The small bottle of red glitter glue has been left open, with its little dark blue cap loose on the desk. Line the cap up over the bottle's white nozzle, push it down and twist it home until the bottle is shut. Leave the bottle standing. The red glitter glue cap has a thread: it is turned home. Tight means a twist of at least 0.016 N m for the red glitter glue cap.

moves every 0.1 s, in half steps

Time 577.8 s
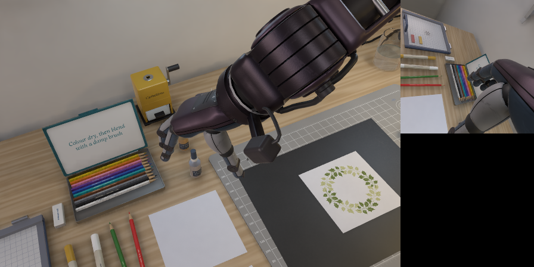C548 R494593319500600501408500538080t513490603i518589604m503590605r489590602l476588586e570549353

R501498498
hold
Ri501500500r500491501l500498501
Rm501500500r500464495l502480506
Ri502500500m502500500r502446473l505455497
Rr502456456l506448473
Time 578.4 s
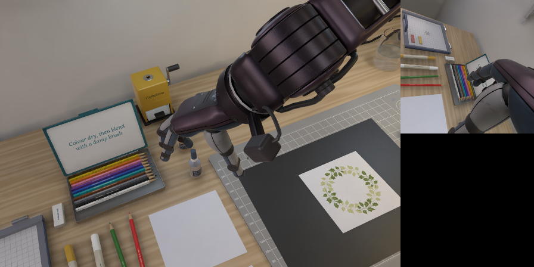C548 R494593320500600501408500538080t513490603i519589604m504590605r489554597l478567591e570549353

Rl504466460
hold
Rl500500487
R501500496r500500498l501500498
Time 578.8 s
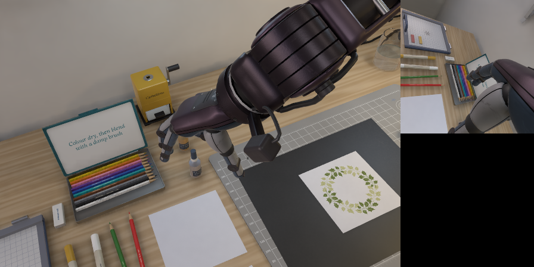C548 R494593320500600501408500538080t513489603i520589604m505590605r491533559l482532552e570549353

R501504496r500500498l500500498
R500516497e500518500
R501534498r500500498e502536501
R501550498e502548501
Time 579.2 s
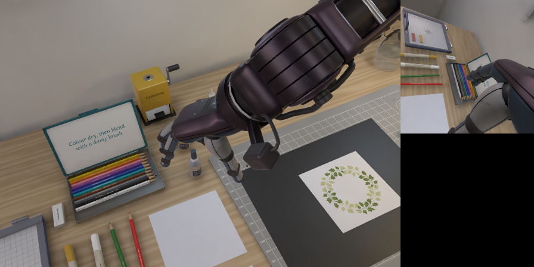C548 R494596319500600501407500538080t513489603i520589604m505590605r491533557l482532551e570553353

R501554498e502552501
R500554497r500500499e500552500
R501552496e500552500
R501548496e500550500
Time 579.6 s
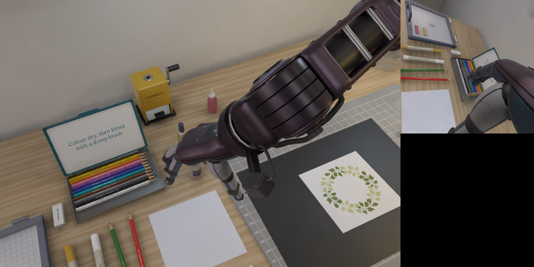C548 R494607319500600501408500538080t513489603i520589604m505590605r491533556l482532550e570563353

R501546498e502548501
R501538498e502542501
R501526498e503534500
hold
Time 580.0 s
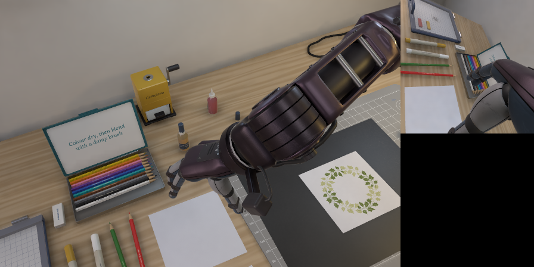C548 R494615319500600501408500538080t513489603i520589604m505590605r491533556l482532550e570571353

hold
hold
hold
hold
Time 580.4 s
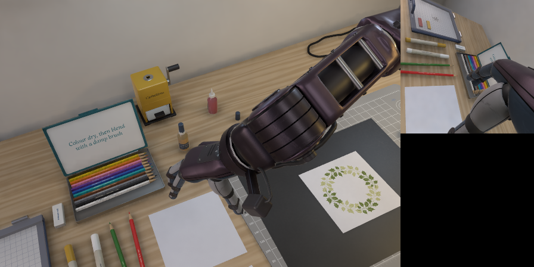C548 R494615319500600501407500538080t513489603i520589604m505590605r491533556l482532550e570572353

R505500514500502500500t500504501i500495501m500495500e512494504
R509500534502504501500t500511501i500492501m500489500e527484510
R517502568502506501500m500489500e548480519
R525504596502508501500t500511500i500490500m500491500e562494527
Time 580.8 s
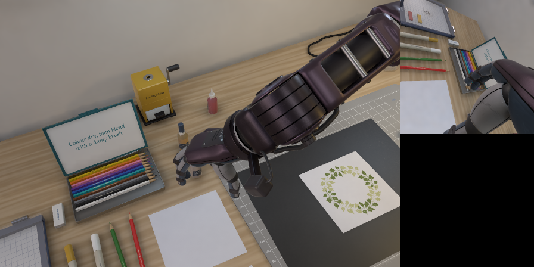C548 R496615326500600501408499540070t513498605i520582605m505580605r491533556l482532550e575569355

R528506619500510503500t500503500i500498500m500498500e569512532
R529508627502512504500t500513500i500492500m500493499r500500498l501501498
R530508630503512502500t500507500i500492500m500490500r500501500l501500500
R531510631503512502500t500511500i500489500m500488500
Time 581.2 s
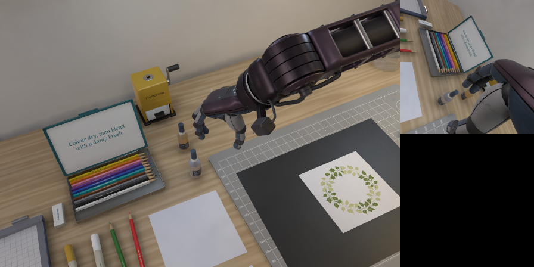C548 R501617351498600502412497547051t513509605i520573605m505572605r491533555l482533549e588573361

R531508631502512501500t500509500i500489500m500488501l500500501
R530510633503512502500t500509500i500488500m500491500
R530518630503512502500t500502500i500498500m500498500r500500499
R528528626502512504500t501513497i499493499m500493498r500500498l500500498
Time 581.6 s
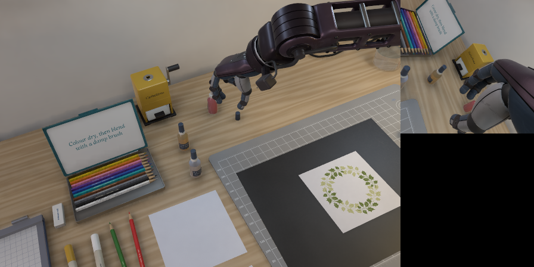C548 R508620380497600503416495554031t513517605i520561606m505561605r491534556l482533550e596578363

R526544615502512504500t500503500i500496500m500496500r500500499l501500500
R522556597503512502500t500503500l500500501
R517552568t500508498i500495499m500496499l501500500
R508538539502506501500t500499500i500499500m500499500r500500501l500500501e496508499
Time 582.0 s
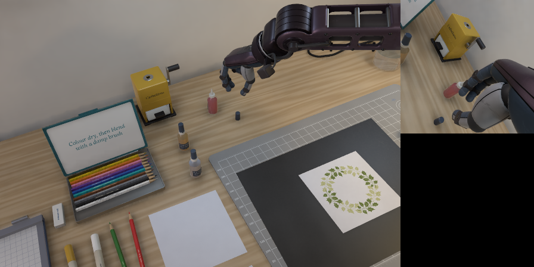C548 R512630398496600504420494559017t513526603i519555605m505555604r492534555l482533550e597583364

R504520515i500501500m500501500
R502506501502502501500
hold
Rl500500499
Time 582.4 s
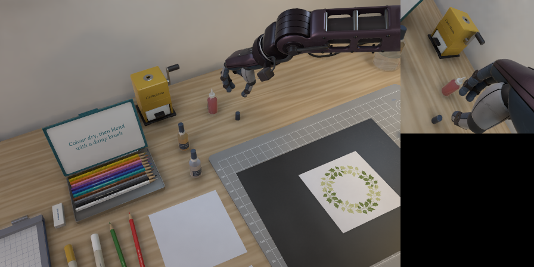C548 R512632400495600505421493560023t513522604i520557605m505557605r492534556l482533550e597583364

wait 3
R501498496
hold
hold
R500498497
hold
hold
R501506498
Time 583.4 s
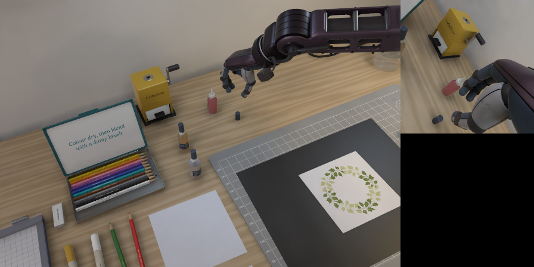C548 R512632399495600505421493560023t513522604i520557605m505557605r492534556l482533550e597583364

R500516500
R502534501
R503548502
R503558502
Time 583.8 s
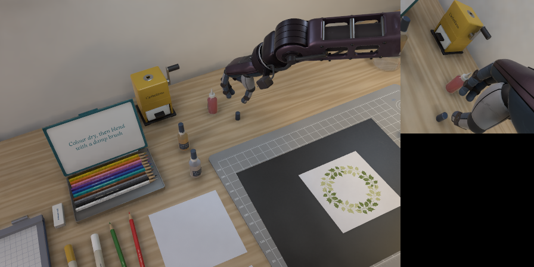C548 R512638400496600505421494560023t513521604i520557605m505557605r492534556l482533550e596585364

R503560502
R502554501
R501542498
R501528498
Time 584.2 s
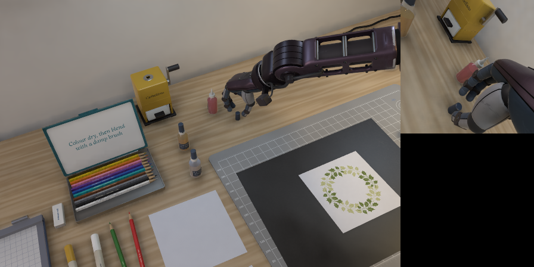C548 R512648401496600505421494560023t513521604i520557605m505557605r492534556l482533550e595589364

R501518498
hold
R500502497
hold
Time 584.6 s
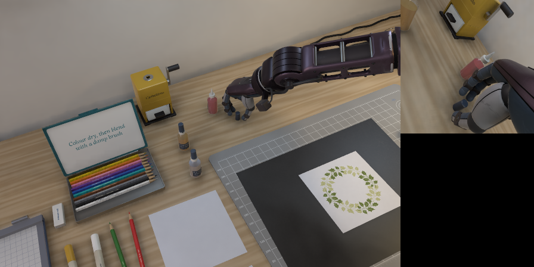C548 R512652401495600505421493560023t513521604i520557605m505557605r492534556l482533550e594590364

hold
hold
R504498495
Rt500504500i500495500m500496500
R504498495
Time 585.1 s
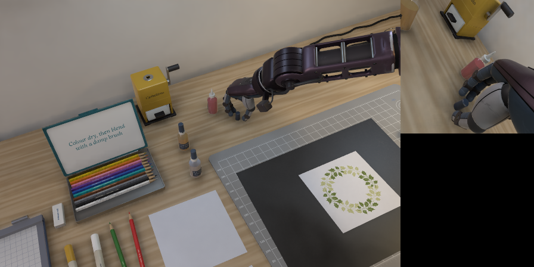C548 R513652400495600505421493560019t513523604i520555605m505555605r492534556l482533550e595590364

Ri500495500m500496500
Rt500503500i500495500m500495500
Rt500503500i500495500
Ri500495500m500495500
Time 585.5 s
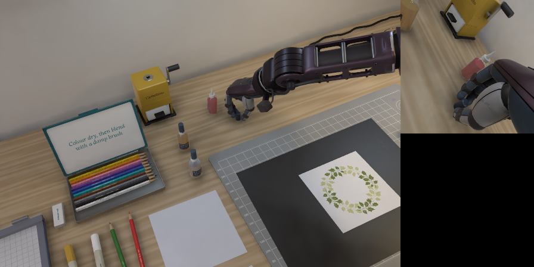C548 R513652400495600505421493560010t513527604i520549606m505550605r492534556l482533550e595590364

Rt500503500i500494500m500495500
Rt499503500i500494500m500495500
R500496497t499499501m500495500
R500488497t500503499i499498499m500499499r500500499
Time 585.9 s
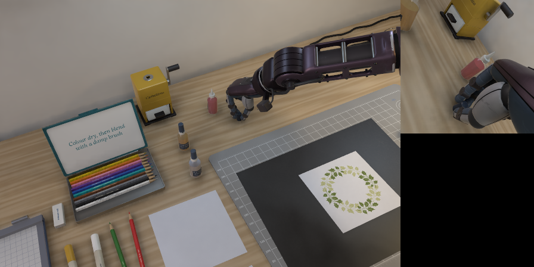C548 R513651400495600505421493560006t512526605i520544606m505546606r492534556l482533550e595590364

R501474498t501509497i499497498m500498498r500500497l500500498
R501452498t502511496l501500498
R501432498t502511497i499496498m500496498
R497416500t501509498i499495498m500495498r500500498l501501498
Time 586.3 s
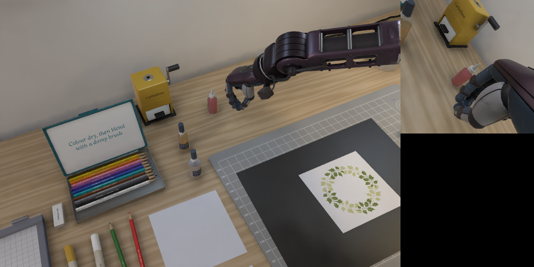C548 R513641400495600505421493560004t513529604i520545605m505547605r492534553l483533548e597587364

R488410506t501508498i499494498r500500498
R462424517r500500498l500500498
R442448527
R434478531m499495498r500500498l500500498
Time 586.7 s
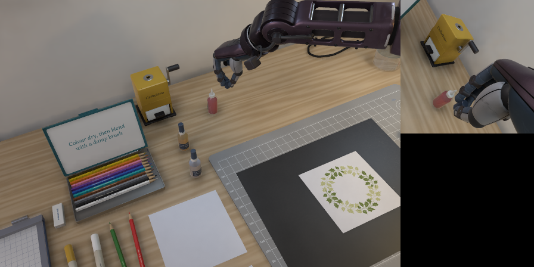C548 R507629403495600504421494560004t513529604i521544605m506547605r492534551l482533546e589583363

R442502527
R462516517
R481518508r500501498l500501498
R496512502
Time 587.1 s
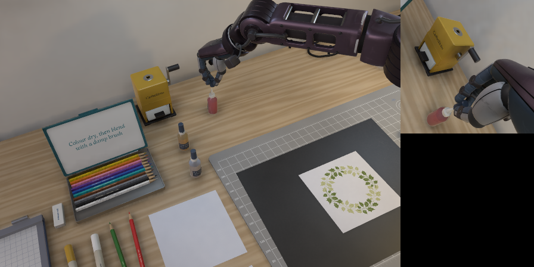C548 R498631408496600504420494560003t513529604i521544605m505546605r492534549l482534544e577585359

hold
hold
Rt502509497r500501499l500501500
hold
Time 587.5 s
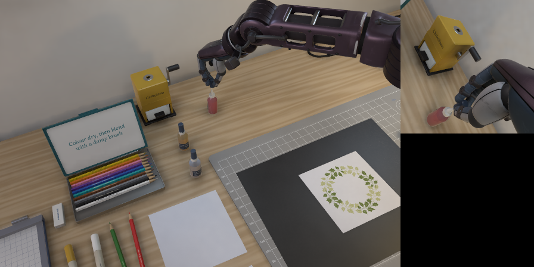C548 R498631408495600505421494560003t513529604i521544605m505546605r492535548l482535543e577585359

R500500497t502510497
R498506499t501510497m500495498r499501499
R498510499
R500512500
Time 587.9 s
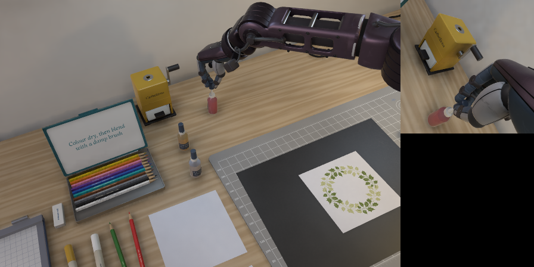C548 R498633408495600505421494560003t514529604i521544605m505546605r491536547l482536543e576586358

R501514498
R502516497
R501516496
R501514498
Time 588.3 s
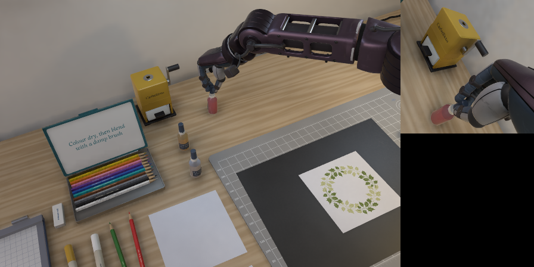C548 R498636408495600505421493560003t514529604i521544605m505546605r491536547l482536543e576588359

R501512498
R502510497
R501510496500514500500e497492498
R500510497498538499500e490484493
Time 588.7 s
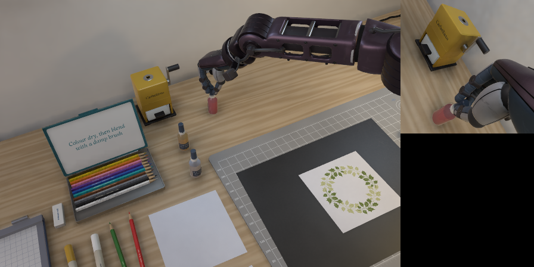C548 R498637408495600505424493565003t513529604i521544605m505546605r491536547l482536543e576588358

R500508497500558497500
R501510498500566497500
R501510498501568498500
R501510498501570498500
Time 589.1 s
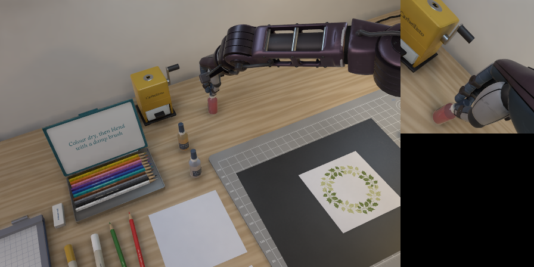C548 R498638408498600506459494591003t513530604i521544605m505546605r491536547l482536543e570584356

R500510497501570498500
R500510497501570498500
R500510497501556498500t501505499i499497499m500497499
Rt500499500i500499500m500499500
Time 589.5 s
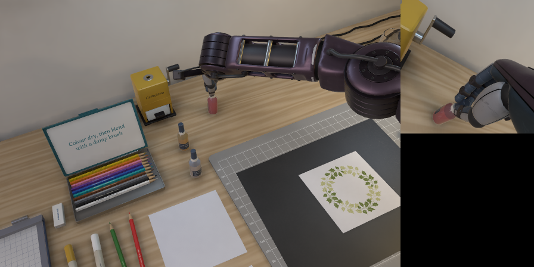C548 R497638408500600507496493600003t513530604i521544605m505546605r491536547l482536543e558587347

R502510497498510499500t500498500i500502500m500502500
Rt500496500i500505500m500505500
Rt500491500i500512500m500511500r500500501l500500501
Ri501513500m500511500r501497503l501498504
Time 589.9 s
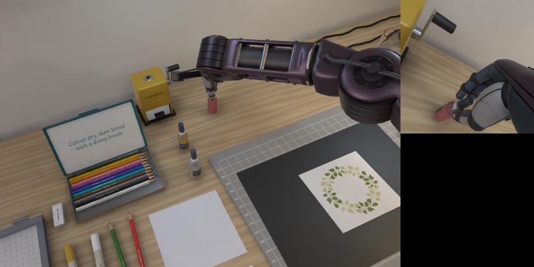C548 R498640408501600506500494600017t513523604i521552606m505554605r491536547l481535543e556588346

Rt499496500i499509500m500506500r500499504l500499503
R501496498t499500500i499503500r500498504l501498504
R501494498502482501500r500500505l500500503
R501492496502448501500l500500501
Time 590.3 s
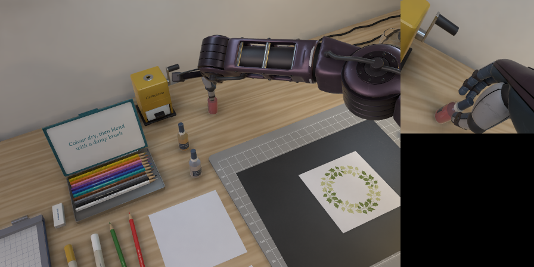C548 R497639408501600506497494600024t512521604i520558606m505557605r491534552l482533548e557587347

R505488496500422500500l500500501
R506488495500412500500r500500502l500499502
R505490496500410500500l500500501
R501494498499408502500l500500501
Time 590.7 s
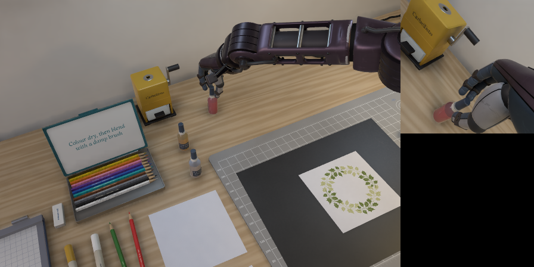C548 R498637407498600506438494578023t512521604i520557606m505557605r492534555l482533549e573584357

R502496501499428502500l501500501
R502496501500460503500
hold
hold
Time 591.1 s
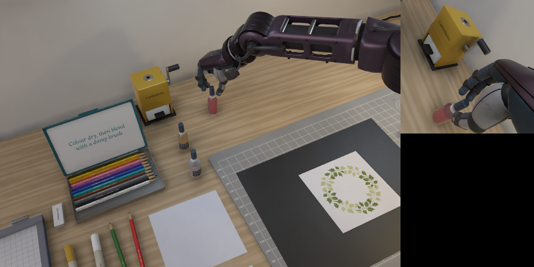C548 R498637408496600505421494560023t512521604i520557606m505557605r492534556l483533550e576587359

hold
hold
hold
R504498498
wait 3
R501496496
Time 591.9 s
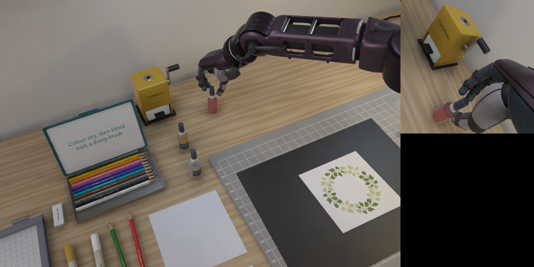C548 R498637408495600504421494561023t512521604i520557606m505557605r492534556l483533550e577587359

R499496494t500505500i500494500m500495500
R500496497
Ri500494500m500495500
Rt500504500i500493500m500495500
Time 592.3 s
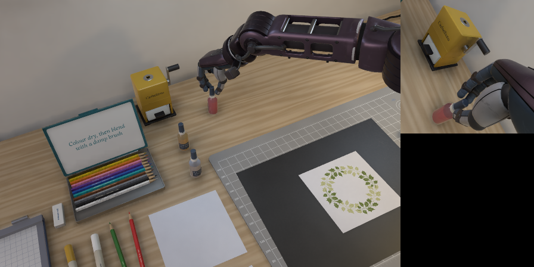C548 R498637408495600504421494561014t512526604i520552606m505553605r492534556l483533550e576587359

Rt500504500i500494500m500495500
Rt500504500i500493499m500495500
Rt500504500i500494499m500495500
Rt500501499i499498499m500499499
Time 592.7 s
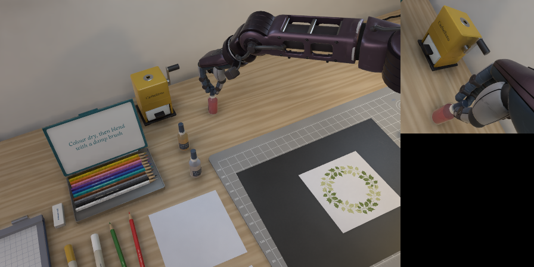C548 R498637408495600504421494561006t512528605i521546606m505548606r492534556l483533550e576587359

Rt501506498i499497499m500498498r500500499l500500499
Rt501511496i498496498m500496497r500500497l500500498
hold
R501502496i499495498l500500498
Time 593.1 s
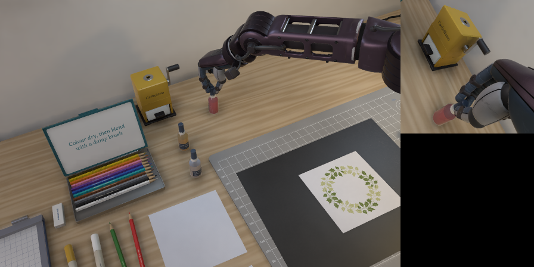C548 R498637408495600504421494561004t512530604i520545605m506548605r492534553l482533549e576587359

R501506496501504498500i499495498r500500498l500500498
R501506496501524498500r500500498
R501504496500548500500t502509497r500500498l501500498
R501504496500564500500
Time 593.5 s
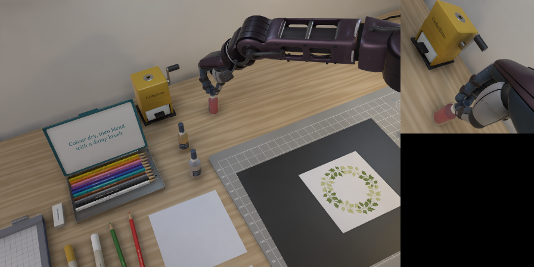C548 R498637407497600505431494572003t512530604i520545605m506548605r492534551l482533546e575586358

R500504497500568500500m499495498r500500498l500501498
R500504497501568498500
R498506499501570498500
R498506499501570498500r500501498l500500498
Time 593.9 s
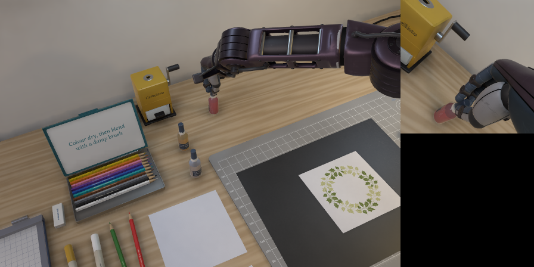C548 R498638407499600506470494595003t512531603i520545605m505548605r492534550l482534545e567584354

R500504497501564498500t502506499i499497499m500496499l500500499
R500504497500542500500t501502500i500499500m500499500r500499500
R500504497500520500500t500499500i500501500m500501500r500499501l500500501
Rt500497500i500503500m500503500
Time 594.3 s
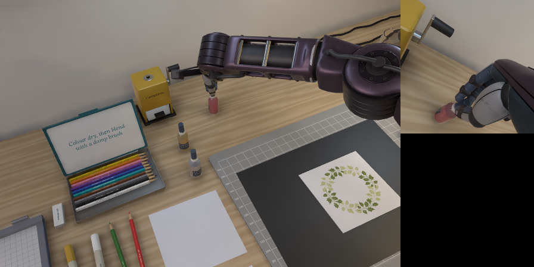C548 R498638408501600506500494600004t512530604i521545605m505549605r492533549l482534544e557587347

Rt500495500i500505500m500505500
Rt500491500i501512500m500508500r500500502l501499502
R501498496t501493500i500510500r500501504l501498503
Rt501496500
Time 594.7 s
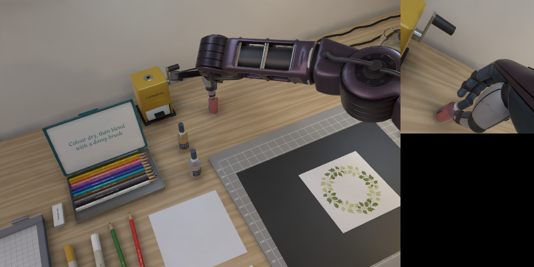C548 R497639407501600506500494600020t512522604i521555605m505556605r492533551l482533546e556588346

R502496497502494501500i499502500r500500503
R503494500500466500500m501500500l500500502
R504492498500434500500r500500502
R506490499500414500500
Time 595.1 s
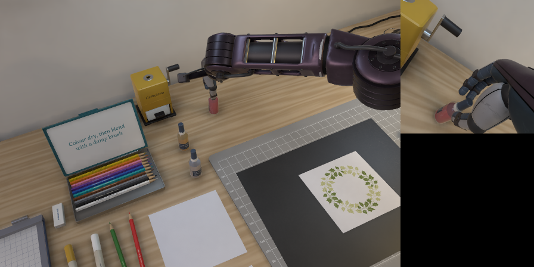C548 R497638408501600506480494598023t513521604i520557605m505557605r492534554l482532548e564585352

R504488498499408502500l500500501
R501492498499408502500
R501494498499414502500t500503500i500495500m500496500l500501501
R503496500502444501500
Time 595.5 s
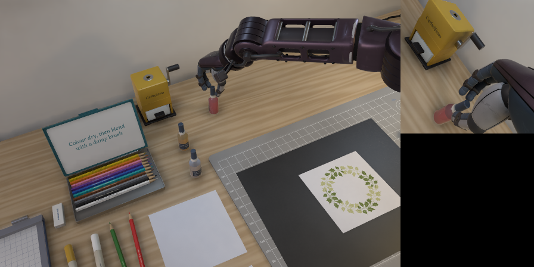C548 R498637407497600505428495569022t513522604i520556605m506556605r492534555l482532550e575586358

R503496500502474501500t500503501i500495500m500496500
Rt500503501i500495500m500495500
Rt500503500i500495500
Rt500505500i500495500m500495500
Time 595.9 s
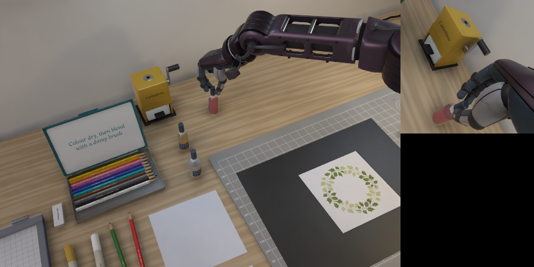C548 R498637408496600505420494560013t513525605i520551605m506551605r492534555l482533550e576587359

Rt500505500i500495500m500495500
Rt500504500i500495500m500495500
Rt500501500i500495500m500499500
R501504498t500506498i499498499m499498498
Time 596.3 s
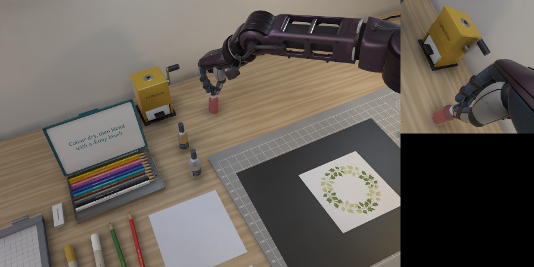C548 R498637408496600505420494560006t513528605i520545606m506548606r492534555l482533550e576587359

R501508498500506500500t501511496i499497498m499496497r500500498l500500498
R501508496500526500500t501510497i499499498
R501504496500550500500t500508497i499498498m500494497r500500497e488480493
R500504497500564500500l501500498e475480486
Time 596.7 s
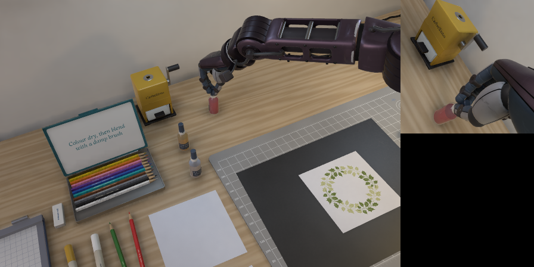C548 R498638407497600505431494572003t514531604i520544604m505548605r492534553l482533548e575586358

R500504497500568500500r500500498e462484481
R498504496500568500500r500500498l501500498
R500504497501570498500
R500504497501568498500t499508498i500498500m499494498r500500498l500500498
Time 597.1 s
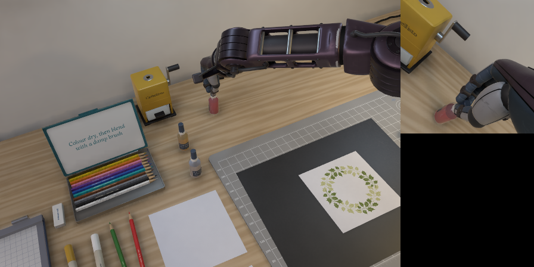C548 R498638407499600506470494595003t514530604i519544604m506548604r492534551l483533546e567583354

R500504497503564500500t499506499i500499500m499496499
R500504497503544500500t500502500m500498500r499500500l500500501
Rt500499500i500501500m501501500r500500501l500500501
Rt500496500i500503500m501503500
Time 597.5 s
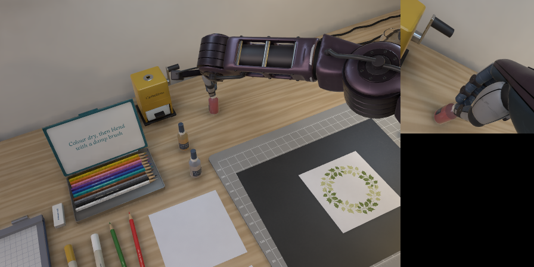C548 R497638407501600507500493600004t514530604i520544604m505549605r492534550l482533546e557586347

Rt500495500i500505500m500505500
Rt499491500i501512500m500507500r500500502l500500501
Rt499494500i500510501r500500503l500499502
Rr500500503
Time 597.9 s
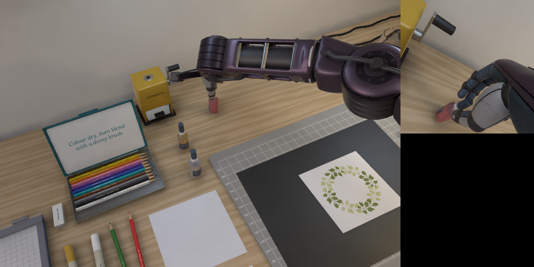C548 R497639407502600507500493600020t513522604i520554605m506556605r492534552l482533547e557587347

Rr500500503
Ri500501500l500500501
R501498498500496500500l500500501
R501494498500466500500l500500501
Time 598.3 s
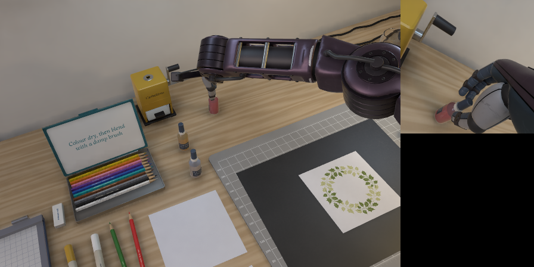C548 R497639408501600507497493600023t513521604i520557605m506557605r492534555l482532549e557587347

R504492498500434500500l500500502
R507490498497414500500
R504490498497410500500
R501492498499408502500
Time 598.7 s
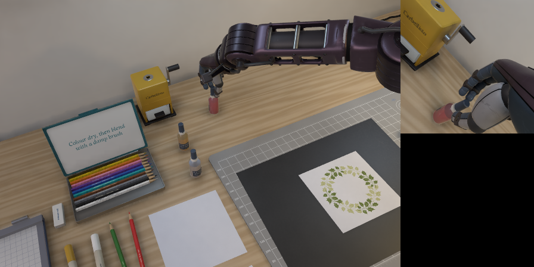C548 R498637408498600506444494583023t513521604i520557605m506557605r492534555l482532550e571583356

R501496498500414503500
R503496500502444501500
R501496498502476501500
hold
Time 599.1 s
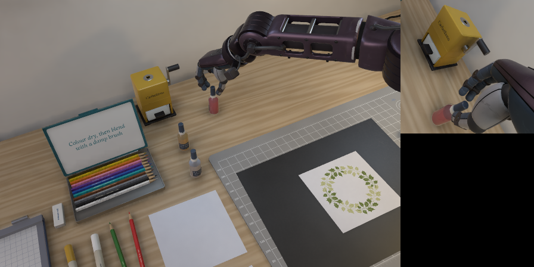C548 R498637408496600505421494560023t513521604i520557605m506557605r492534555l482532550e576586359

hold
hold
R505500496499500502500
R507500498497500500500t500504500i500496500m500495500
R507498498
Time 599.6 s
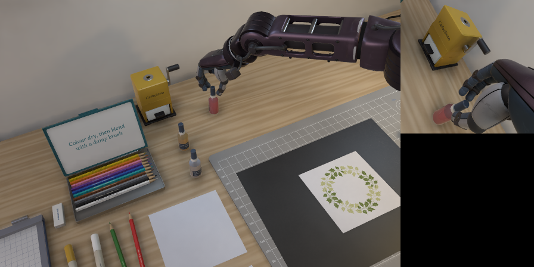C548 R498637408495600504421494560021t513522604i520556605m506556605r492534555l482532550e577586359

Rt500504500i500496500
Rt500503500i500495500m499495500
Rt500503500m500495500
Rt500503500i500495500m500495500
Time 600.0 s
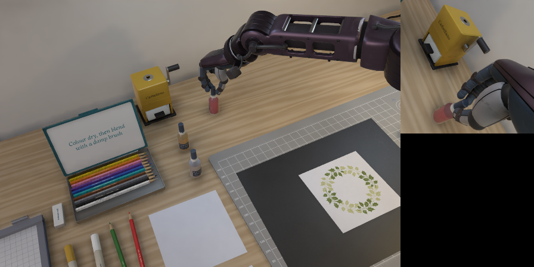C548 R499637408496600504421494561011t513526604i520550605m505550605r492534555l482532550e577586359

Rt500504500i500495500m500495500
Rt500502500i500495500m500499500
Rt500499500i500495500
R502504497t500503499i500499499m500498499
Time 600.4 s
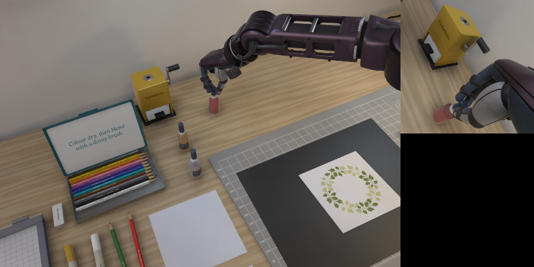C548 R499637408496600504421494561007t513527605i520546606m506548606r492534555l482532550e577586359

R502506497500504500500t500508498i499498499m499495498r500500499l500501498
R501506498500524500500t501509497r500500497l501500498
R500504497500548500500i499498499
R498504496500564500500t500508498i499496499m500495498l501500498
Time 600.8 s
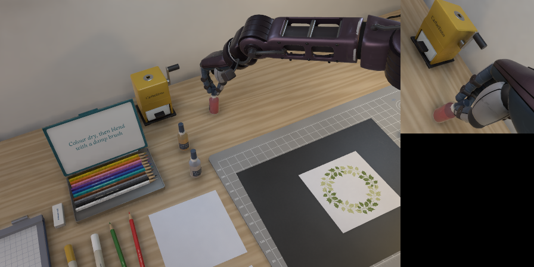C548 R499638408496600504427494568004t513529604i520546606m505547605r492534553l482533549e576585359

R498502496501570498500t500508498i499495498m500494498r500500498
R498504496501570498500r499500498l500500498
R500504497501568498500t500509497r499500498l500500498
R500504497500568500500r500500498
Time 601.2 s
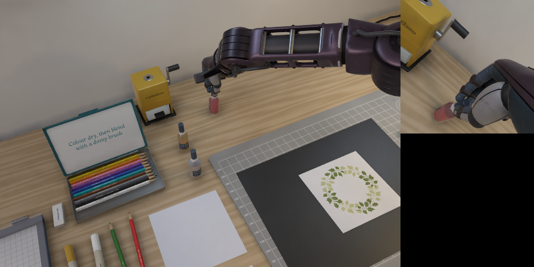C548 R499638408499600506470494595004t513529604i520545605m505546605r492534551l482533546e568584354

R500504497500564500500t500507498i499497499m500497499
R498504496501544498500t500502500i500499500m500499500r500501500
Rt500498500i500501500m500501500r500500501l500500501
Rt500496500i500503500m500503500
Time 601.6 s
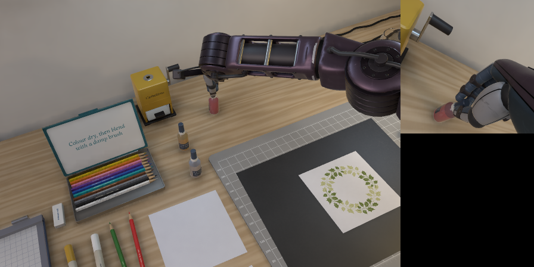C548 R498638407501600506500494600005t514528604i520546606m505547606r492534550l482533546e558586348

Rt500495500i500505500m500505500
Rt500491500i500512500m500511500r500500502l500500501
Rt499496500i500509500m500509500l500500501
Rl500500501
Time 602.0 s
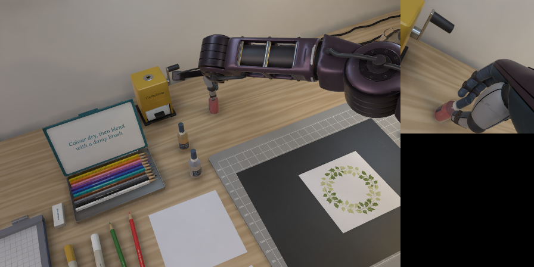C548 R498639407501600506500494600022t513521604i520556605m505556605r492534552l482533547e558587348

Ri500501500m500501500r500500502l500500501
Rl500500501
R501498498500494500500r500500502l500500501
R501494498500466500500l500500501
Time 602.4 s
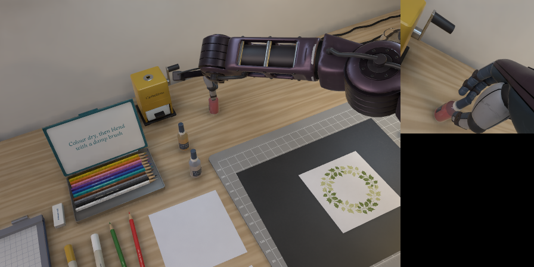C548 R498639407501600506497494600022t513522604i520557605m505557605r492534554l482533548e558586348

R504492498499434502500r500500502l500500501
R506490499499416502500l501500502
R506490499500410503500
R502492497500408503500
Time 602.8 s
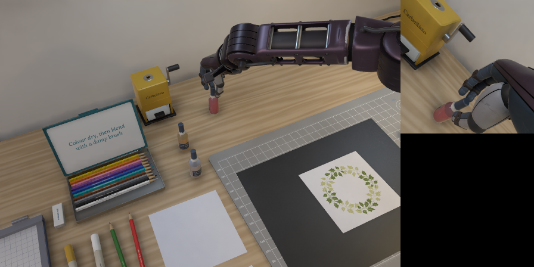C548 R499637408498600505444495583022t512522604i520557605m505557605r492534556l483533550e572584357

R503494500500414503500t500504500i500495500m500495500
R502494501500442503500
Rt500504500i500494500m500495500
R502498497t500503500i500494500m500495500
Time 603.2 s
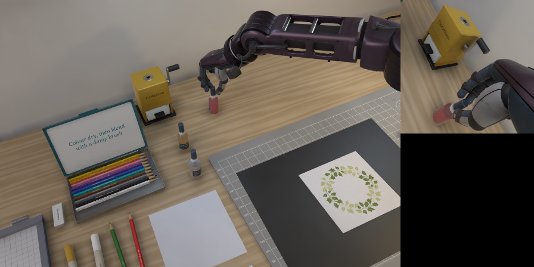C548 R499637408495600504420494560013t513526604i520551606m505552605r492534556l483533550e577587359

Rt500503500i500494500m500495500
Rt500503501i500494500m500495500
Rt500504501i500494500m500495500
Rt500503500i500495500m500494500
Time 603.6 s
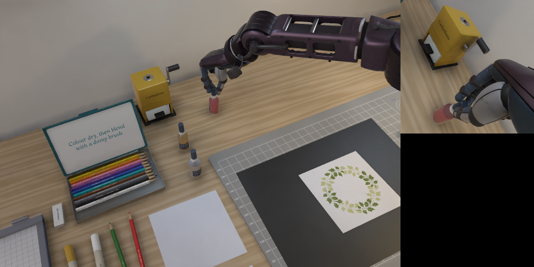C548 R499637408495600504420494560006t513528605i521545606m505547606r492534556l483533550e577587359

Rt500504499i499498499m500498499
Rt501509497i498496498m500497498r500500498l500500499
R501500498t501513495i498495497m500496496l500500498
R501504498i499497498m500496497r500500497
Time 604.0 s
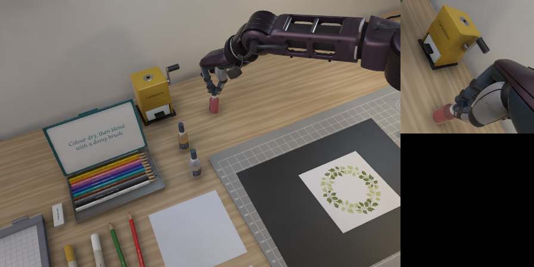C548 R499637408495600504421494560003t512528605i520543606m505546605r492534554l482533549e577587359

R500506497501504498500i499497498l501500498
R501506496501526498500t502511496i499498498r500500498l501500498
R501506496500550500500i499498498r500500498
R500506497500564500500e475478486
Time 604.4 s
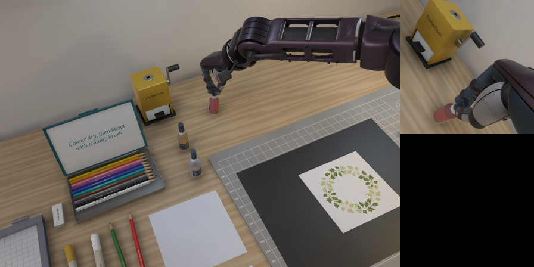C548 R499637408496600505431494572003t511529604i519543606m505547605r492533552l483533547e576585359

R500506497500568500500t504511497i500498498r500500498l500500498
R500506497501568498500
R500506497501570498500i499498498r499500498l500500498
R500506497500568497500
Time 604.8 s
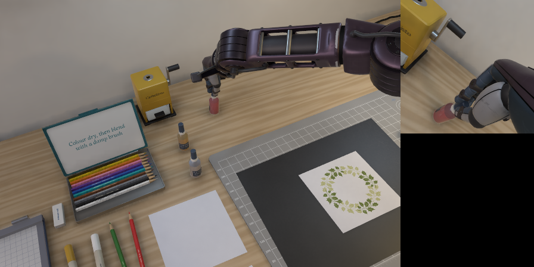C548 R498638407499600506476494597003t512529604i520543606m505547605r492533550l483533545e568583354

R500506497500564497500t502508498i500501500m500496499r500500499
R500506497501544498500t501503500i500499500m500499500
Rt500499500i501501500m500501500r501500501l500500501
Rt500497500i500503501m500503500r500500501
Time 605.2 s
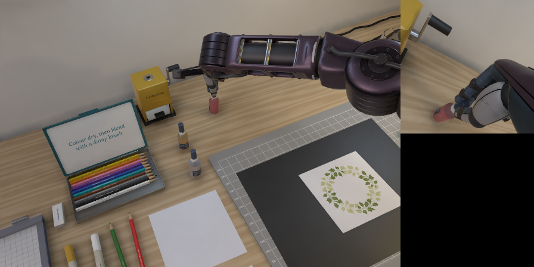C548 R498638408501600506500494600005t511527605i520543606m505547605r492533550l482533545e558586348

Rt500495500i500506501m500505500
Rt501490500i499517499m500511500r500500502l500500501
Rt501493500m500508500r500500502l500499502
Rt501498500i500509499l500500501
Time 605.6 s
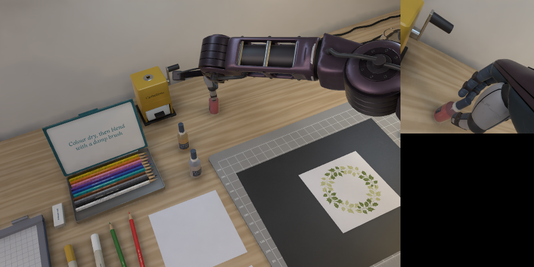C548 R498639408501600506500494600023t512520605i519555606m505556605r492533551l482533546e558586348

Ri501502499m500501500r499500502l500500501
Rl500500501
R501498498500494500500r500500502
R501496498500466500500l500500501
R504492498500434500500l500500502
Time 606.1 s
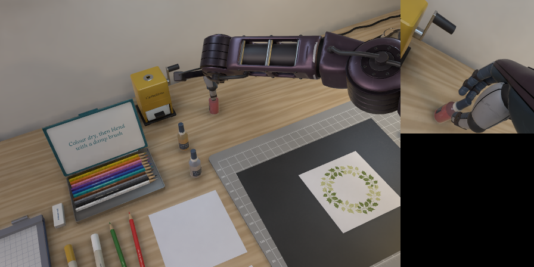C548 R498639408501600506492494600023t513521605i520557605m505557605r492533554l482532548e560585349

R507490498499414502500r500501501
R504488498499410502500
R501492498499410502500
R501496498500414503500r500500501
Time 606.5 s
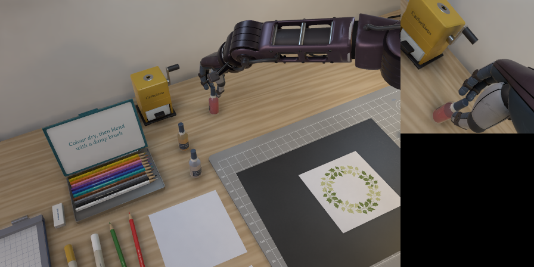C548 R499637407498600505438495578023t513521605i520557605m505557605r492534555l482532550e574584358

R503498500500442503500
hold
R501496498
hold
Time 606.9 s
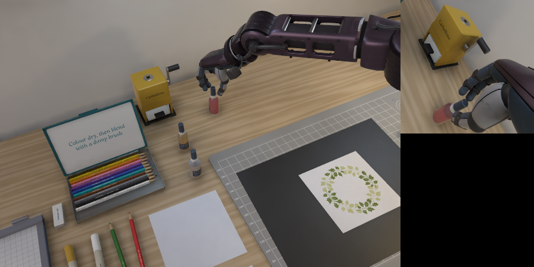C548 R499637408496600504420494560023t512521605i520557605m505557605r492534556l482532550e577586359

hold
R502498497
R502498494t500505500i500495500m500495500
R502498494503500500500
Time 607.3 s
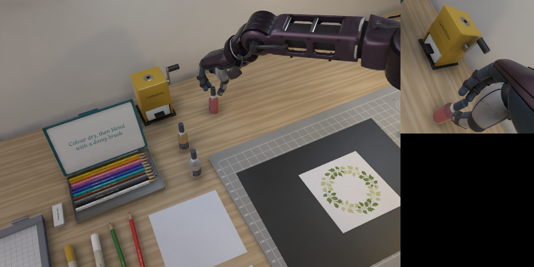C548 R499637407495600504420494560019t513523605i520555605m505555605r492534556l482532550e577586359

Rt500505500i500495500m500495500
Rt500505500i500495500m500495500
Rt500505500i500495500m500495500
Rt500505500i500495500m500495500
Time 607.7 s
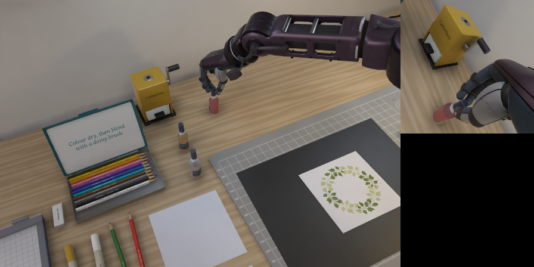C548 R499637407496600505420494560007t513529605i520549605m505549605r492534556l482532550e578586359

Rt500505500i500495500m500495500
Rt500500499i500495500m500500499
Rt500504499i499499499m500498499
R501502498t501509497i499498498m500496498r500500499l500501499
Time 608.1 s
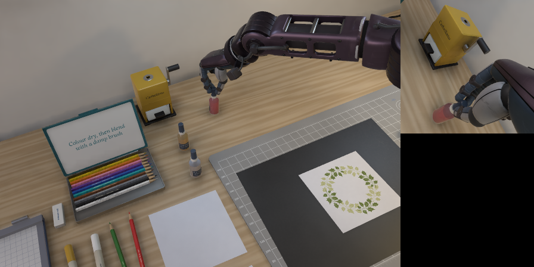C548 R499637407496600505420494560006t512529605i520546606m506548605r492534556l482532550e578586359

R501506498500504500500t501512496i499498498r500500497l501500498
R502504497500526500500t501509497
R501504496500550500500t501507498i499496499l501500498
R501504496500564500500t501507498i498495499m499495498r500500498l500500498
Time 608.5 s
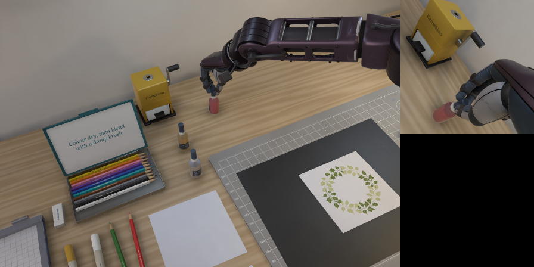C548 R499637407496600505435494576004t513531604i520547605m506548605r492533553l483533547e577585359

R500504497500568500500t501509497m499494497r500500498
R500504497500570500500t501510497i499494498r500500498l500500498
R500504497501570498500r500500498
R500506497501568498500m500495498r500500498l500501498
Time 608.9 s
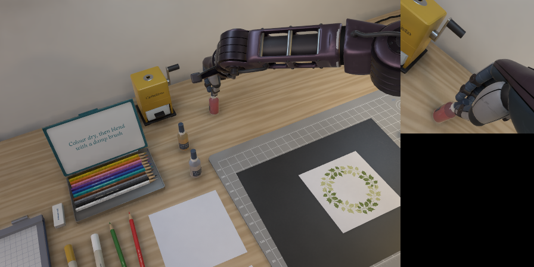C548 R499638407499600506476494597003t513531604i521546605m505548605r492533550l482533545e568583355

R500506497501564498500t501508498i499496499m500496499
R500504497500544500500t500503500i499499500m500499500r500500501l500500501
Rt500499500i500501500m500501500
Rt500497500i500503500m500503500
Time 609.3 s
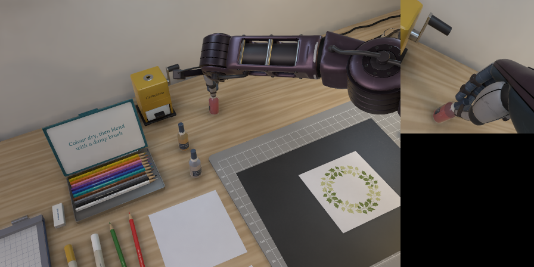C548 R498638407500600506500494600006t512530605i521548606m505549605r492533551l482533546e559586348

Rt500495500i500505500m500505500
Rt500491500i500511500m500509500r500500502l500500501
R501498496t500493500i499509500m500507500l500500502
Ri499505500m500504500l500500503
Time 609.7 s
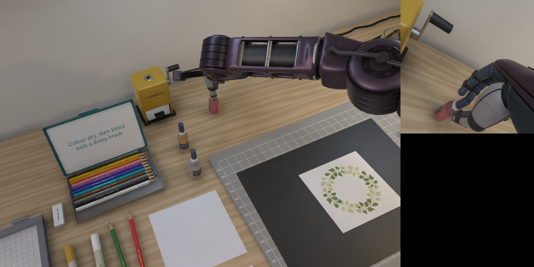C548 R498639407501600506500494600021t512523605i520556606m505556605r492533552l482533547e559586348

Rr500500502l500500503
hold
R501498498500494500500
R501494498500466500500r499500502l500500501
R503492500500434500500e568474543
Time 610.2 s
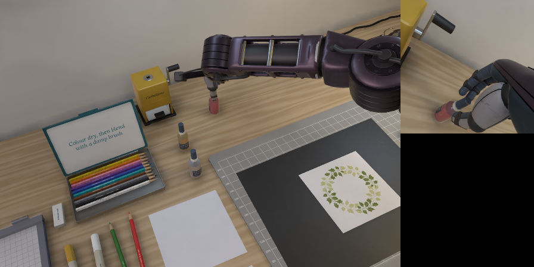C548 R498638407500600506493494600023t512521605i520557606m505557605r492533554l482533550e561585350

R506490499500414500500
R505490496500410500500
R502492497500410500500
R501494498502414501500t500506500i500494500m500495500
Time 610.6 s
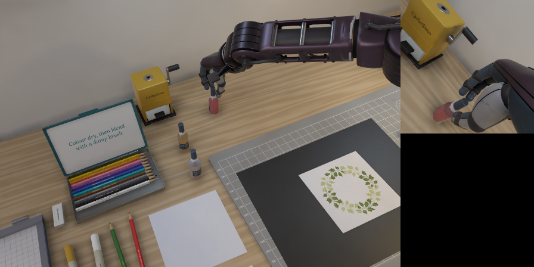C548 R499637407498600506445494583023t512521605i520557606m505557605r491533556l482533550e575583358

R503496500500442503500
Ri500494500m500495500
R501498498t500505500i500494500m500495500
Rt500505500i500494500m500495500
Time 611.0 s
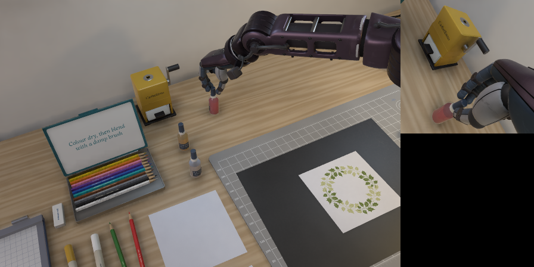C548 R499637407495600505421493560011t513527605i520550606m505552605r491533556l482533550e578585359

Rt500505500i500493500m500495500
Rt500502500i500493500m500494500
Rt500505499i500497499m500498499
Rt501510497i499496498m500497498r500501498l500500498
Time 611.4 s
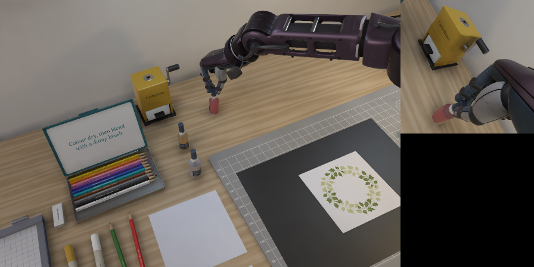C548 R499637407495600504421493561005t512529605i521546607m505548606r491533556l482533550e578586359

Rt502514495i499497497m499497497r500500497l501500498
Ri499498498
R502504497t502508497i499498498m500497499r500500498l501500498
R501506496500504500500i499496498m500496498r500500498
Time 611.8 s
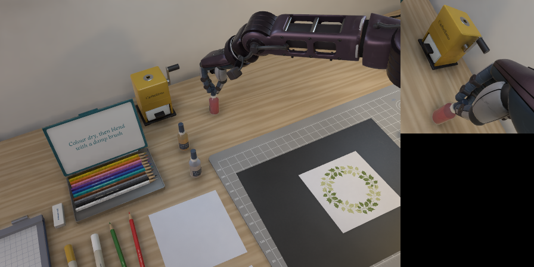C548 R499637407495600504421494561003t512532604i520546606m505549605r491533553l482533548e578586359

R501506496501526498500r500500498l500500498
R500506497501550498500t501507498r500500498l500500498
R500504497500564500500t501509497i498495498r500500498
R500504497500568500500m500495498r500500498l500501498
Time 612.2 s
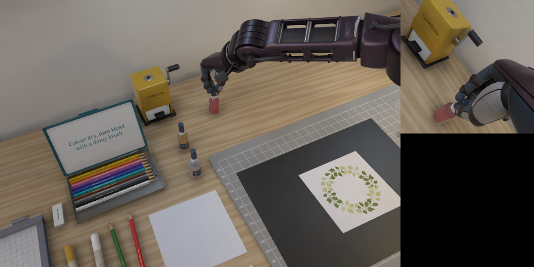C548 R499637407497600505440494580003t512531604i520546605m505548605r492533551l482533546e575583358

R500504497500568500500t502509497r500501498
R500506497501568498500l500501498
R500506497501570498500
R498506499501564498500t502507498i499496499m500496499
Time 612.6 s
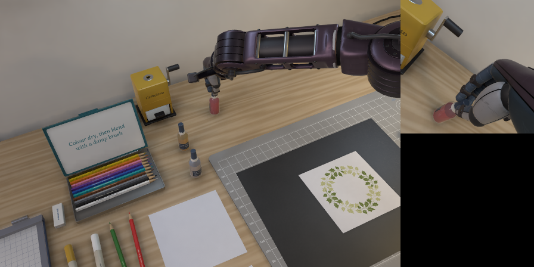C548 R499638407499600506481494598003t512531604i520546605m505548605r492534549l482534544e565583352

R500506497501544498500t501502500i500499500m500499500l500500501
Rt500499500i500501500m500501500
Rt501497500i500504500m500503500
Rt501495500i500506500m500505500
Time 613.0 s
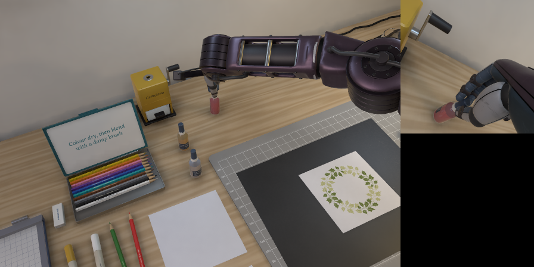C548 R499638407501600507501493600007t511530604i520547605m505550605r492534549l482534544e559585348

R500500497500500500500t501491500i500512500m500509500r500500502l501499502
Rt501493500i500509500m500506500l501499503
Ri500505500m500503500r500499505l501499503
Rl500499502
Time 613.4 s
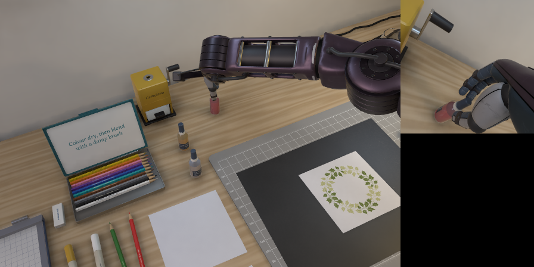C548 R498639407501600506501494600023t512522604i520558605m505558605r492534551l482533547e558586348

Rr500500504
R501496498500494500500r500500502l500500501
R501494498500466500500l500500501
R504492498500434500500r500500501l500500501
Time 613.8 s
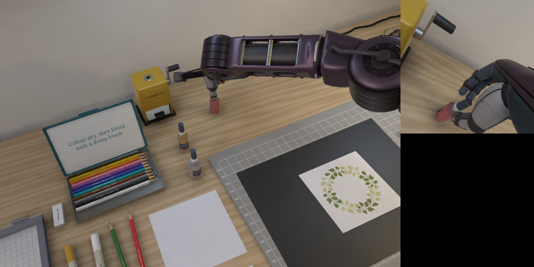C548 R498638407501600506492494599023t513521604i520557605m505557605r492533555l482533548e561584350

R507490498499416502500l500500501
R504490498499410502500l500500501
R501492498499408502500
R503496500502414501500
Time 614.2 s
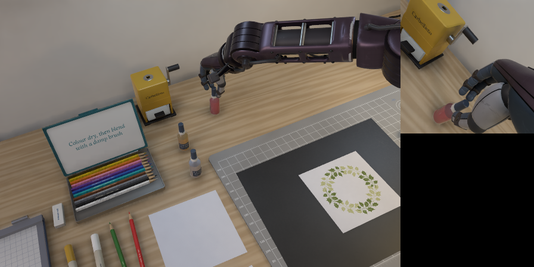C548 R499637407498600505438495578023t513521604i520557605m505557605r492533556l482532550e575583358

R503496502503444502500
R503496500500476503500
R501496498499494502500
hold
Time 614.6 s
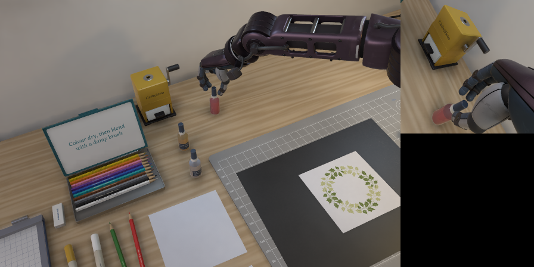C548 R499637407495600505421493561023t513521604i520557605m505557605r492533556l482532550e578586359

hold
hold
R501498496
R504498495501500498500t500504500i500494500m500495500
R504498495
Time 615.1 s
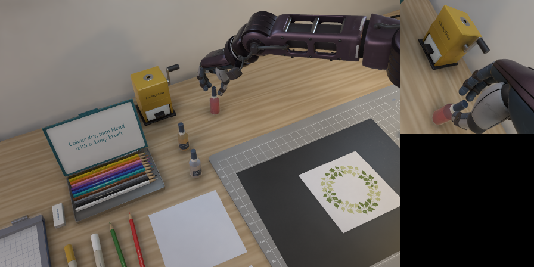C548 R499637407495600505421494560022t513522604i520556606m505557605r492533556l482532550e578586359

Ri500494500m500495500
Rt500503500i500494500m500495500
Rt500503500i500494500m500495500
Ri500494500m500495500
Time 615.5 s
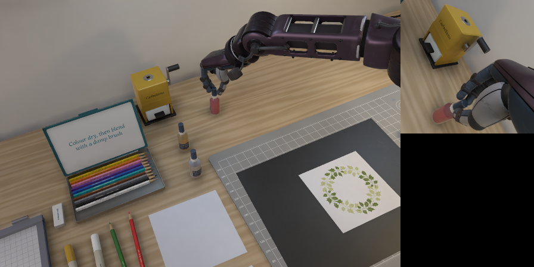C548 R499637407496600505421494560010t513526604i520548606m505550605r492533556l482532550e578586359

Rt500503500i500494499m500495500
Rt500504500i500495499m500495500
Rt500501500i500498500m500499500
R501500498t500505498i499498499m500498498r500500499
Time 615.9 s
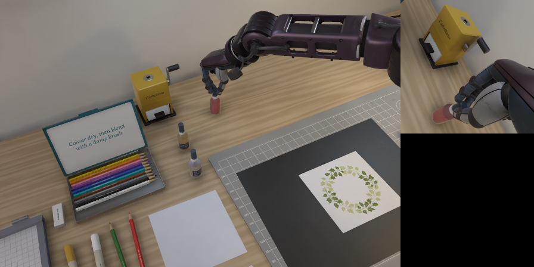C548 R499637407496600505421494560006t513527605i521544606m505546606r492533556l482532550e578586359

R501504498t501510497i498496498m500497497r500500498l501501498
R501506498t501512496i498494497m500495497r500500497
R502504497500502500500
R502504497500518500500r500500498l500500498
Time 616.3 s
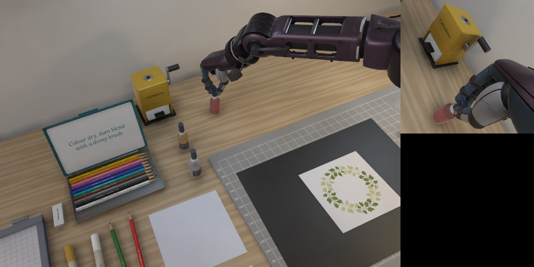C548 R499637407496600505421494562004t513529604i520544605m506546605r492533553l483533548e578586359

R501506498500536500500r500500498
R500506497500546500500m499494498r500500498l500500498e482480491
R500506497500548500500
R501506496500548500500t503510497r500500498l500501498
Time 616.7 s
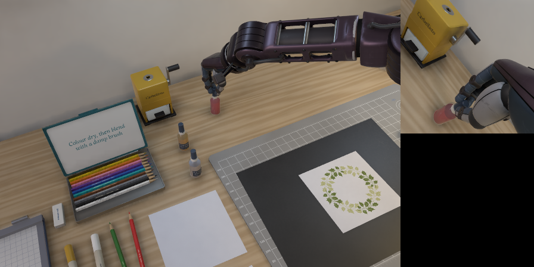C548 R499638407497600506440493580003t511529604i520544605m505547605r492533551l482533546e575583358

R501506496501548498500
R500506497501548498500
R500508497501550498500t504510497m500493497r500501498l500501498
R500508497500550500500
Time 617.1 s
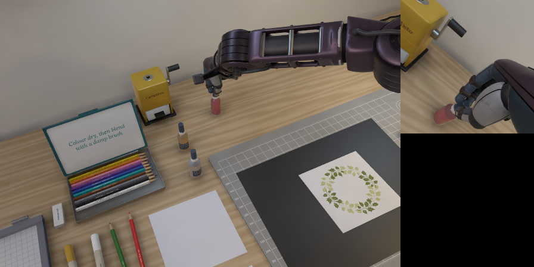C548 R499638407499600507468493595003t511529604i520543605m505547605r492534549l482534544e569582355

R500508497500548500500
R500508497498548499500
R500510497500546497500r500501499
R500510497501530498500
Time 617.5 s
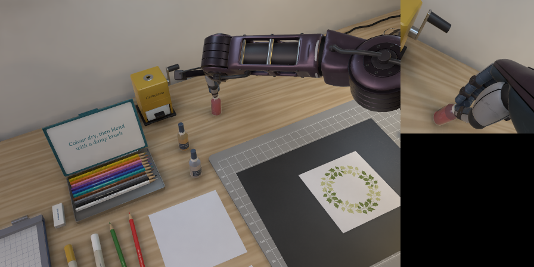C548 R499638407501600506503494600003t513529604i520542604m506547605r492535547l482535543e559585348

Ri499497500
R501506498500504500500
hold
hold
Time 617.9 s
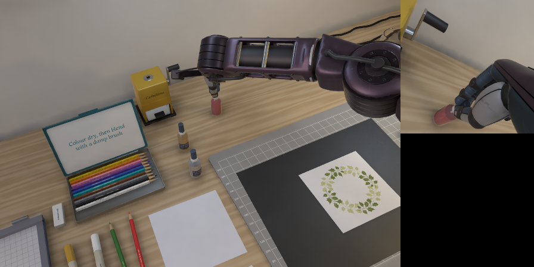C548 R499638407501600507506493600002t513529604i519541605m506547605r492535547l482535543e557586347

hold
Rt501506498i500499499m499496498
Rt499500500i500501500m500499500
Rt500498500i500502500m500502500
R501506496t500496500i500504500m501504500
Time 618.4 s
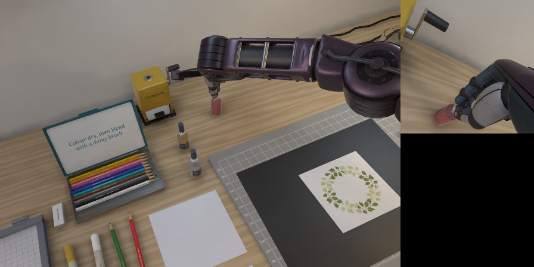C548 R499639407501600507506493600005t512528604i519542605m506548605r492535547l482535543e557586347

Rt500491500i501514500m500510500r500500501l500500501
Rt500491500i500514500m500510500r500499505l501498502
Rt500497500m499506500r500500504l500498504
Rr500499503l500499503
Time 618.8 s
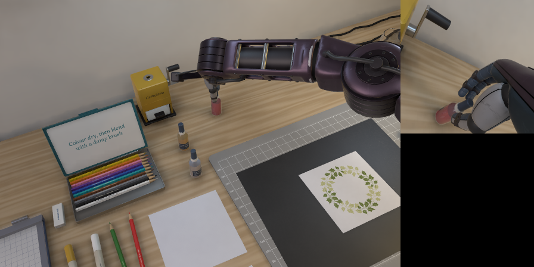C548 R499639407501600506506493600024t512519604i520556605m506558605r492534551l482533545e557586347

R502494497500482500500r500500502l500500502
R505492494500450500500l500500503
R506488492500424500500r500500502e590478557
R505486494499416502500
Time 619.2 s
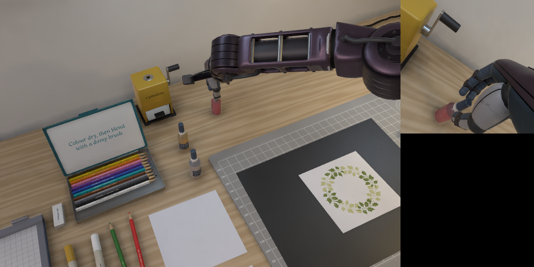C548 R499639406501600507485493599023t512521604i519557605m505558605r492534552l482533548e567582354

R502488497499414502500r500500502l500500501
R501492498500412500500r500500502l500500501
R503496500502430501500
R502496501500462503500
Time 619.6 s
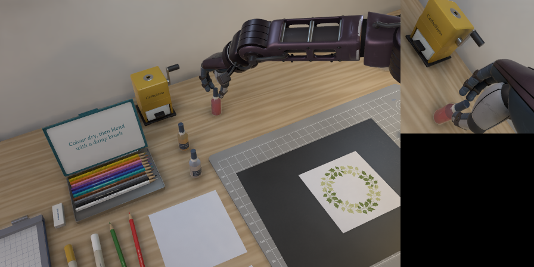C548 R500637406497600506430494571023t512521604i519557605m505558605r492534555l482533550e578584359

hold
R500498497500498500500
hold
hold
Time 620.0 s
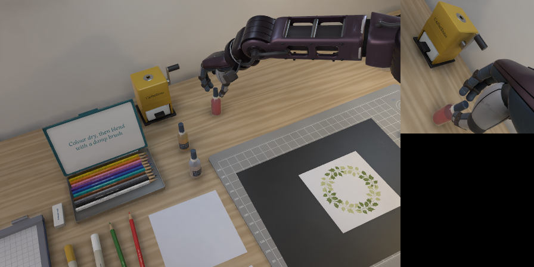C548 R500637406496600505426494567023t512521604i519557605m505558605r492534555l482533550e579585359

R504496498500498500500
R505494496t500504500i501496500m500495500
hold
Rm500495500
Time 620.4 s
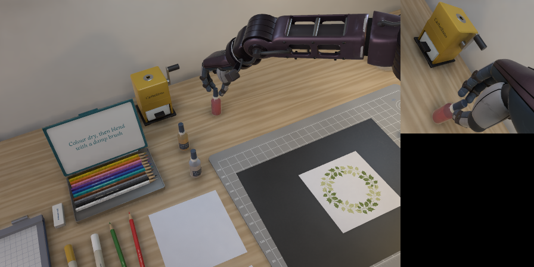C548 R500636406496600505426494567016t513524604i520554605m505554605r492534555l482533550e580584360

Rt500503500i500496500m500495500
Ri500496500m500495500
Rt500503500i500496500m500495500
Rt500503500i500496500m500495500
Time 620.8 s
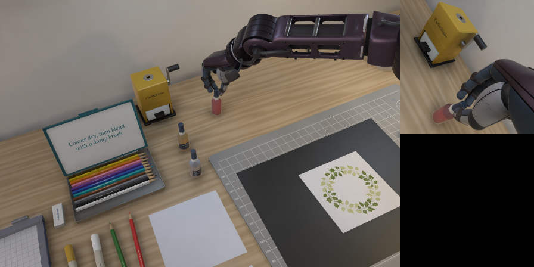C548 R500636406496600505426494567009t513527604i520549605m505548605r492534555l482533550e580584360

Rt500503500i500496500m500495500
Rt500498500i500495500m500500499
R502502497i500495500m500501499
R501504498i499495500
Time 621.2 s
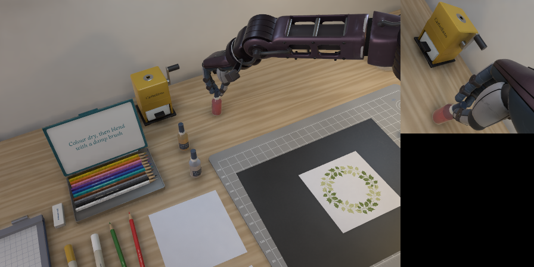C548 R500637406496600505426494567008t513525604i521544605m505548605r492534555l482533550e580584360

R501504498t500506499i499499499m500496499
R501504498500502500500t501511497i499499498m500494498r500500498l501500498
R502504497500518500500t501512497i499499498m500493498
R501502496500534500500t501509498i499498499r500500497
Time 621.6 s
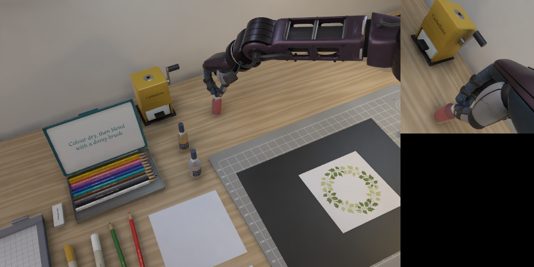C548 R500638406496600505431494572003t513529604i519543604m505547605r492534554l482533548e579585360

R500502497500544500500i499497499l500500498
R500504497500546500500t500509497m499492496r500500498
R501504498501548498500t500510497r499500498l500500498
R500504497501548498500m499492496r499500498l500500498
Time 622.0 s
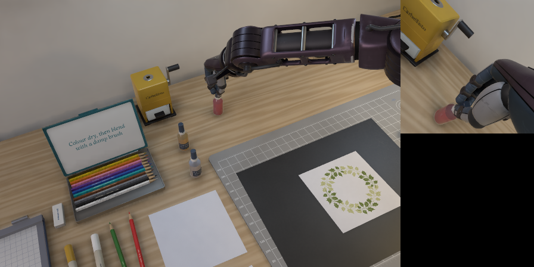C548 R500638406498600506456494590003t513529604i519543604m505547605r492534551l482533546e575583358

R500504497501548498500m500492497r500500498
R500506497500548500500
R500506497500548500500r500501498l500501498
R501508496500544500500
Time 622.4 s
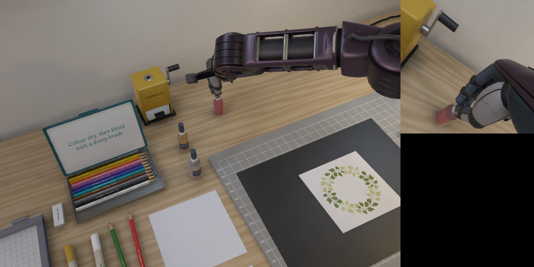C548 R500638406500600506487494599003t512529604i519542604m506547605r492534549l482534544e567583354

R501508496501530498500
hold
Ri500499500m499491496r500501499l500501499
hold
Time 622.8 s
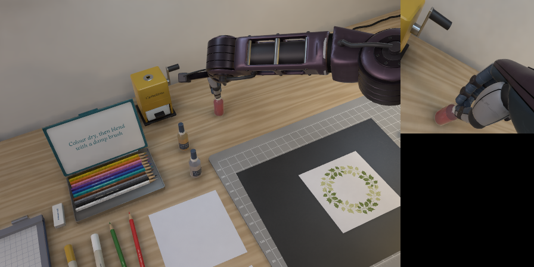C548 R500638406501600507496493600003t512529604i519542604m506547606r492535548l482535543e563584351

hold
Rt501505499i500500499m500495498
Rt500499500i500500499m500499500r500499501l500499501
Rt500498500i500502500m500502500
Rt500496500i500505501m500504500
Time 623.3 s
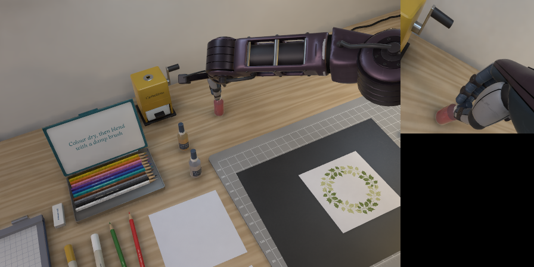C548 R500639406501600507496493600006t512527604i519543604m506549606r492535548l481534543e563584351

Rt500492500i500512501m500511499r500500502l500500501
Ri500511501r500499503
Rt501497500i501509501m500506500l501499504
R501496498
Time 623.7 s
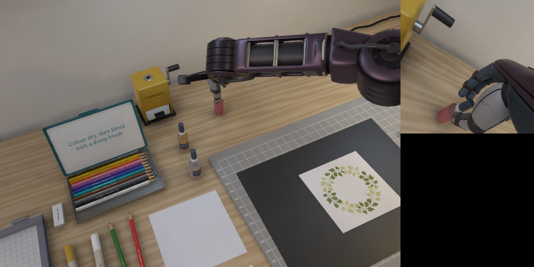C548 R500639406501600507496493600023t512521604i520555605m506558605r492534551l482534546e563585351

R501492498500498500500t501499500i500505500m499502500r500500502l500500502
R501484498500496500500t500498500i500504500l500500501
R501468498500490500500t500496500i500505500m500504500r500500502l500500501
R502452497500484500500m500503500r500500502
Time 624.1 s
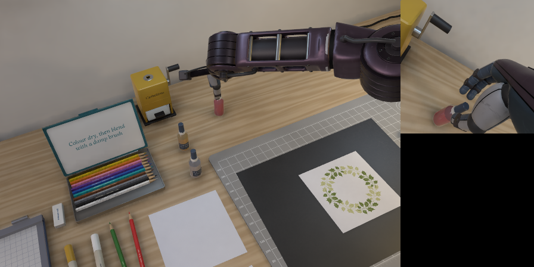C548 R500635406501600507492494599029t513519604i520560605m505561605r492534553l482533548e564583352

R506432492500478500500t500495500i500505500m500504500l500500501
R513418482500472500500m500503500r500500502l500500501
R524416471500468500500t500495500i500505500m500505500l501499502
R540422457499466502500t500496500
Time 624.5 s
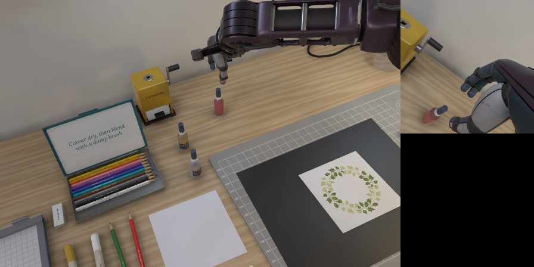C548 R502622403500600507476493597037t512514604i520565605m505565605r492534555l482533549e574575356

R544434451499468502500t500495500i500505500m500505500e591462526
R543450452500474500500
R533466460498480499500t500495500i500505500m500505500
R522478471498486499500m500503500
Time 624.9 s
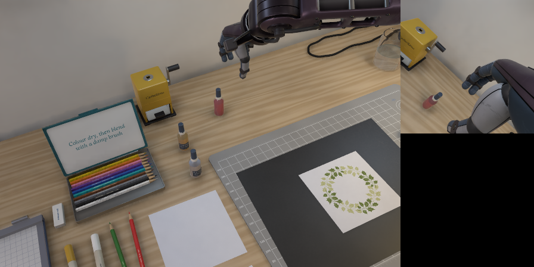C548 R511611394498600507457493590049t512509604i520570605m505571605r492534555l483532550e589569360

R512488484498492499500
R506494492
hold
hold
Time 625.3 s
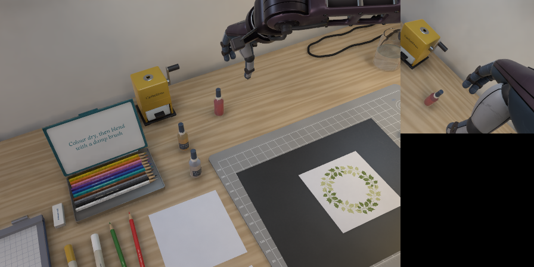C548 R512610393498600506455494589052t512507604i520572605m505572605r492534555l483532550e592569360

hold
hold
hold
hold
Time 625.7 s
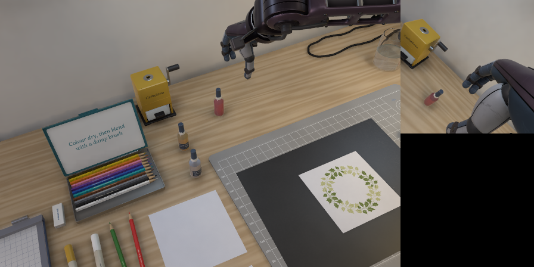C548 R512610393498600506455494589052t512507604i520572605m505572605r492534555l483532550e592569360

hold
hold
hold
hold
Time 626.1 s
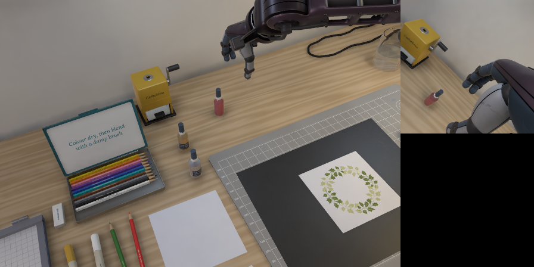C548 R512610393498600506455494589052t512507604i520572605m505572605r492534555l483532550e592569360

done
